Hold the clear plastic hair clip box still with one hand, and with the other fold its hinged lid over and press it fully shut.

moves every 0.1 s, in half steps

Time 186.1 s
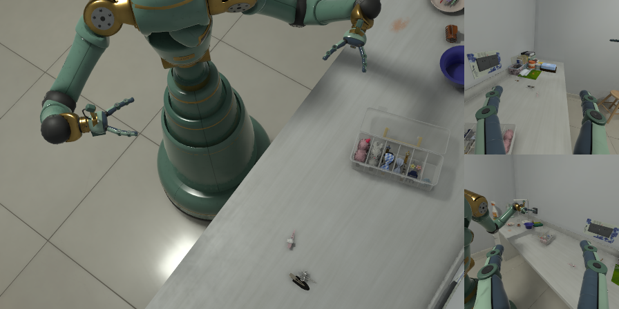C563 R416786414598507518519487403083t500451596i500549597e355825449 L541804456460507408408497539083t500550596i500451597e516838525

R499498501 L499498501
Lt500502499i500498499
Lt500509496i500491496
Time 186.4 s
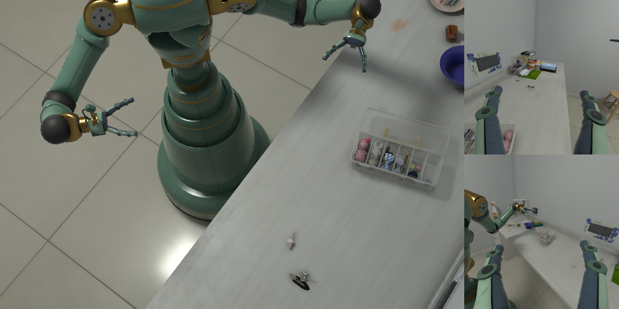C563 R416785414598507518519487403083t500451596i500549597e355825449 L541804456460507408408497539083t500551596i500450596e516838525

Lt500517490i500483490
Lt500519485i500480485
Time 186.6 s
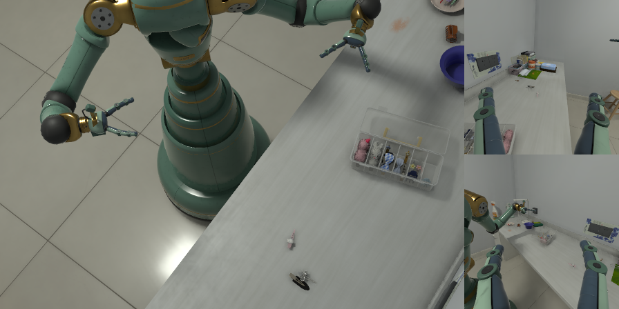C563 R416785414598507518519487403083t500451596i500549597e355825449 L541804456460507408408497539083t500562589i500439591e516838525

Lt500514487i500485487
hold
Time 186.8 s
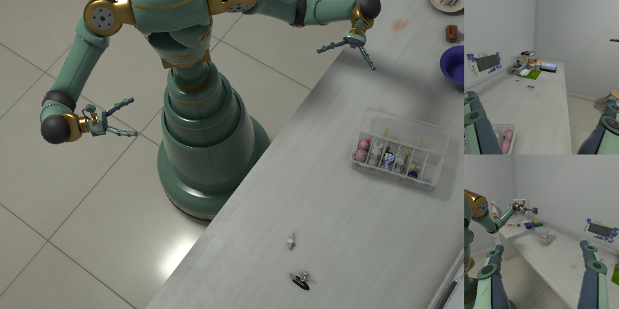C563 R416785414598507518519487403083t500451596i500549597e355825449 L541804456460507408408497539083t500570582i500429582e516838525

hold
hold
hold
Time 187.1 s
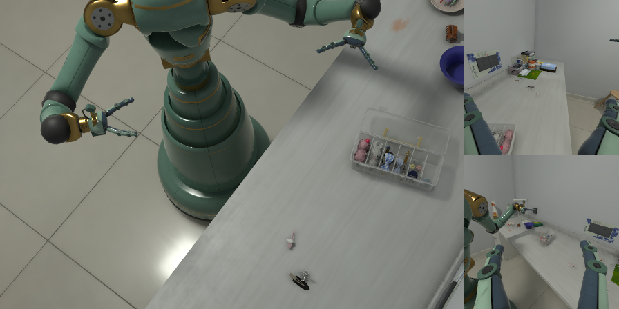C563 R416786414598507518519487403083t500451596i500549597e355825449 L541804456460507408408497539083t500571581i500427580e516838525

Rt500498499i500502499
Rt500491495i500509495
Rt500483489i500517489
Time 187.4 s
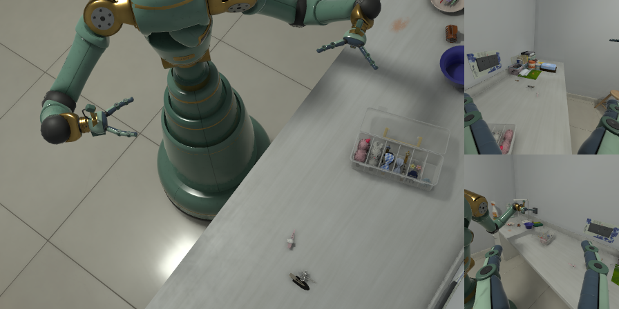C563 R416786414598507518519487403083t500447595i500552596e355825449 L541804456460507408408497539083t500571581i500427580e516838525

Rt500481485i500520485
Rt500486488i500516487
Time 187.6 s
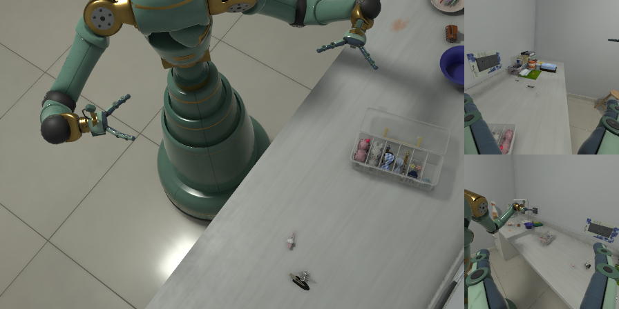C563 R416786414598507518519487403083t500435586i500564588e355825449 L541804456460507408408497539083t500571581i500427580e516838525

hold
Rt500497497
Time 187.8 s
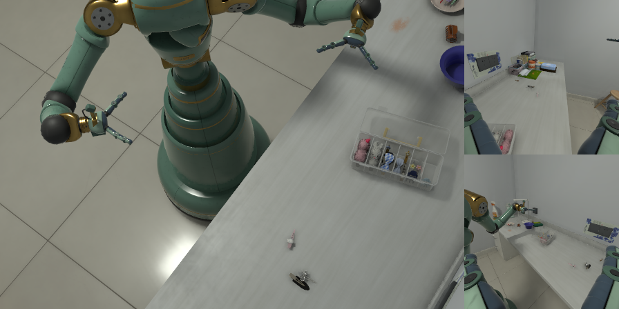C563 R416786414598507518519487403083t500429581i500570583e355825449 L541804456460507408408497539083t500571581i500427580e516838525

hold
hold
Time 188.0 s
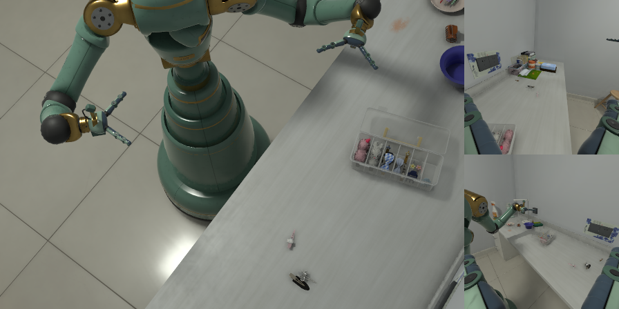C563 R416786414598507518519487403083t500428580i500572581e355825449 L541804456460507408408497539083t500571581i500427580e516838525

Le504490516
Le508476539
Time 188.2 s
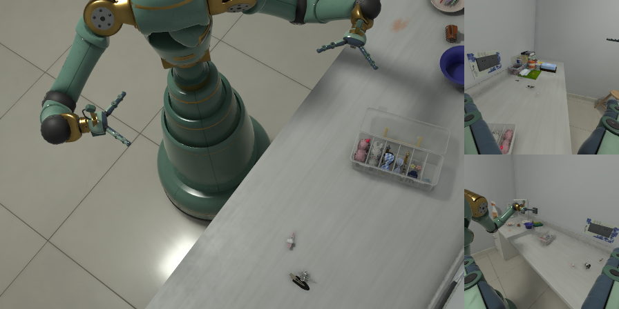C563 R416786414598507518519487403083t500427579i500573580e355825449 L541804456460507408408497539083t500571581i500427580e516837527

R498500504 Le512464549
Le512458549
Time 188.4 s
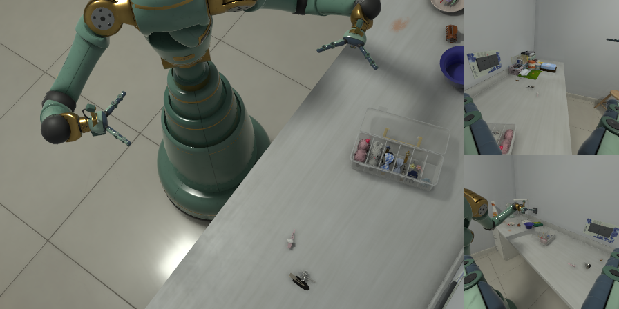C563 R416786414598507518519487403083t500427579i500573580e354825449 L541804456460507408408497540083t500571581i500427580e518833532

Le512456543
Le512454540
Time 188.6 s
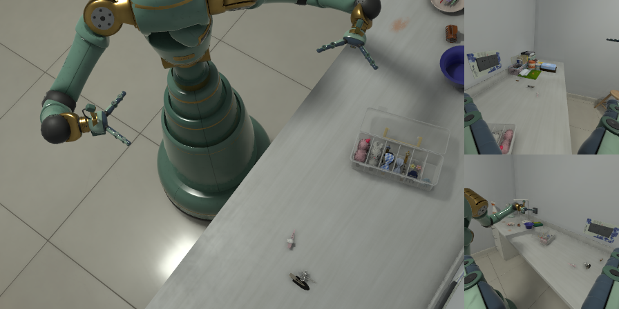C563 R416786414598507518519487403083t500427579i500573580e354825449 L541804456460507408408497540083t500571581i500427580e519828537

L499500501t500499501i500504504e511456536
L497508500501492499500t500495504e500472527
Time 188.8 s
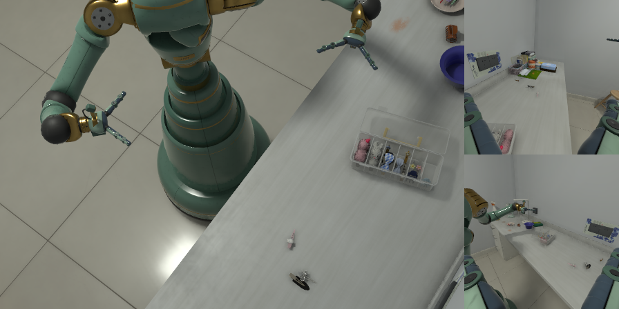C563 R416786414598507518519487403083t500427579i500573580e355825449 L541805456461507408408497539083t500570582i500429582e520823541

L494520497506484497500i500504504
L492534491510474496500i500505504
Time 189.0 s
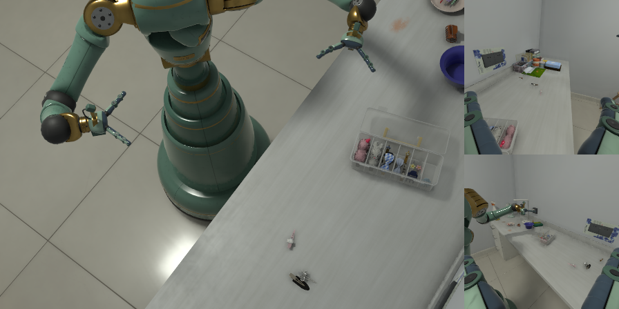C563 R416786414598507518519487403083t500427579i500573580e354825449 L540808455469511406405497531083t500566585i500431584e519822544

L492544488512468495500t500498502
L492546488513466496500i500504502
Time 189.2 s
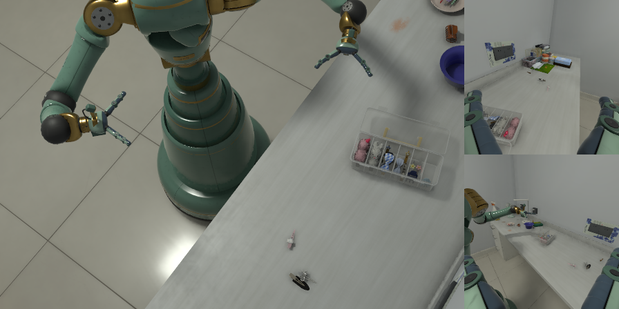C563 R416786414598507518519487403083t500427579i500573580e355825449 L540813454481516403402498519083t500565586i500434586e516822547

L491546487511466498500t500496503i500507505
L491548487513464499500t500499500i500501500e492486518
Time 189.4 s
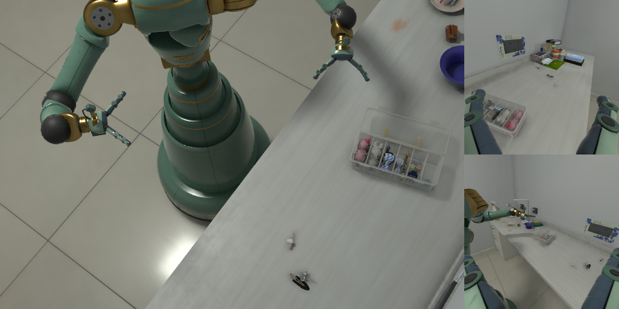C563 R416786414598507518519487403083t500427579i500573580e355825449 L539819452494521402400498505083t500563587i500438589e515820550

L492548488513464499500e495492510
L492546488511466500500t500501499e496504501
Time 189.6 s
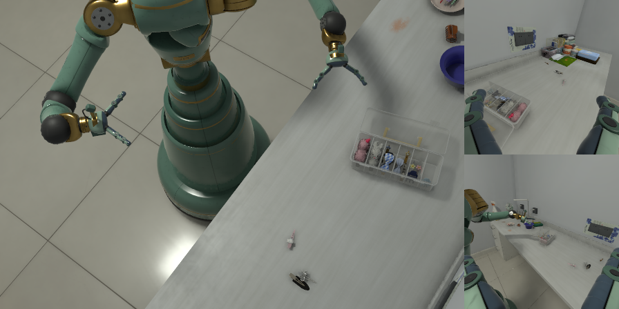C563 R416786414598507518519487403083t500427579i500573580e355825449 L539824450508525404400498492083t500564586i500437588e514819551

L491544487510468499500
L493546487510466499500
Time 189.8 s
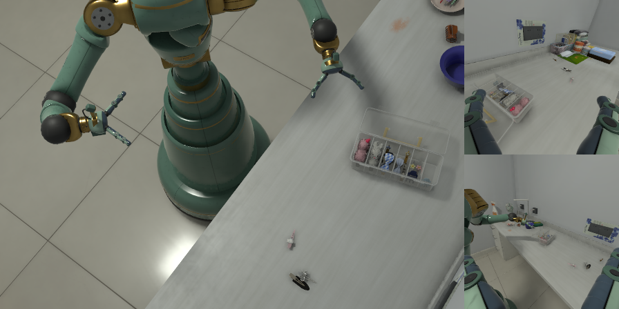C563 R416786414598507518519487403083t500427579i500573580e355825449 L538830449519529406402498479083t500564586i500437588e512823550

L495548486510464502500
L495548486511464503500
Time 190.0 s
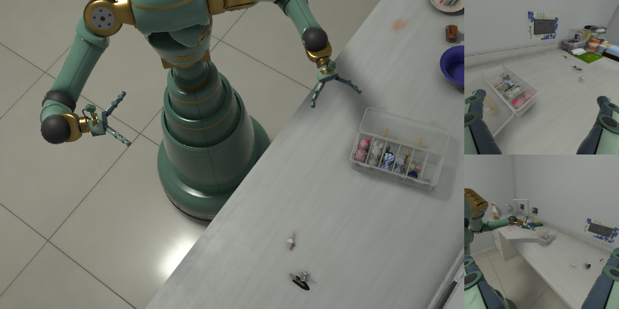C563 R416786414598507518519487403083t500427579i500573580e355825449 L537835447532532411406498466083t500564586i500437588e504835544

L495548486511464503500
L496548484510462502500
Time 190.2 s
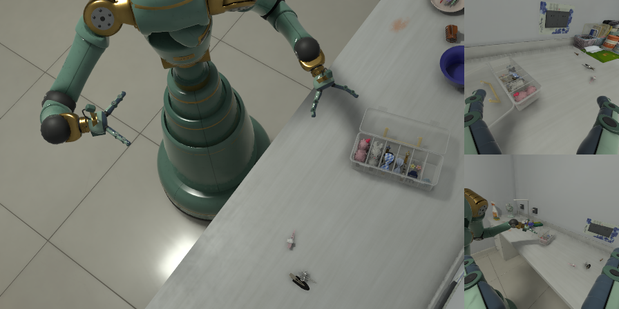C563 R416786414598507518519487403083t500427579i500573580e354825449 L537841445543536417412499453083t500564586i500437588e496843537

L496550484508462503500
L498548486507464505500
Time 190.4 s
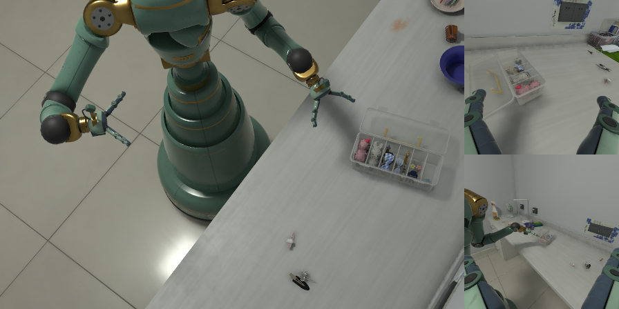C563 R416786414598507518519487403083t500427579i500573580e354825449 L537846443554539426419499441083t500564586i500437588e487850529

L498550486508464506500e432528432
L499550484507464505500e432520429
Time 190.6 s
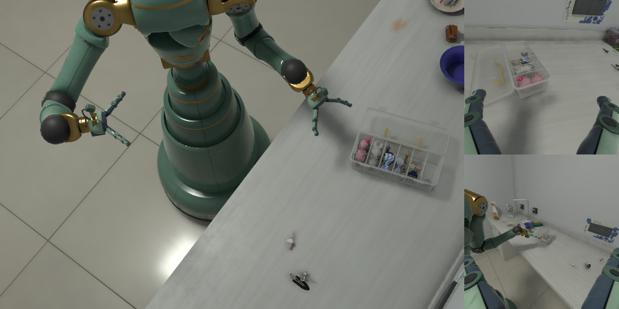C563 R416786414598507518519487403083t500427579i500573580e354825449 L537852442563543435428499430083t500564586i500437588e479853522

L504550483506464503500e432514424
L505550482507464505500e441506424
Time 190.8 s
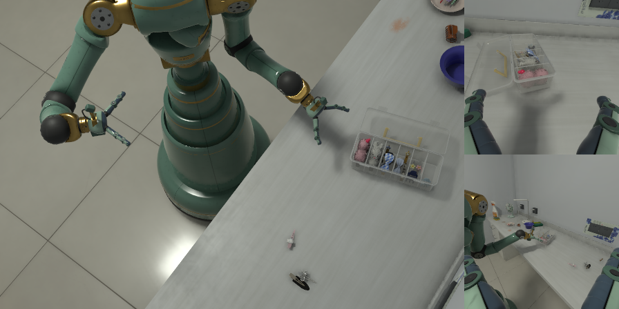C563 R416786414598507518519487403083t500427579i500573580e354825449 L537858439570545445439499421083t500564586i500437588e472855514

L506550483504464504500e462502435
L512548484503462503500e484500444
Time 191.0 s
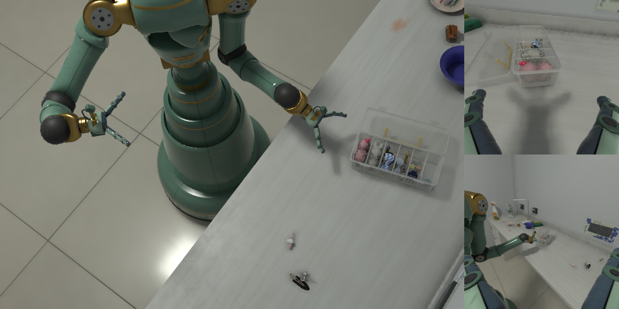C563 R416786414598507518519487403083t500427579i500573580e354825449 L538864437577547456451500413083t500564586i500437588e467855507

L516546482503464503500e504500448
L519536485501476501500e521500467
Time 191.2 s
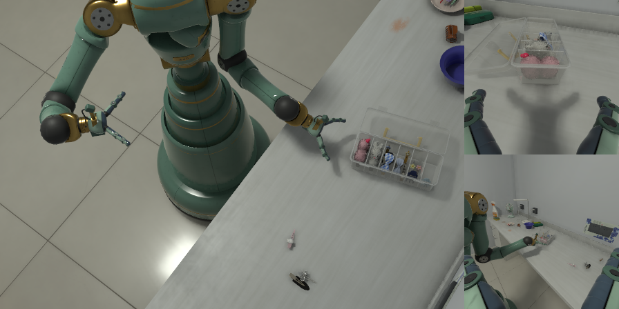C563 R416786414598507518519487403083t500427579i500573580e354825449 L540869435581548466462500408083t500564586i500437588e467855501

L520524490500488500500e525500483
L516512496
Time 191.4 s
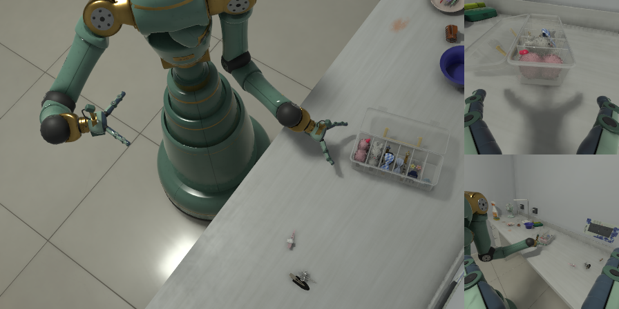C563 R416786414598507518519487403083t500427579i500573580e354825449 L542871434582548469465500406083t500564586i500437588e470855499

hold
hold
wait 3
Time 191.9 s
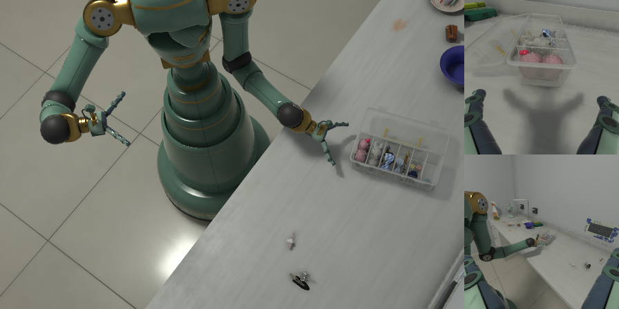C563 R416786414598507518519487403083t500427579i500573580e354825449 L542871434582548469465500406083t500564586i500437588e470855499

L501498504
hold
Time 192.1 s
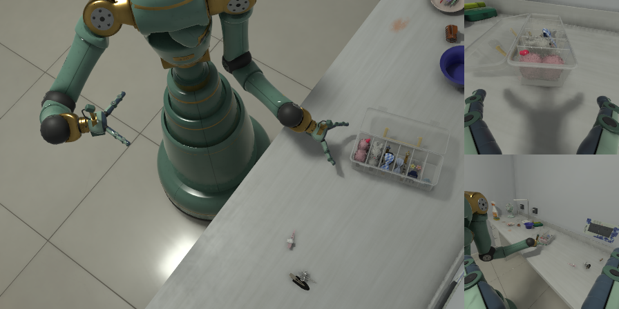C563 R416786414598507518519487403083t500427579i500573580e354825449 L542871435582548469465500406083t500564586i500437588e470855499

hold
hold
L511506498
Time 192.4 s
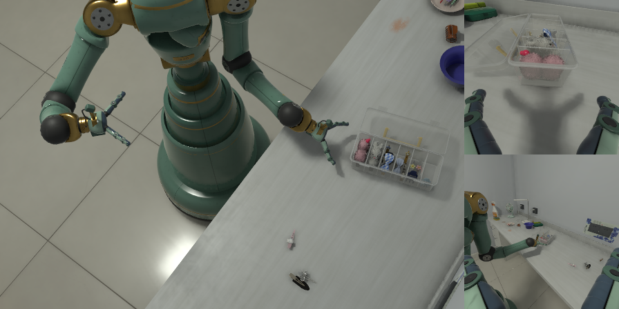C563 R416786414598507518519487403083t500427579i500573580e354825449 L543871435582548469465500406083t500564586i500437588e470855499

L523514492
L533520489
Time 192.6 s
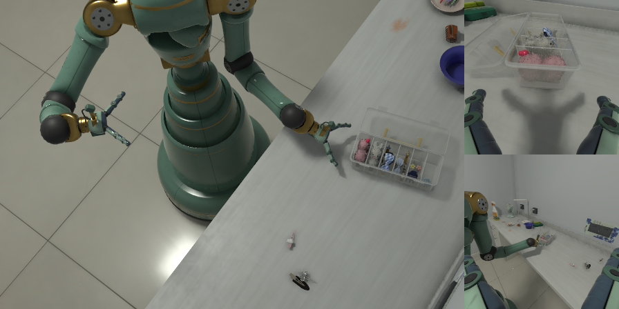C563 R416786414598507518519487403083t500427579i500573580e354825449 L545873434582548469465500406083t500564586i500437588e472855498

L540522488499500499500
L536520489
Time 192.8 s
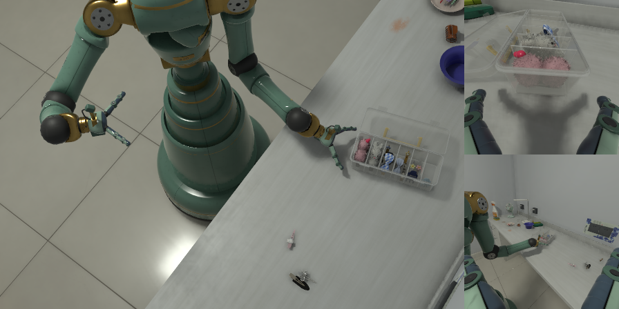C563 R416786414598507518519487403083t500427579i500573580e354825449 L549875432582547469465500406083t500564586i500437588e476855496

L527514491
L516506496
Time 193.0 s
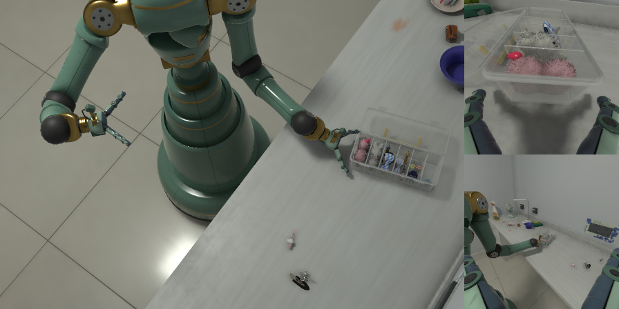C563 R416786414598507518519487403083t500427579i500573580e354825449 L552877431582547469465500406083t500564586i500437588e478854494

hold
hold
Lt500494504i500505504
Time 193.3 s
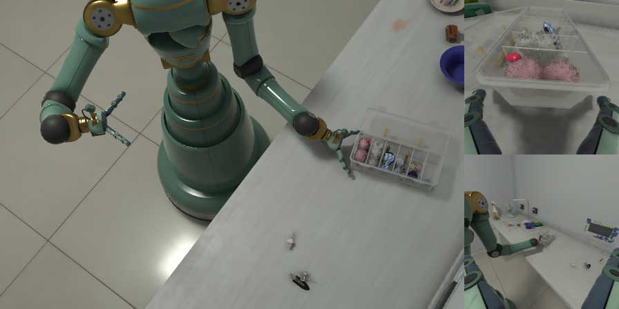C563 R416786414598507518519487403083t500427579i500573580e354825449 L553877431582547469465500406083t500564586i500437588e479854494

Lt500488508i500511508
Lt500489508i500512508
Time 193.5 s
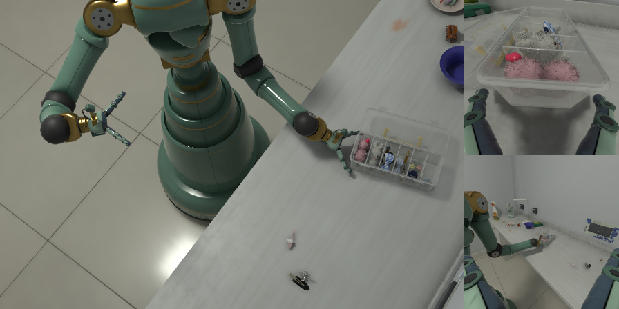C563 R416786414598507518519487403083t500427579i500573580e354825449 L553877431582547469465500406083t500559590i500441591e479854494

Lt500490506i500512506
Lt500490503i500513503
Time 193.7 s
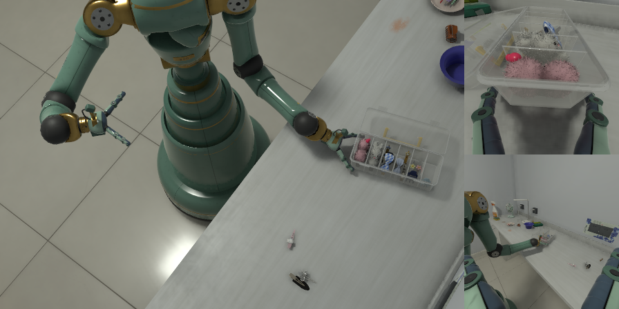C563 R416786414598507518519487403083t500427579i500573580e354825449 L553877431582547469465500406083t500552595i500449595e479854494

Lt500491501i500512501
Lt500496501i500505502
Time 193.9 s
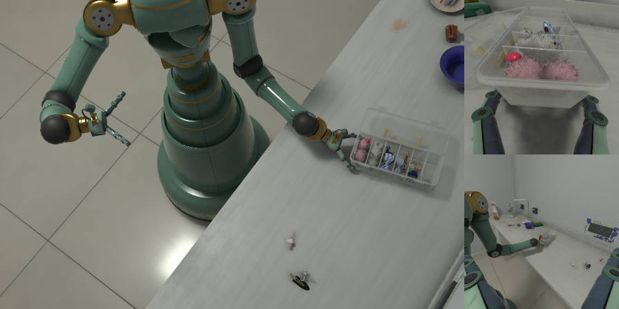C563 R416786414598507518519487403083t500427579i500573580e354825449 L553877431582547469465500406082t500547596i500454596e479854494

Lt500497502i500514504
Lt500490504i500526504
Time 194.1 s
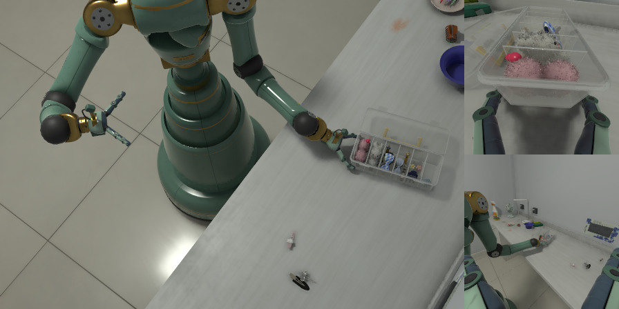C563 R416786414598507518519487403083t500427579i500573580e354825449 L553877431582547469465500406082t500548596i500455597e479854494

Lt500486504i500530503
Lt500480504i500529500
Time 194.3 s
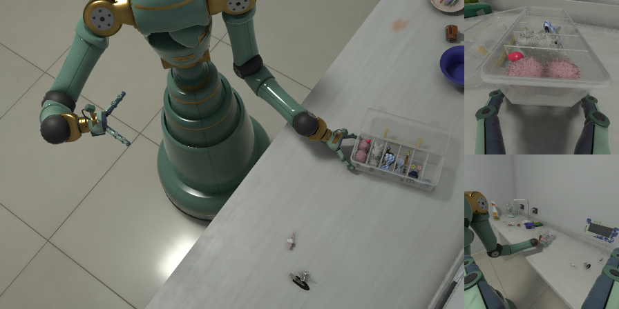C563 R416786414598507518519487403083t500427579i500573580e354825449 L553877431583547469465500406080t500548596i500457598e479854494

Lt500479505i500529499
hold
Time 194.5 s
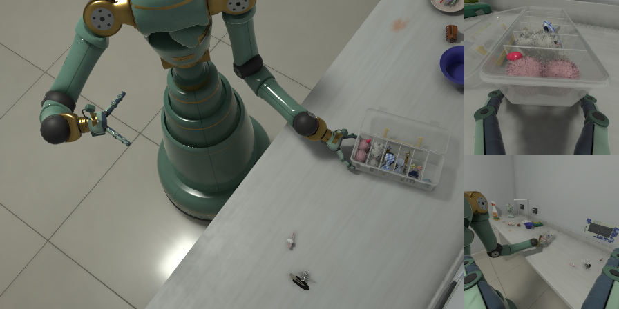C563 R416786414598507518519487403083t500427579i500573580e354825449 L553877430582547469465500406080t500547597i500456597e479854494

Lt500481504
hold
hold
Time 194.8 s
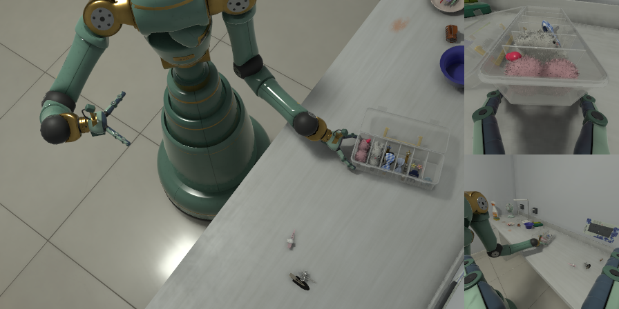C563 R416786414598507518519487403083t500427579i500573580e354825449 L553877430582547469465500406080t500547597i500456597e479854494

L493498501
L483498502500502500500
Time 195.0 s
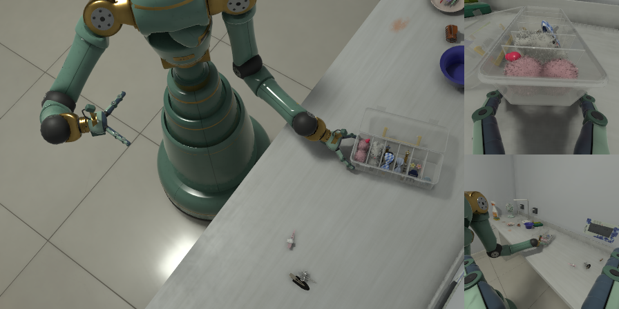C563 R416786414598507518519487403083t500427579i500573580e354825449 L552877430582547469464500407080t500546597i500456597e478854494

L470498500i500532500
L458498498500504500500
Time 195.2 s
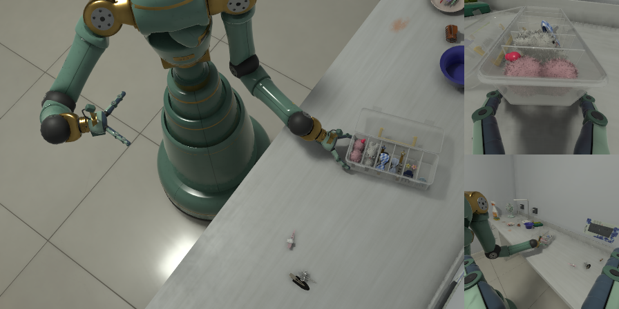C563 R416786414598507518519487403083t500427579i500573580e354825449 L548877430582547468463500407080t500546597i500456597e476855495

L445498496500506500500e468502516
L436498496500508500500
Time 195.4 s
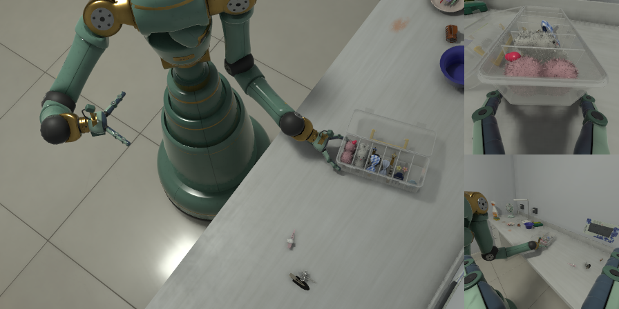C563 R416786414598507518519487403083t500427579i500573580e354825449 L541877430581547466461500408080t500546597i500456597e472855496

L432498497500508500500e462498518
L432498497500508500500e476500527
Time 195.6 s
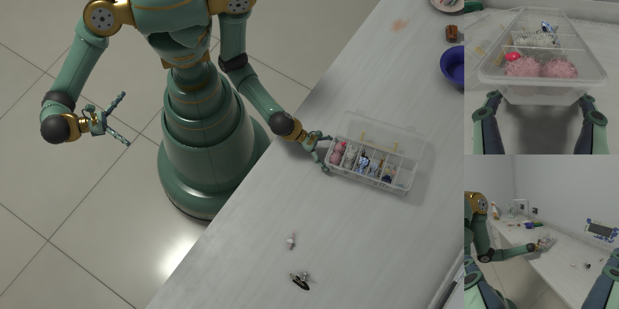C563 R416786414598507518519487403083t500427579i500573580e354825449 L534877429580547463458500409080t500546597i500456597e468855499

L432498497500508500500e492502532
L435500497500508500500e500502533
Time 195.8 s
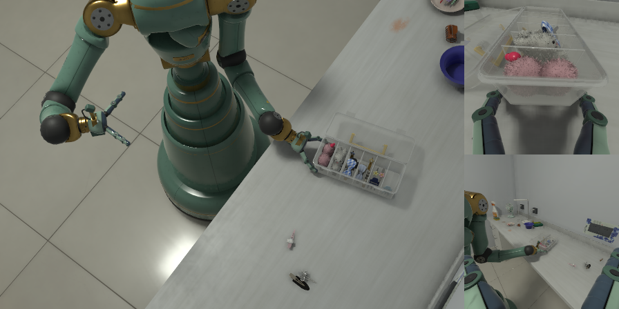C563 R416786414598507518519487403083t500427579i500573580e354825449 L526877429579547461455500411080t500546597i500456597e466855502

L435500497500508500500e497500527
L435500497500508500500e495498521
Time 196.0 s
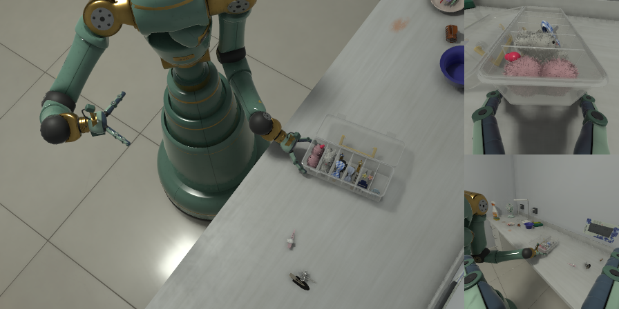C563 R416786414598507518519487403083t500427579i500573580e354825449 L519877428578547458453500412080t500546597i500456597e466855506

L443498498500506500500e498498515
L453498499500506500500e495498510
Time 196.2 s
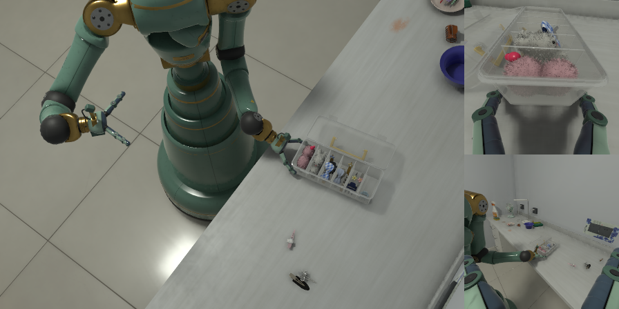C563 R416786414598507518519487403083t500427579i500573580e354825449 L512877428577547457451500413080t500546597i500456597e466855508

L467500500e495500507
L480500499500502500500e503502503
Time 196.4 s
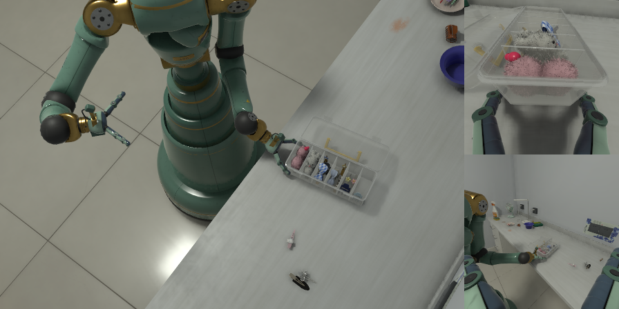C563 R416786414598507518519487403083t500427579i500573580e354825449 L509877427576547456450500414080t500546597i500456597e465855509

L492498500
L499498501
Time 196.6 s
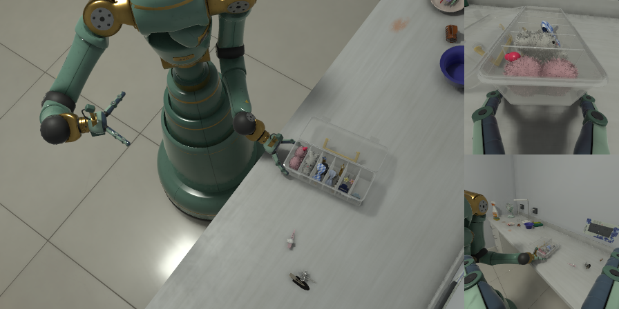C563 R416786414598507518519487403083t500427579i500573580e354825449 L508877427576547456450500414080t500546597i500456597e465855509

hold
hold
Re494494500
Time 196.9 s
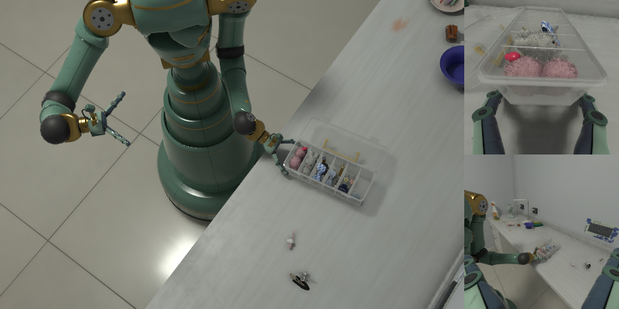C563 R416786414598507518519487403083t500427579i500573580e354825449 L508877427576547456450500414080t500546597i500456597e465855509

Re484486504
Ri500499501e477480505 Lt500484503i500531500
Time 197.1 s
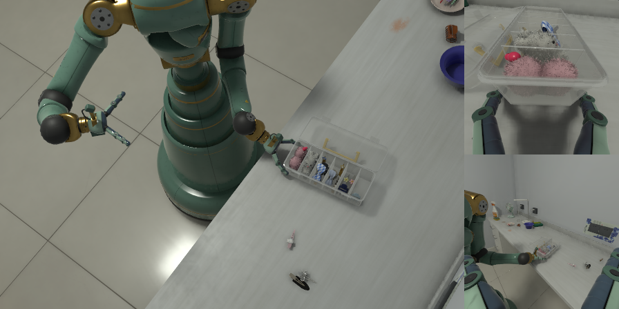C563 R416786414598507518519487403083t500427579i500573580e353823450 L508877427576547456450500414080t500546597i500456597e465855509

R507504505499502501500t500505504i500495504 Lt500493502i500515502
R515512508500504503500i500495504e491496505 Lt500501500i500499500
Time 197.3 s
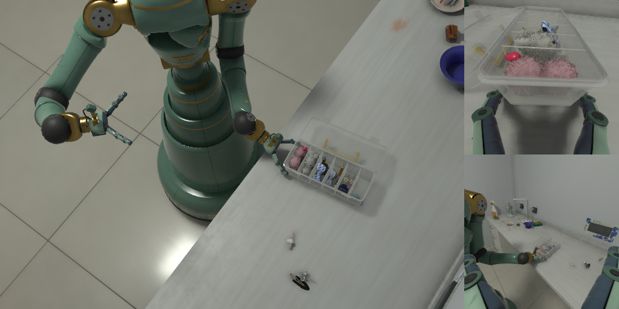C563 R417787414598508517518487402083t500430582i500568584e351822451 L508877427576547456450500414081t500547597i500455596e465855509

R531528513501508507500t500505504i500495504 Lt500502500i500498500
R546544518501512513500t500505504i500497502 Lt500503499i500496500
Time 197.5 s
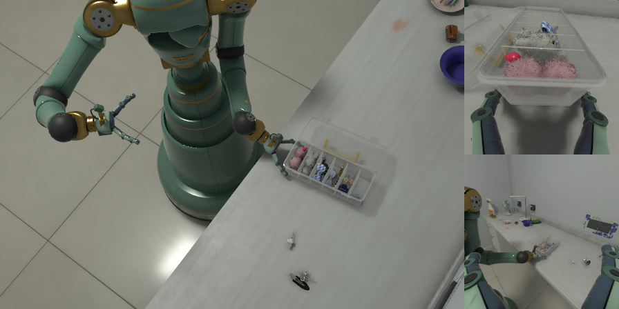C563 R421791416598511513515488402083t500432584i500566586e350822452 L508877427576547456450500414083t500550596i500453596e465855509

R557558521501514516500i500493505 L497496506t500510494i500489495
R567568523501516516500t500510507i500481510 L488490511t500511493i500489495e501498510
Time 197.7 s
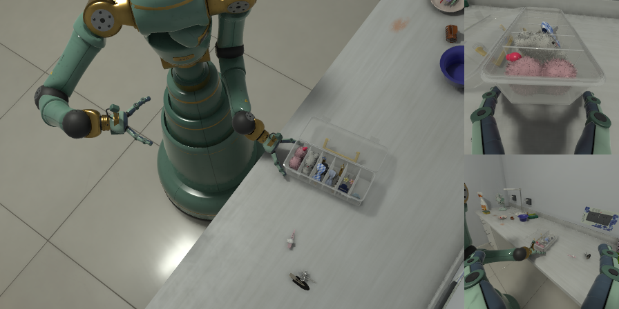C563 R427798418598517508510489401083t500436586i500562589e349824453 L508876428576547456449500414083t500555593i500447594e465855509

R573572526502518517500t500503503i500493504 L478484523t500506496i500493496e500496524
R573574526503520519500t500498499i500506496 L469478540t500501500i500497499e495494539
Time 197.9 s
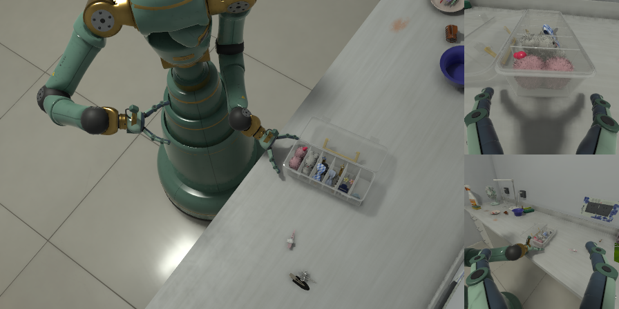C563 R435806420597524501503491400083t500439589i500554593e350826455 L505874431576547456449500414083t500559590i500443592e465854512

R573574526502520517500t500496497 L475476561501498501500t500498501e491492555
R573574526504520516500 L491482579504494504500e487486566
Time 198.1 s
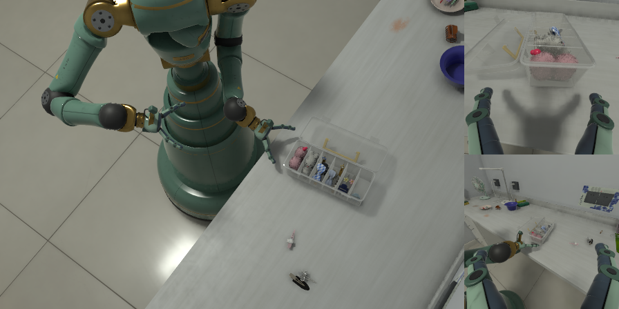C563 R443815423595529494496492400083t500436587i500563588e352828455 L502872438576548457450501413083t500558591i500442592e464853518

R574574524504520516500 L509488587505490506500i500501500e491480568
R573574523502520514500e563552507 L523494590507490507500
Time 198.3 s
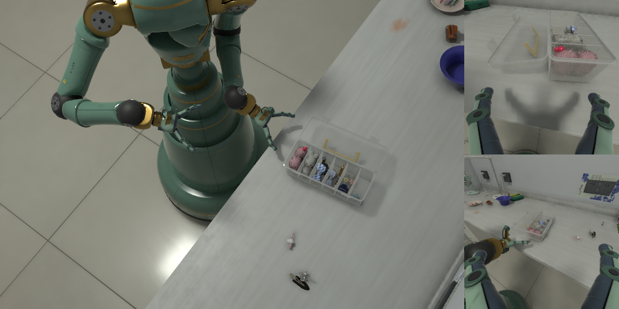C563 R452824425593535488489493401083t500436587i500564587e357832454 L504871448577551461454502411083t500557591i500443592e463851526

R573574523504520513500e574560519 L533500589507490507500e493474563
R571574521507520513500 L537502585508490506500
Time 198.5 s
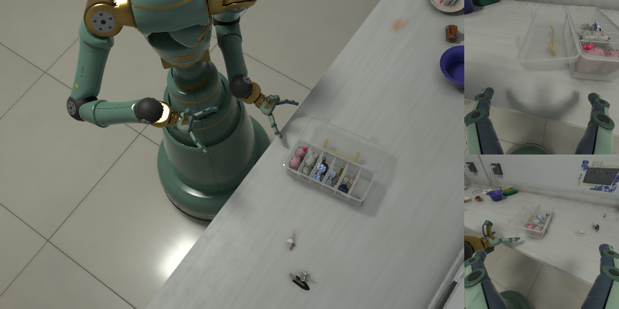C563 R460832428590539482482495402083t500436587i500564587e365839456 L508871458576555465457503410083t500557591i500443592e463848533

R573574520505520512500 L539502578507490505500
R573574520505522512500 L540502567504490504500
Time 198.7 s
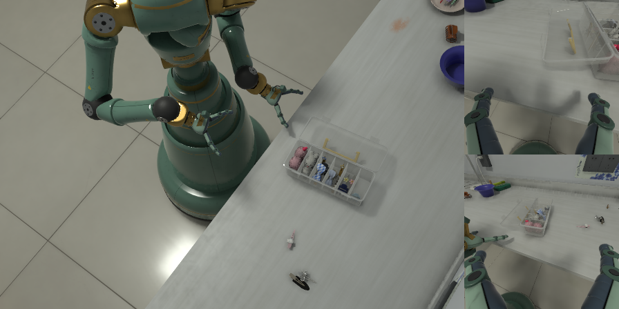C563 R468841430587544476475497403083t500436587i500564587e374845460 L512872466577557470460504408083t500557591i500443592e463845539

R573574520505522512500 L536502545504494504500
R573574517505520509500 L527502524503496503500
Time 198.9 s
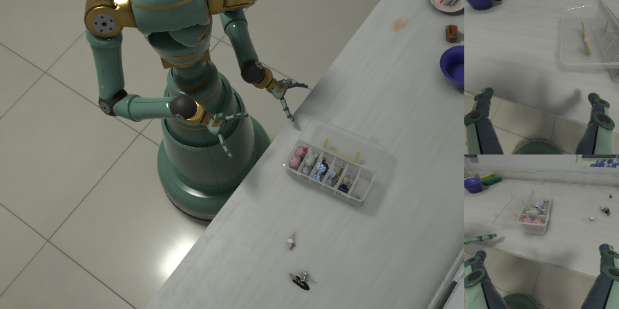C563 R476849432583548470467498406083t500436587i500564587e384849465 L516872470576558472462505408083t500557591i500443592e465843542

R573574514505520506500 L518500511
R574574513505520506500
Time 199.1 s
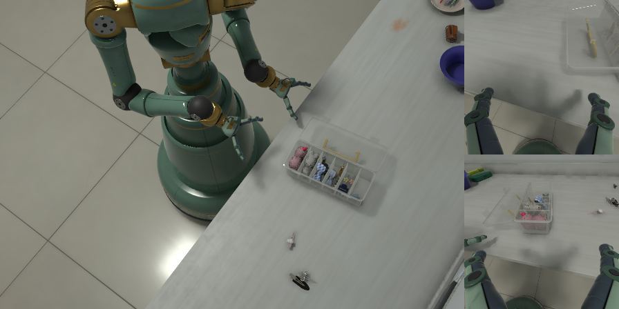C563 R484858433579550465460499408083t500436587i500564587e392852471 L517872471576559473463505407083t500557591i500443592e466843543

R569568510504518504500
R562560505503516503500e563498524
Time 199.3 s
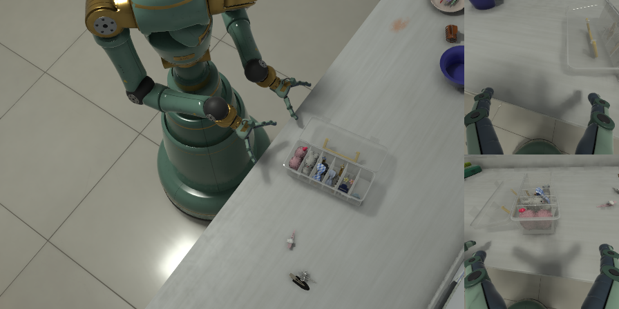C563 R492865434576552461454500411083t500436587i500564587e401853476 L517872471576559473463505407083t500557591i500443592e466843543

R548544499501510501500e547492503
R531526496e530492497
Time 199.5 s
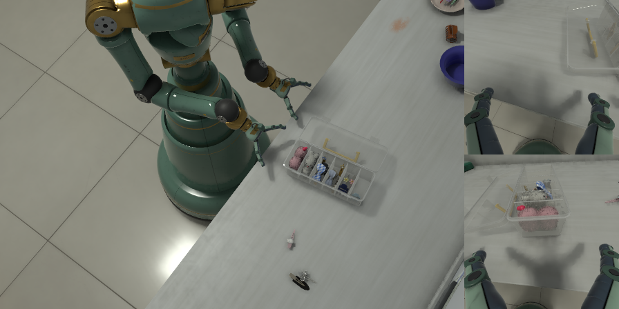C563 R497870433574553459452500412083t500436587i500564587e407852476 L517872471576559473463505407083t500557591i500443592e466843543

R516514496e517496498
Re506498497
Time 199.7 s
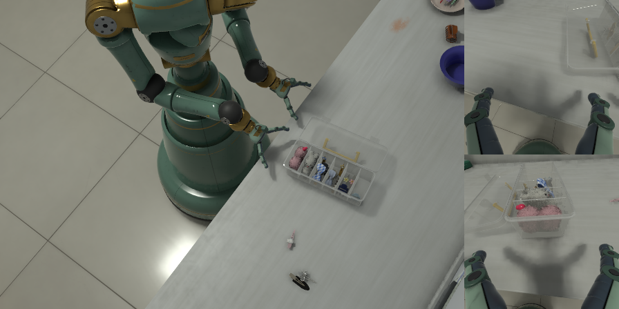C563 R499871433574553459452500413083t500436587i500564587e409852476 L517872471576559473463505407083t500557591i500443592e466843543

hold
hold
R499498501
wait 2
R497496503 L496498501
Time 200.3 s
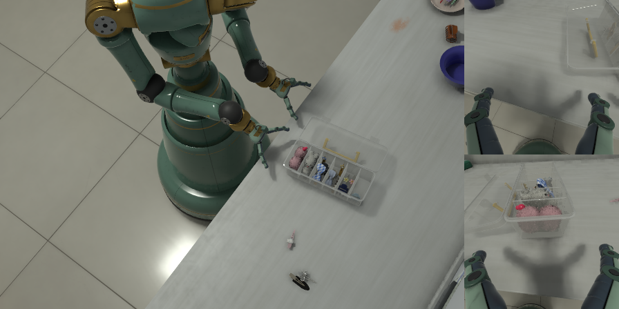C563 R499871433574553459452500412083t500436587i500564587e409851476 L517872471576559473463505407083t500557591i500443592e466843543

hold
hold
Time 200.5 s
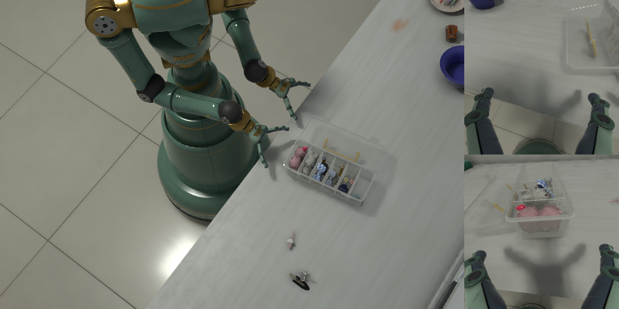C563 R498871433574553459452500412083t500436587i500564587e409851476 L517872471576559473463505407083t500557591i500443592e465843543

hold
Re495498488
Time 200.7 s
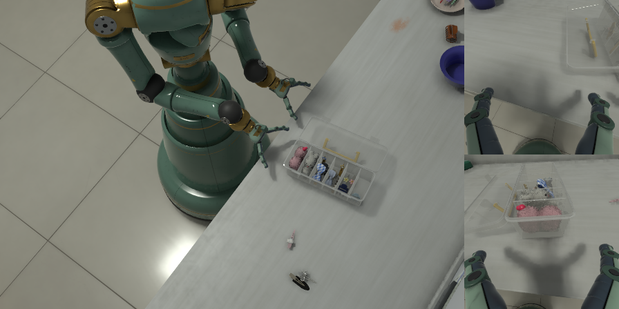C563 R498871433574553459452500412083t500436587i500564587e409852476 L517872471576559473463505407083t500557591i500443592e465843543

Re487494468
Re485490457
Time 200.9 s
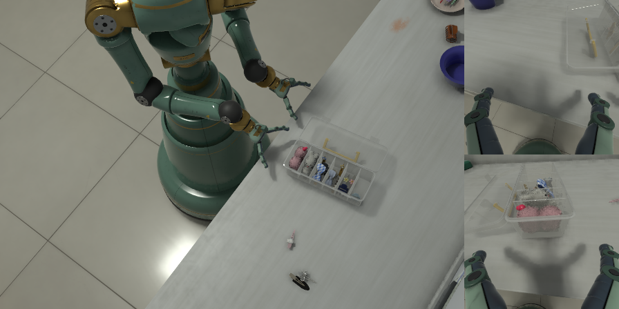C563 R498871433574553459452500413083t500436587i500564587e407851473 L517872471576559473463505407083t500557591i500443592e465843543

Re486488458
R504502499
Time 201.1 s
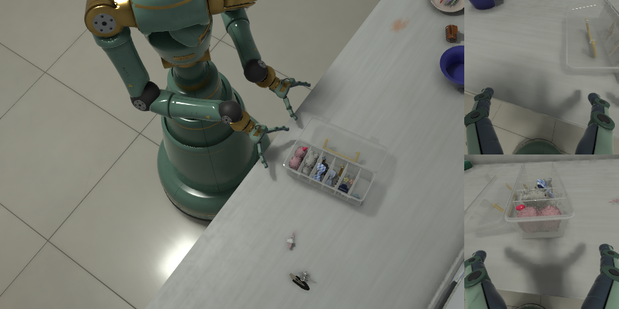C563 R498871433574553459452500413083t500436587i500564587e406850468 L517872471576559473463505407083t500557591i500443592e465843543

R512508495499500499500
R520514492
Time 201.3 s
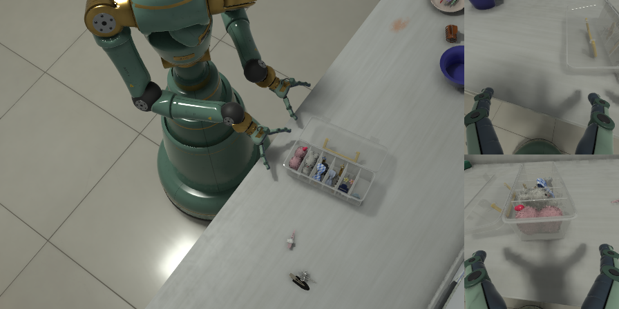C563 R500872432575552458452500413083t500436587i500564587e407849468 L517872471576559473463505407083t500557591i500443592e465843543

R527518488499498499500e528488486
R530520486e531482477
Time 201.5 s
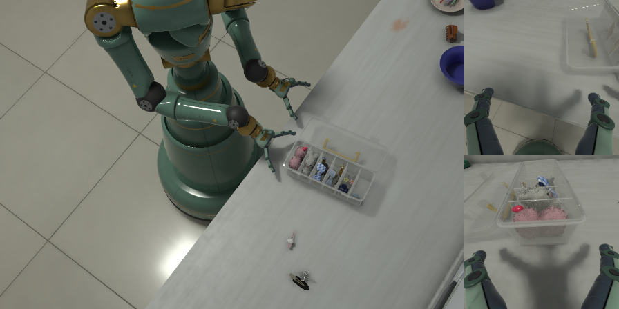C563 R504874430575552459452500412083t500436587i500564587e410848466 L517872471576559473463505407083t500557591i500443592e465843543

R529520484
R522514488
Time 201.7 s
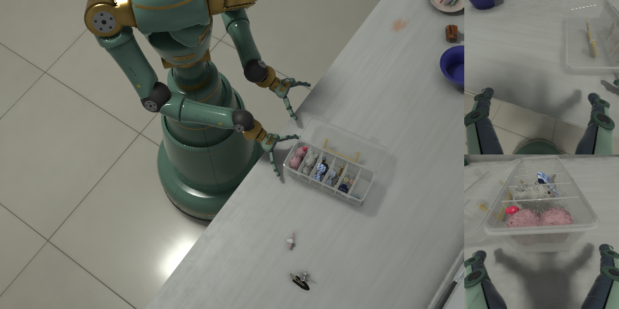C563 R507877428575552459452500412083t500436587i500564587e414846465 L517872471576559473463505407083t500557591i500443592e465843543

R513508493
R506504497
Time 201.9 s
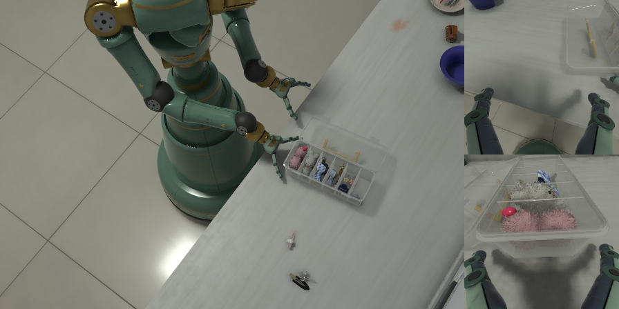C563 R508878428575552459452500412083t500436587i500564587e416845465 L517872471576559473463505407083t500557591i500443592e465843543

hold
hold
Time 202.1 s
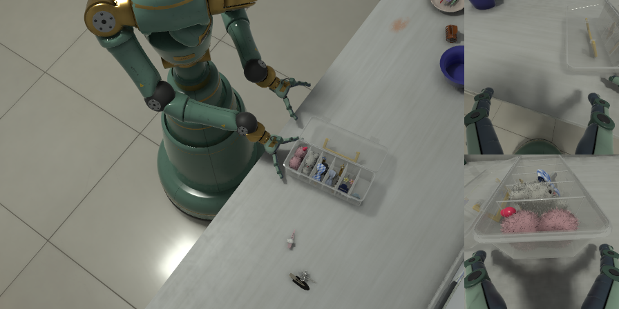C563 R509878428575552459452500412083t500436587i500564587e417845465 L517872471576559473463505407083t500557591i500443592e465843543

Rt500506505i500494504 L510504496500502500500e520504498
Rt500512508i500488508 L522510491501506499500
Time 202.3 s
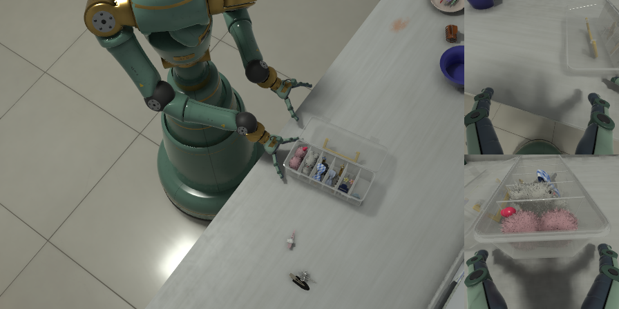C563 R508878428575552459452500412083t500439589i500562589e417845465 L519873470576559472462505408083t500557591i500443592e467843543

Rt500512508i500488508 L529514484501510499500
R499498501t500513505i500488506 L531518480499510499500
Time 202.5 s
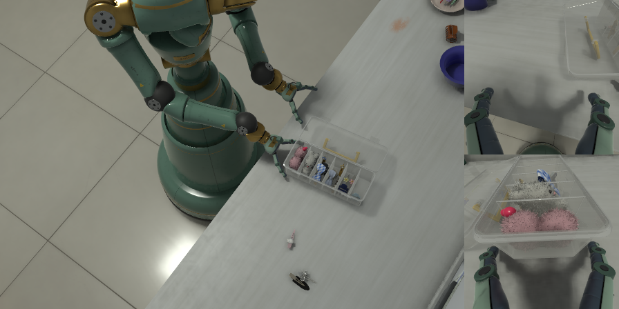C563 R509878428575552459452500412083t500447595i500554594e417845465 L522875468575558469458506409083t500557591i500443592e471844542

Rt500511503i500487504 L526518478
Ri500488502 L521516478500502500500
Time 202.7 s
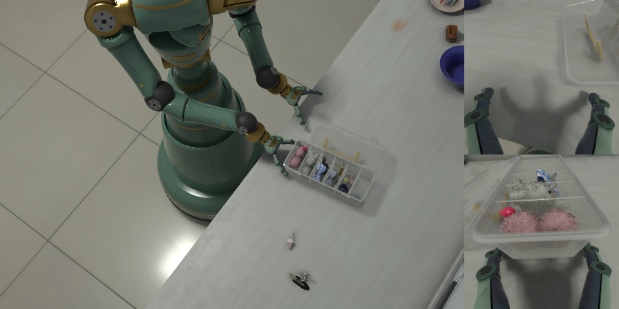C563 R509878428575552459452500412082t500454596i500547596e417845465 L525877465575558468457505410083t500557591i500443592e474846540

Ri500498501 L515512481
Rt500498500i500491503 L511508485
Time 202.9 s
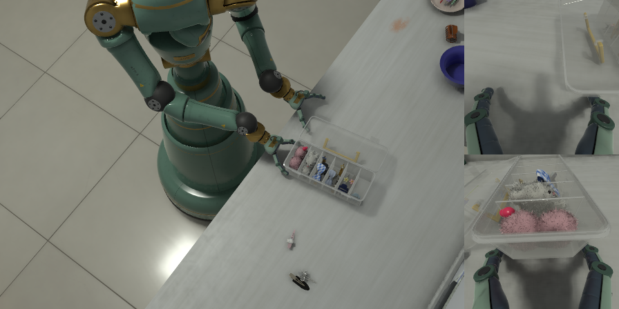C563 R509878428575552459452500412082t500454596i500547596e417845465 L527879463575558467456506410083t500557591i500443592e476847538

Rt500506503i500479504 L505504493
Rt500513503i500469502
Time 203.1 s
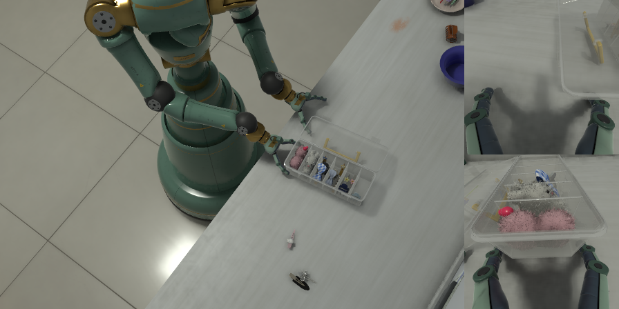C563 R509878428575552459452500412081t500452596i500543598e417845465 L527879463575558467456506410083t500557591i500443592e476848536

Rt500516504i500474502 L499498501
Rt500522505i500472499
hold
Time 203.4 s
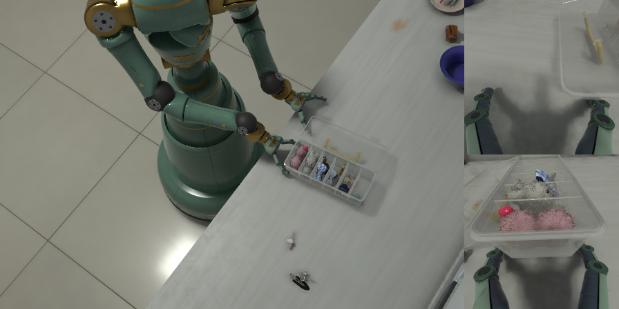C563 R509878428575552459452499412080t500453597i500543598e417845465 L528879462575558467456506410083t500557591i500443592e476848536

Rt500518504 L503492506
Ri500470500 L507482510501502501500e519494512
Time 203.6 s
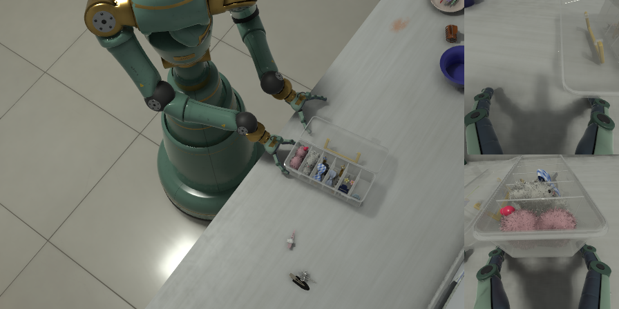C563 R509878428575552459452500412080t500453597i500544597e417845465 L528879463575558467456506410083t500557591i500443592e477847537

L509470510501506501500e528488518
L510460507503508503500e530486518
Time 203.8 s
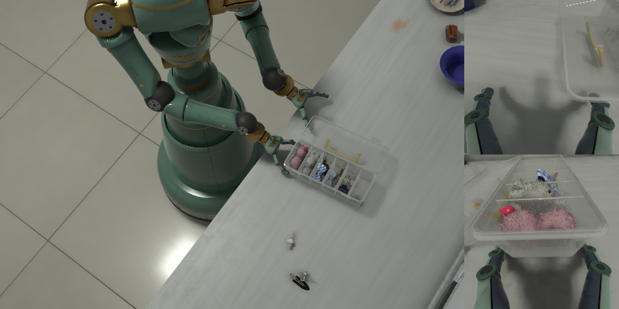C563 R509878428575552459452500412080t500453597i500544597e417845464 L529876464573559466454506411083t500557591i500443592e480846539

L507448502504512504500e538486514
L504440496504514507500e545490508
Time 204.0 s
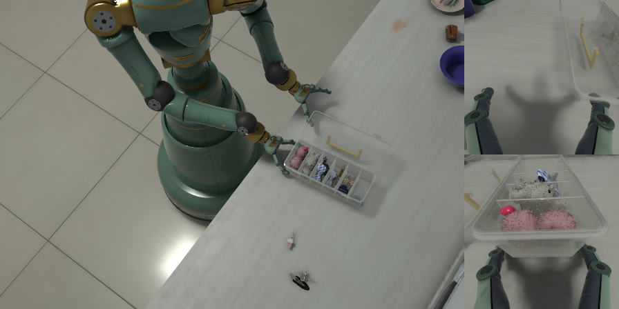C563 R509878428575552459452500412080t500453597i500544597e417844465 L530870464571561464450506413083t500557591i500443592e484845541

L499438484504514507500e548496494
L494440473505514506500e548502478
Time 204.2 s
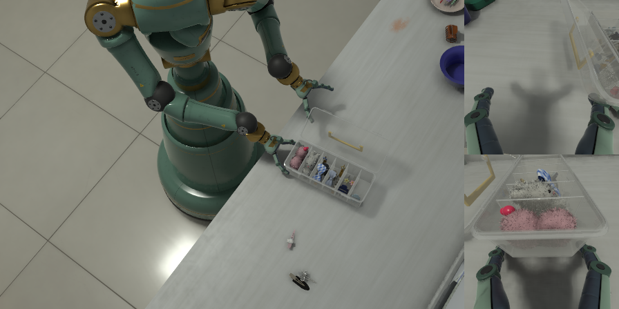C563 R509878428575552459452500412080t500453597i500544597e417845464 L530864462567564461446506416083t500557591i500443592e489844540

L491446467507516505500e545504467
L490454466507516505500e543506461
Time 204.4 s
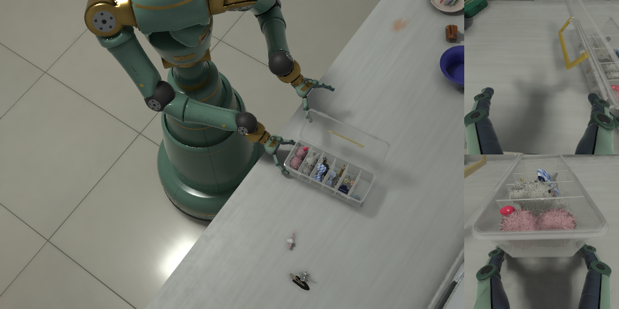C563 R509878428575552459452500412080t500453597i500544597e417844465 L529858458563566459440507420083t500557591i500443592e494844537

L492458456505514506500e546510447
L494460446504514504500e548512431
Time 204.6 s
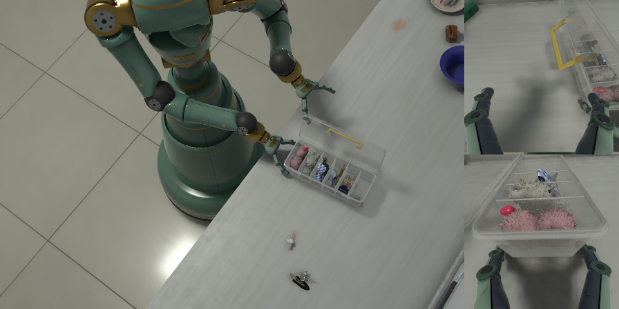C563 R509878428575552459452500412080t500453597i500544597e417844465 L529853454559568457436508424083t500557591i500443592e499845531

L496470436506516503500e543510423
L495484429507516505500e535506419
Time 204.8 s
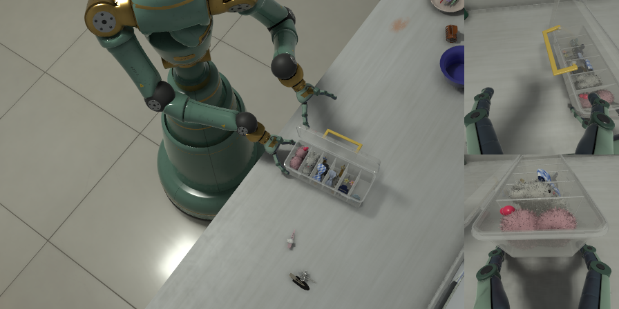C563 R509878428575552459452500412080t500453597i500544597e417845464 L528850446556570455431509428083t500557591i500443592e504847523

L492502429507514505500e524504429
L493518433506514503500
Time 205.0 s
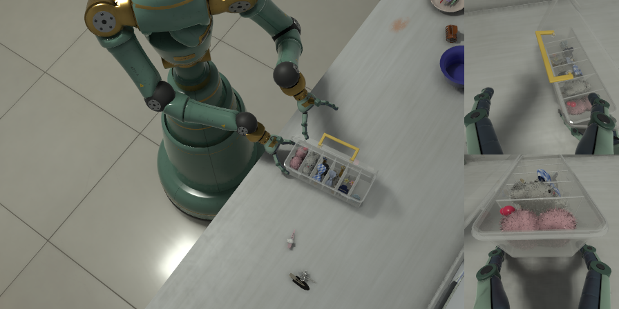C563 R509878428575552459452500412080t500453597i500544597e417845465 L528850438552572454427509432083t500557591i500443592e507847514

L491530446504514504500
L489534458503514503500
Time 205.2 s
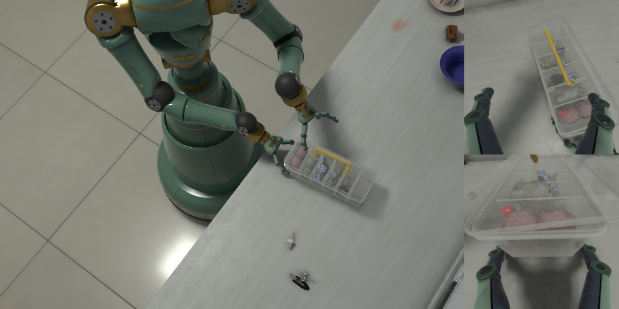C563 R509878428575552459452500412080t500453597i500544597e417845465 L527854432548574453424509436083t500557591i500443592e507847510

L490532474503510500500
L492528486
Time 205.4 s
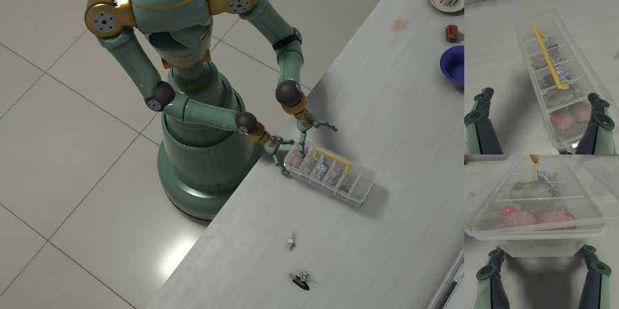C563 R509878428575552459452500412080t500453597i500544597e417845465 L526858428546575452421510440083t500557591i500443592e506848508

L493526493
L494522497
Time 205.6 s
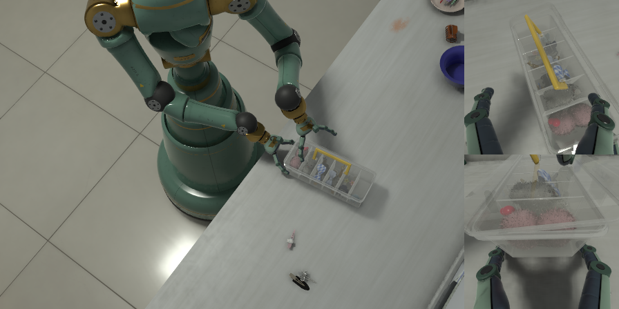C563 R509878428575552459452500412080t500453597i500544597e417845465 L525860427546574452421510440083t500557591i500443592e505848508

Rt500519504 L497522500
Rt500518504 L497520500
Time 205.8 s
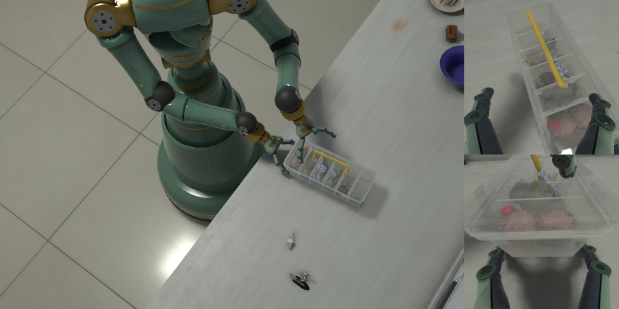C563 R509878428575552459452500412080t500453597i500544597e417845465 L525862427546574451421509440083t500559590i500443592e504849508

hold
Lt500498502
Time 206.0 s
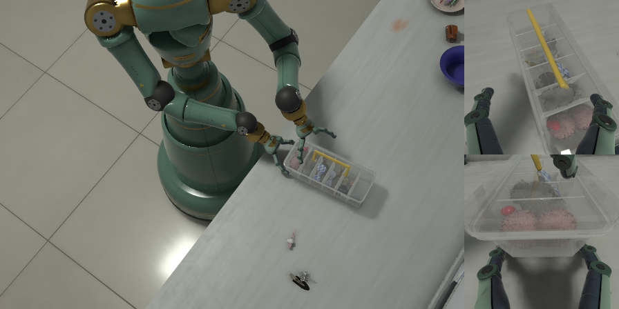C563 R508878428575552459452500412080t500453597i500544597e417844464 L525862427545574450421508439083t500559590i500443592e504849508

hold
Lt500497503
hold
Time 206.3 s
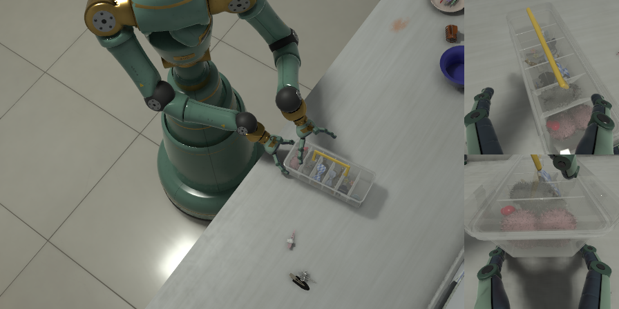C563 R508878428575552459452500412080t500453597i500544597e417845464 L525862427545574450421507439083t500560590i500443592e504849508

hold
Rt500514503i500476501 L497504503t500502499i500493496
Rt500504501i500492501 L497496503t500503497i500493495e509496498
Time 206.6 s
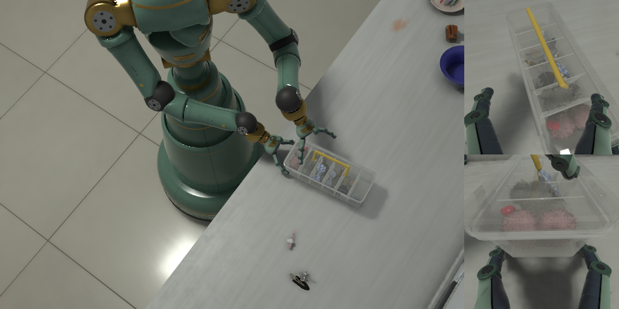C563 R509878428575552459452500412080t500453597i500544597e417845464 L525862427545574450421507439083t500560591i500441591e504849508

Rt500499500i500501500 L496486504t500504496
Rt500497499i500503500 L494474508t500504496
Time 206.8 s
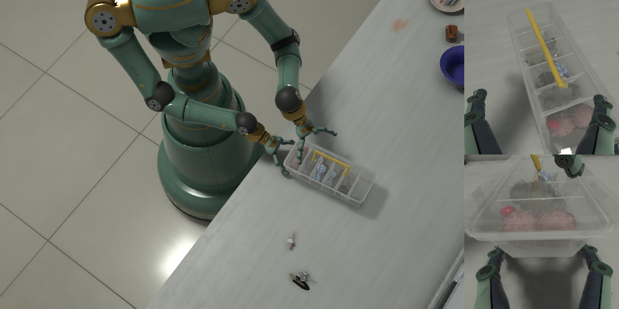C563 R509878428575552459452500412083t500452597i500545596e417845465 L525862427545575452421509440083t500563588i500437588e505848508

R488492505t500496498i500505500 L490468512499496496500t500502498
R478486509t500486491i500515493 L486468518496492496500
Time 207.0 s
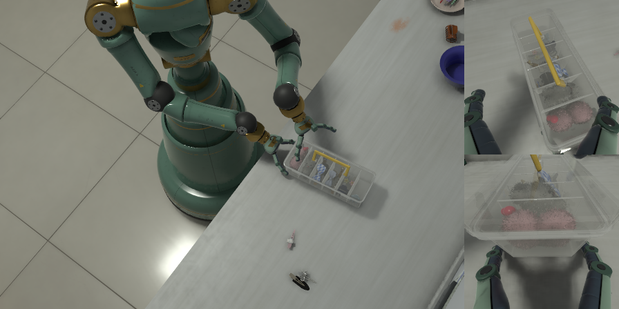C563 R508877428575552459452500412083t500449596i500548596e416845465 L524858428547574452422510439083t500565586i500437587e505848508

R464476508t500489493i500513493 L479474525493490495500
R448468502t500494496i500508495 L473480527492490494500
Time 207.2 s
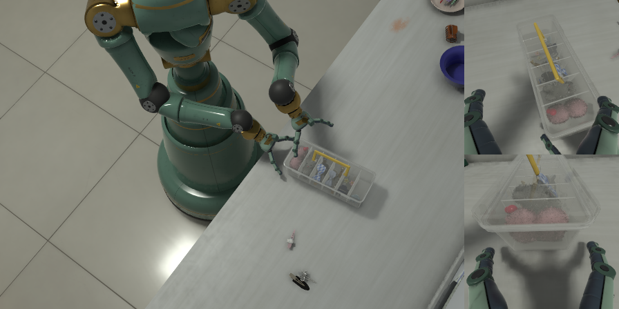C563 R504875429575552459452500412083t500440590i500557592e411847465 L522855430550572452424509436083t500565586i500437587e504849509

R436464483501504501500i500503498 L468490530490488493500
R431462460503508503500e441496465 L463498531489486494500e472508529
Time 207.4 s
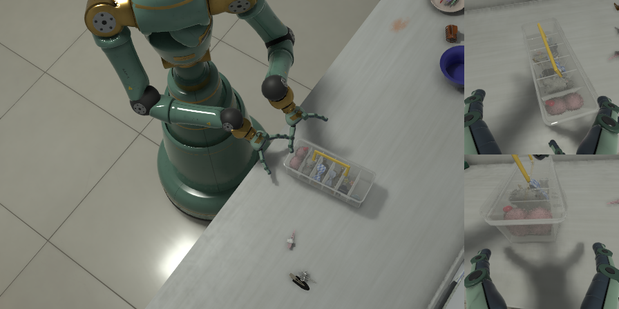C563 R497871427574552458451500413083t500439589i500560590e405848463 L519854433554569451427509432083t500565586i500437587e501850512

R434464443505512506500 L459508532488484492500e466508531
R440466435507516507500 L456518529488484492500e458510531
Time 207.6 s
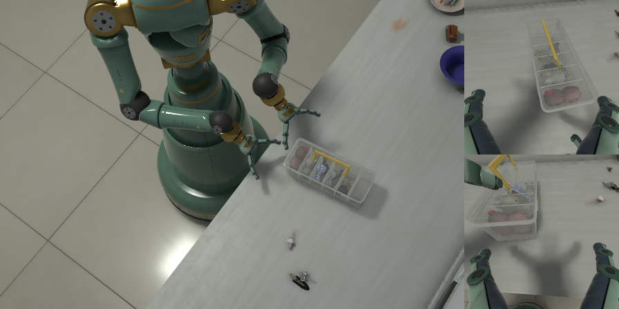C563 R490867421571555456447500415083t500439590i500560590e399846458 L515855437558565452432507427083t500565586i500437587e497851515

R445466431507518507500 L457528521488484492500e454508526
R448466426505518509500 L456532514488484492500e452508519
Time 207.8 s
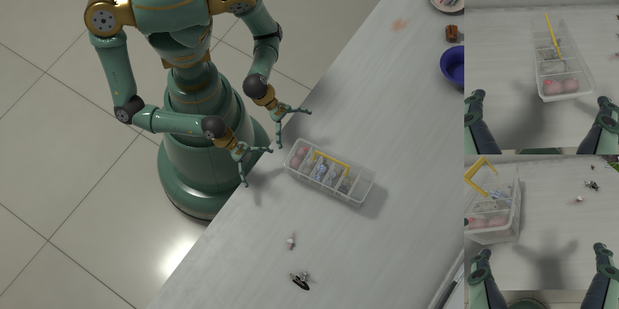C563 R484864413566558453442501419083t500439590i500560590e396844455 L510858439563561452437506423083t500565586i500437587e492852519

R449466424507518510500 L459538505488484492500e453508508
R452468427507518510500 L465542494488484492500e456508497
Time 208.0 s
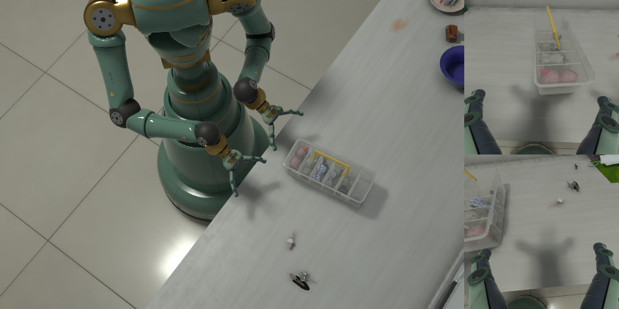C563 R478860404561562450436501423083t500439590i500560590e394841450 L506862440568557454442504419083t500565586i500437587e487853520

R460472436507516507500 L475542482489484491500e463508480
R467476446505514506500 L484540474489486491500e472508469
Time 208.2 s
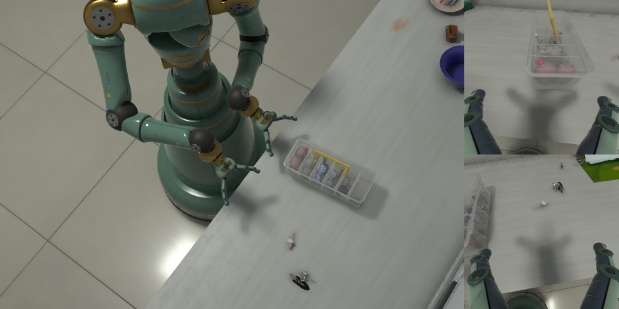C563 R474857397556565448431501427083t500439590i500560590e394838447 L503867438573553456447502415083t500565586i500437587e482854518

R476484462503510506500 L497536470493492495500e486508467
R485488478501506501500 L510530469
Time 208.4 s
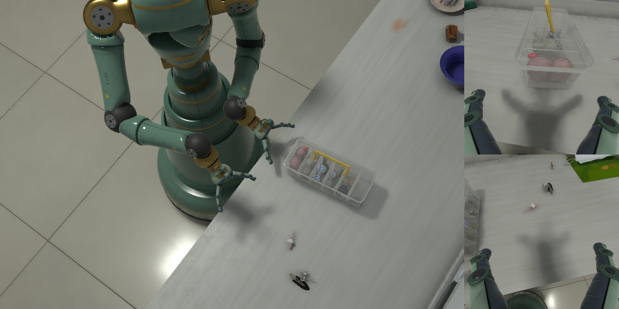C563 R471856392552567447429500430083t500439590i500560590e393836445 L502871434575550457450501413083t500565586i500437587e480854515

R493494490 L517524474e495504474
L519518480e487502480
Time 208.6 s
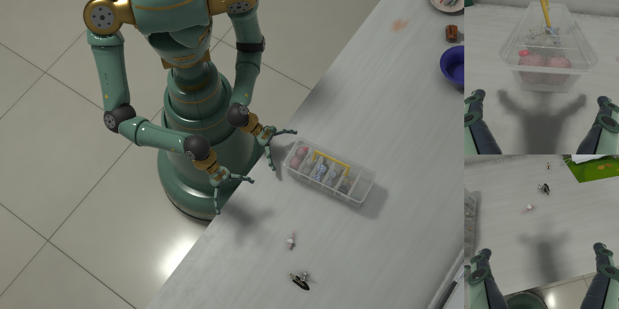C563 R470855390552567446428500431083t500439590i500560590e393836444 L504874431575550457450500413083t500565586i500437587e480855512

L522514485e494502484
L519512488e505500485
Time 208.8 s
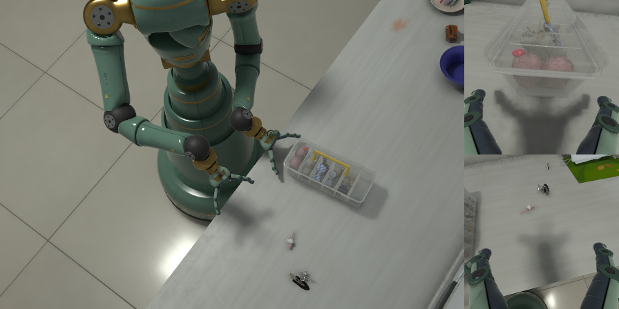C563 R470855390552567446428500431083t500439590i500560590e393836444 L507876429575550457450500413083t500565586i500437587e479855511

L516510491
L512508495
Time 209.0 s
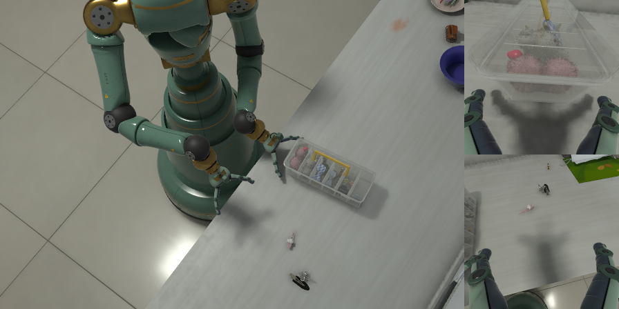C563 R470855390552567446428500431083t500439590i500560590e393836444 L509877428575550457450500413083t500565586i500437587e480855510

hold
hold
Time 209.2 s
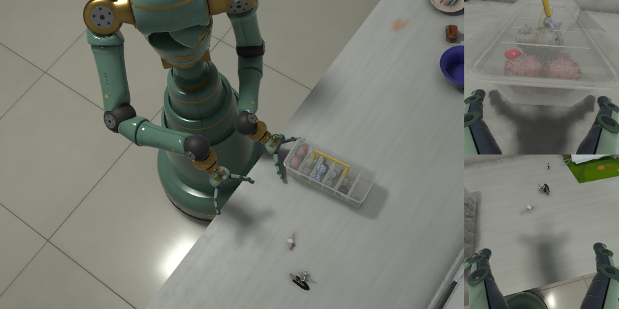C563 R470855390552567446428500431083t500439590i500560590e393836444 L509878427575550457450500413083t500565586i500437587e480855509

hold
R499498501 Lt500488508i500511508
Li500512508
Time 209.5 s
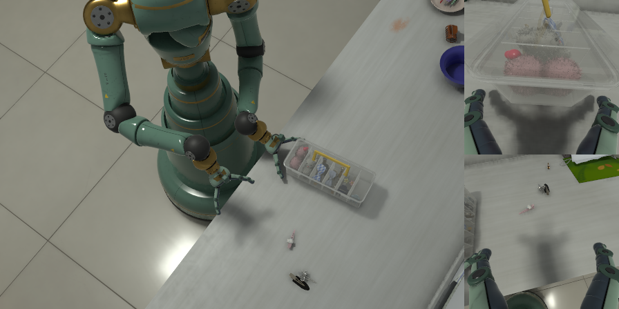C563 R470855390552567446428500431083t500439590i500560590e393836444 L509878427575550457450500413083t500562588i500438589e480855509

Lt500488508i500512508
Lt500489504i500513504
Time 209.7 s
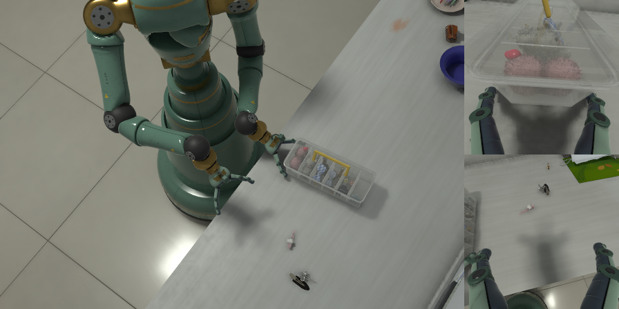C563 R470855390552567446428500431083t500439590i500560590e393836444 L509878427575550457450500413083t500553594i500447595e480855509

Lt500490502i500513502
Lt500496501i500512501
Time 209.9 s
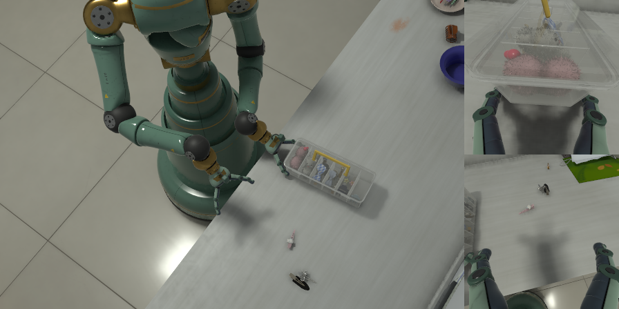C563 R470855390552567446428500431083t500439590i500560590e393836444 L509878427575550457450500413082t500547596i500454596e480855509

Lt500503499i500505502
Lt500495502i500515504
Lt500485504i500525503
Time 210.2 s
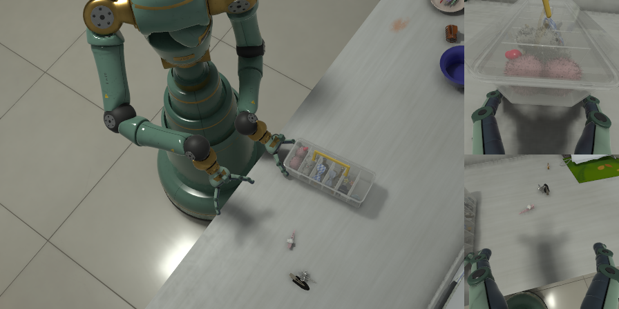C563 R470855390552567446428500431083t500439590i500560590e393836444 L509878428575550457450501413082t500549595i500456597e480855509

Lt500482504i500526502
Lt500478505i500529499
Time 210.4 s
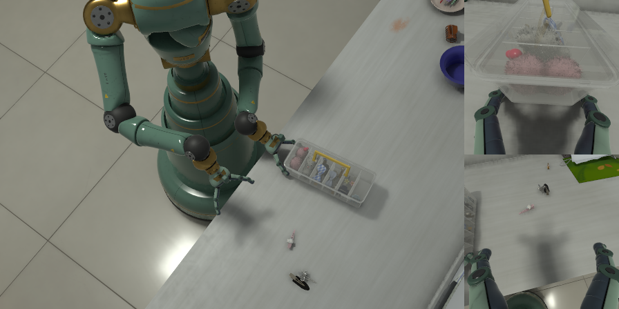C563 R470855390552567446428500431083t500439590i500560590e393836444 L509878427575550457450501413079t500547596i500457597e480855509

Li500530499
Lt500481504
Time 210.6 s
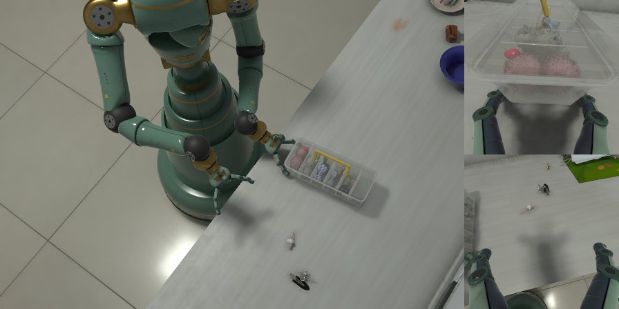C563 R470855390552567446428500431083t500439590i500560590e393836444 L509878427575550457450501413079t500546597i500456597e480855509

hold
hold
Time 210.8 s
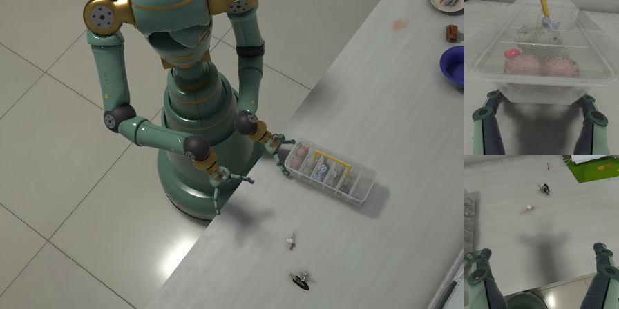C563 R470855390552567446428500431083t500439590i500560590e393836444 L509878427575550457450500413079t500546597i500456597e480855509

L507498502500498500500
L517498504e494502497
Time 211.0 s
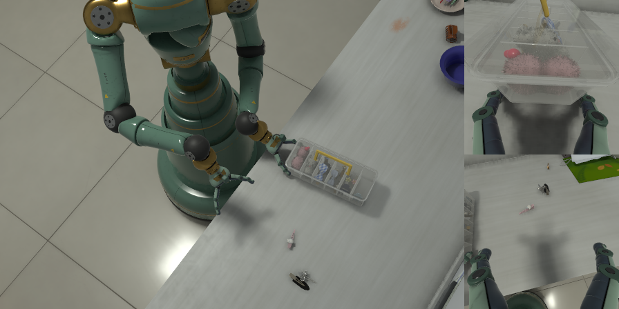C563 R470855390552567446428500431083t500439590i500560590e393836444 L511878428575550457451500413079t500546597i500456597e481855509

L528498504500496500500e492502497
L539498505e503500494
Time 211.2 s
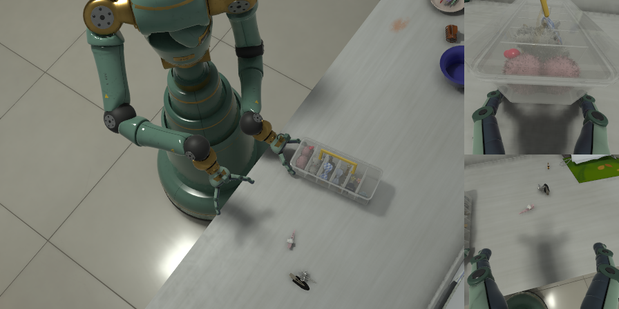C563 R470855390552567446428500431083t500439590i500560590e393836444 L514878428576550458452500412079t500546597i500456597e480855509

L552498504500494500500e519498494
L561498507500492500500e524498491
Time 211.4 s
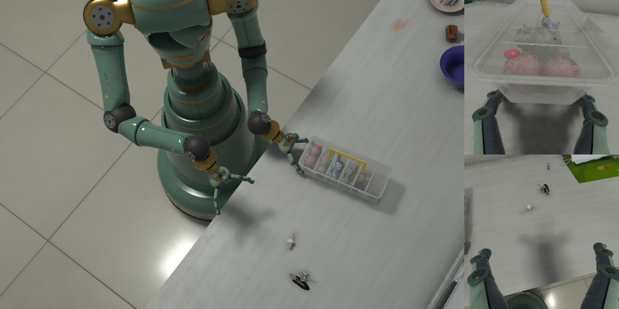C563 R470855390552567446428500431083t500439590i500560590e393836444 L520878428577550460454500411079t500546597i500456597e482855509

L565498508499492499500e512500489
L566496507499492499500e510500488
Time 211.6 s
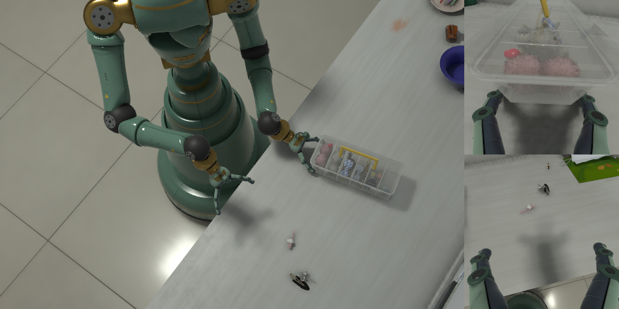C563 R470855390552567446428500431083t500439590i500560590e393836444 L528878429578550462456500410079t500546597i500456597e483855508

L566498507500492500500
L566498507500494500500
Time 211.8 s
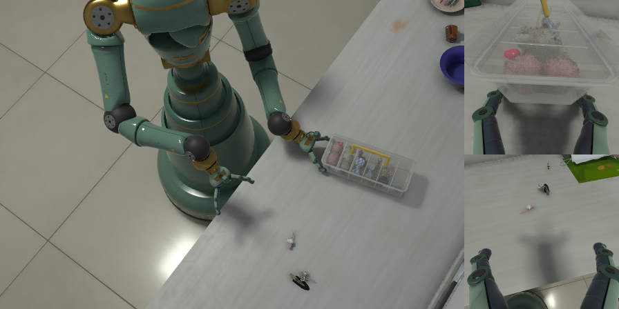C563 R470855390552567446428500431083t500439590i500560590e393836444 L536878430579550465459500409079t500546597i500456597e485855507

L565498508500494500500
L561498507500492500500
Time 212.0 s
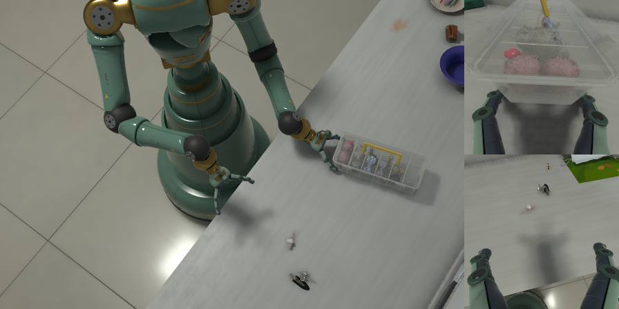C563 R470855390552567446428500431083t500439590i500560590e393836444 L543878430580550466461500408079t500546597i500456597e489854506

L554498505500492500500
L545498505
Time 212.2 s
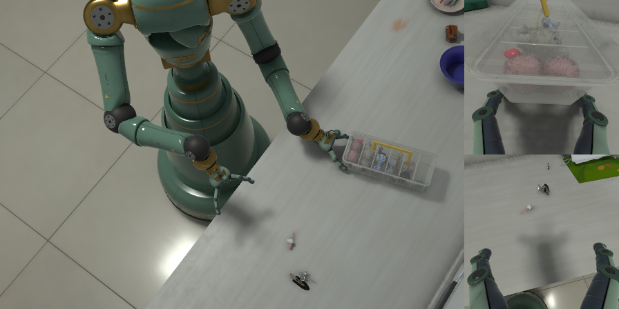C563 R470855390552567446428500431083t500439590i500560590e393836444 L549878431581550469464500407079t500546597i500456597e492854504

L532498506500496500500
L518498505e517494495
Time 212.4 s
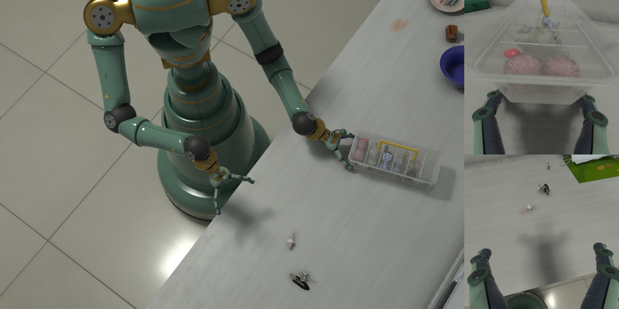C563 R470855390552567446428500431083t500439590i500560590e393836444 L552878431581550470465500406079t500546597i500456597e493853503

L507498502
L501498501
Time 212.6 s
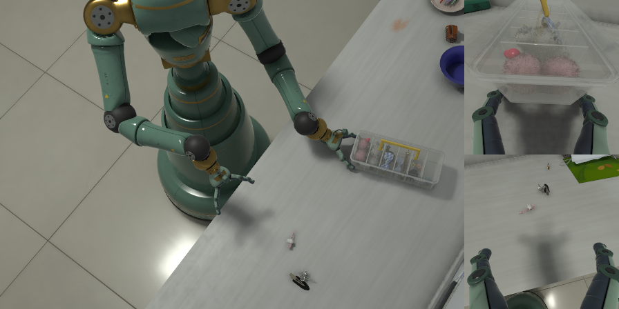C563 R470855390552567446428500431083t500439590i500560590e393836444 L553878431581550470465500406079t500546597i500456597e495852503

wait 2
Lt500491502i500516502
Lt500501500i500500501
Lt500502500i500498500
Lt500504499i500496500
Lt500509495i500490496
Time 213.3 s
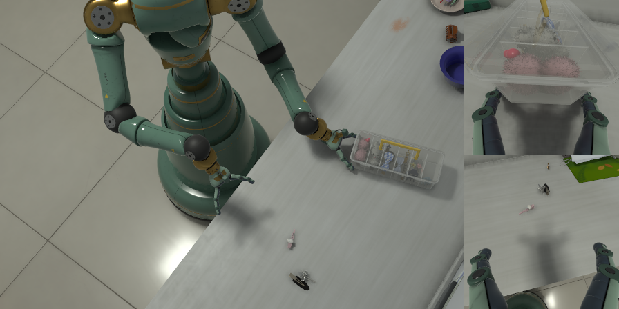C563 R470855390552567446428500431083t500439590i500560590e393836444 L553878431581550470465500406083t500550596i500453596e495852503

Lt500518487i500481489
Lt500513491i500485491
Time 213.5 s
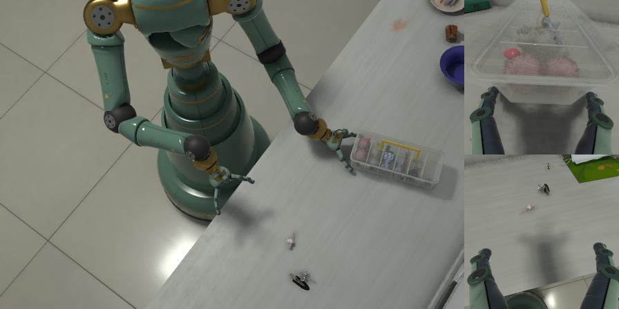C563 R470855390552567446428500431083t500439590i500560590e393836444 L553878431581550470465500406083t500559591i500444593e495852503

Lt500506495i500492494
hold
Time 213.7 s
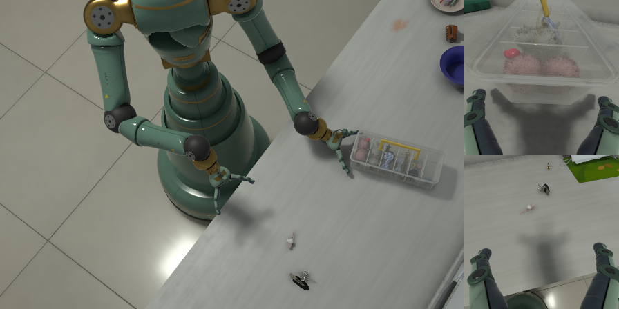C563 R470855390552567446428500431083t500439590i500560590e393836444 L553878431581550470465500406083t500565586i500436588e495852503

hold
Lt500500501
hold
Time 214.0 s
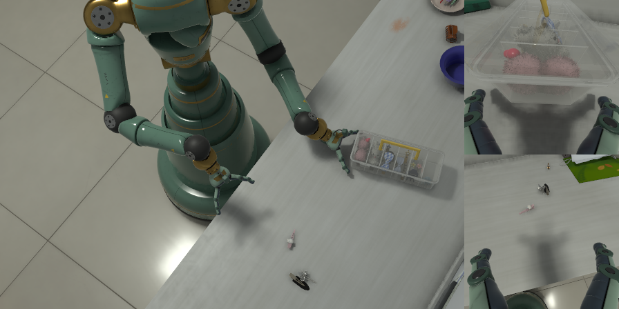C563 R470855390552567446428500431083t500439590i500560590e393836444 L553878431581550470465500406083t500565586i500437588e495852503

L494494503
L484488506
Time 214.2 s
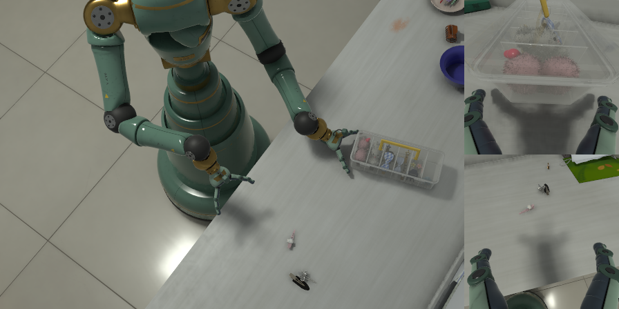C563 R470855390552567446428500431083t500439590i500560590e393836444 L552878431581550470465500406083t500565587i500437588e495852503

L471478513
L455468519
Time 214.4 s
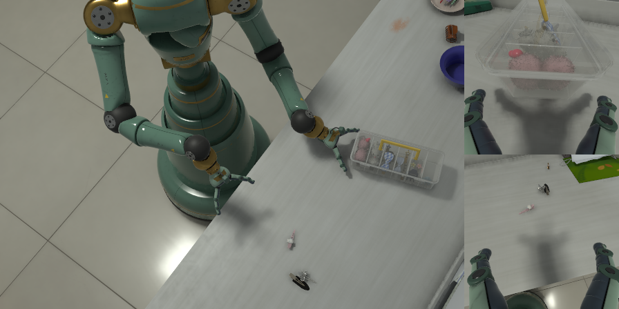C563 R470855390552567446428500431083t500439590i500560590e393836444 L549876432581550470465500406083t500565587i500437588e493853505

L444454527
L439444531
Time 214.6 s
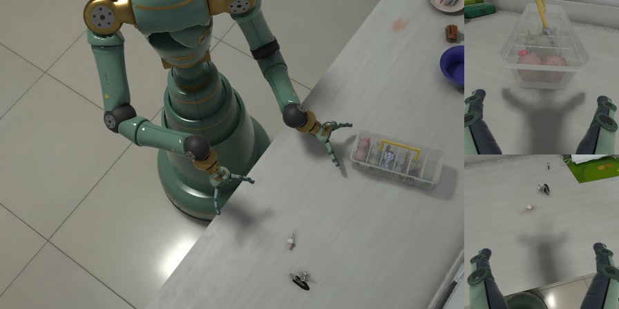C563 R470855390552567446428500431083t500439590i500560590e393836444 L543871435581550470465500406083t500565587i500437588e490854509

L442440531e476502527
L449442530e482502522
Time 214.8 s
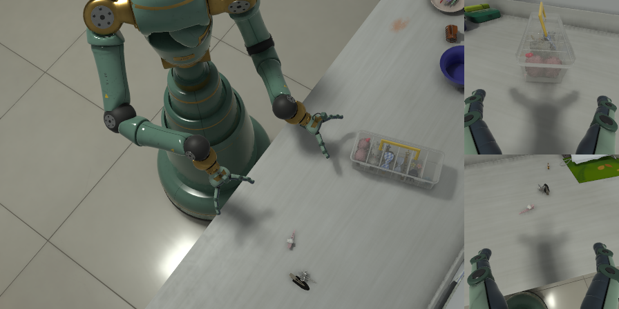C563 R470855390552567446428500431083t500439590i500560590e393836444 L537864438581550470465500406083t500565587i500437588e487854512

L462454524e485502514
L475468517
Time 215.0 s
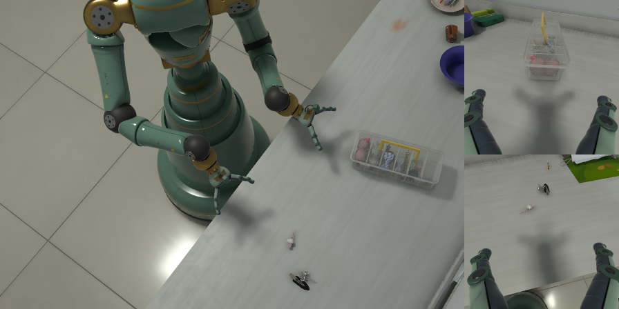C563 R470855390552567446428500431083t500439590i500560590e393836444 L533859441581550470465500406083t500565587i500437588e485854514

L487480509
L494490505
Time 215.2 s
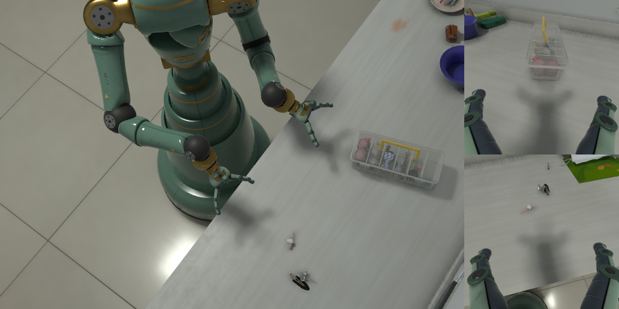C563 R470855390552567446428500431083t500439590i500560590e393836444 L531857442581550470465500406083t500565587i500437588e484854514

hold
hold
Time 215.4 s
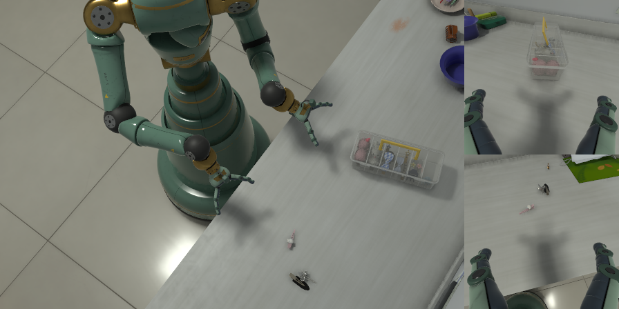C563 R470855390552567446428500431083t500439590i500560590e393836444 L531857442581550470465500406083t500565587i500437588e484854515

hold
hold
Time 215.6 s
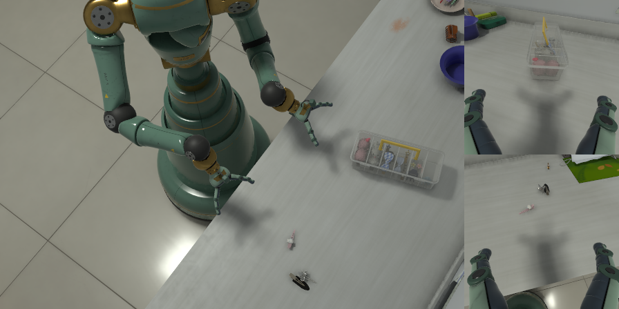C563 R470855390552567446428500431083t500439590i500560590e393836444 L531857442581550470465500406083t500565587i500437588e484854515

hold
hold
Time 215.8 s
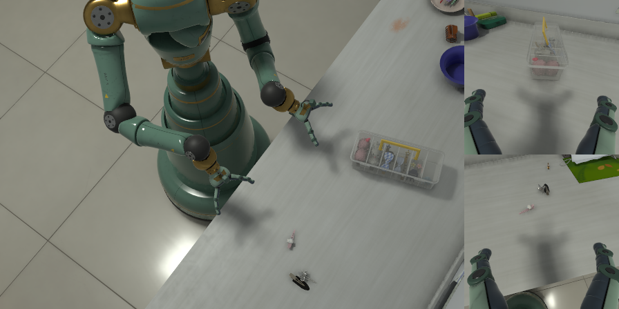C563 R470855390552567446428500431083t500439590i500560590e393836444 L531857442581550470465500406083t500565587i500437588e484854515

hold
hold
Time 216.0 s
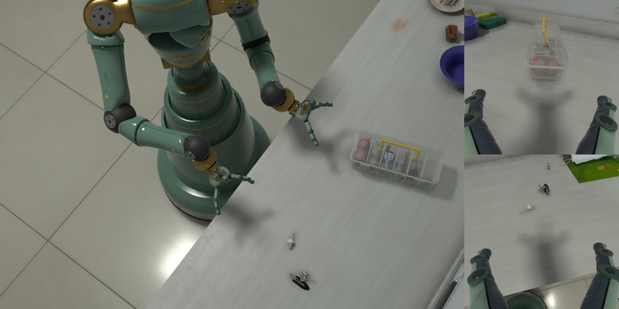C563 R470855390552567446428500431083t500439590i500560590e393836444 L531857442581550470465500406083t500565587i500437588e484854515

done
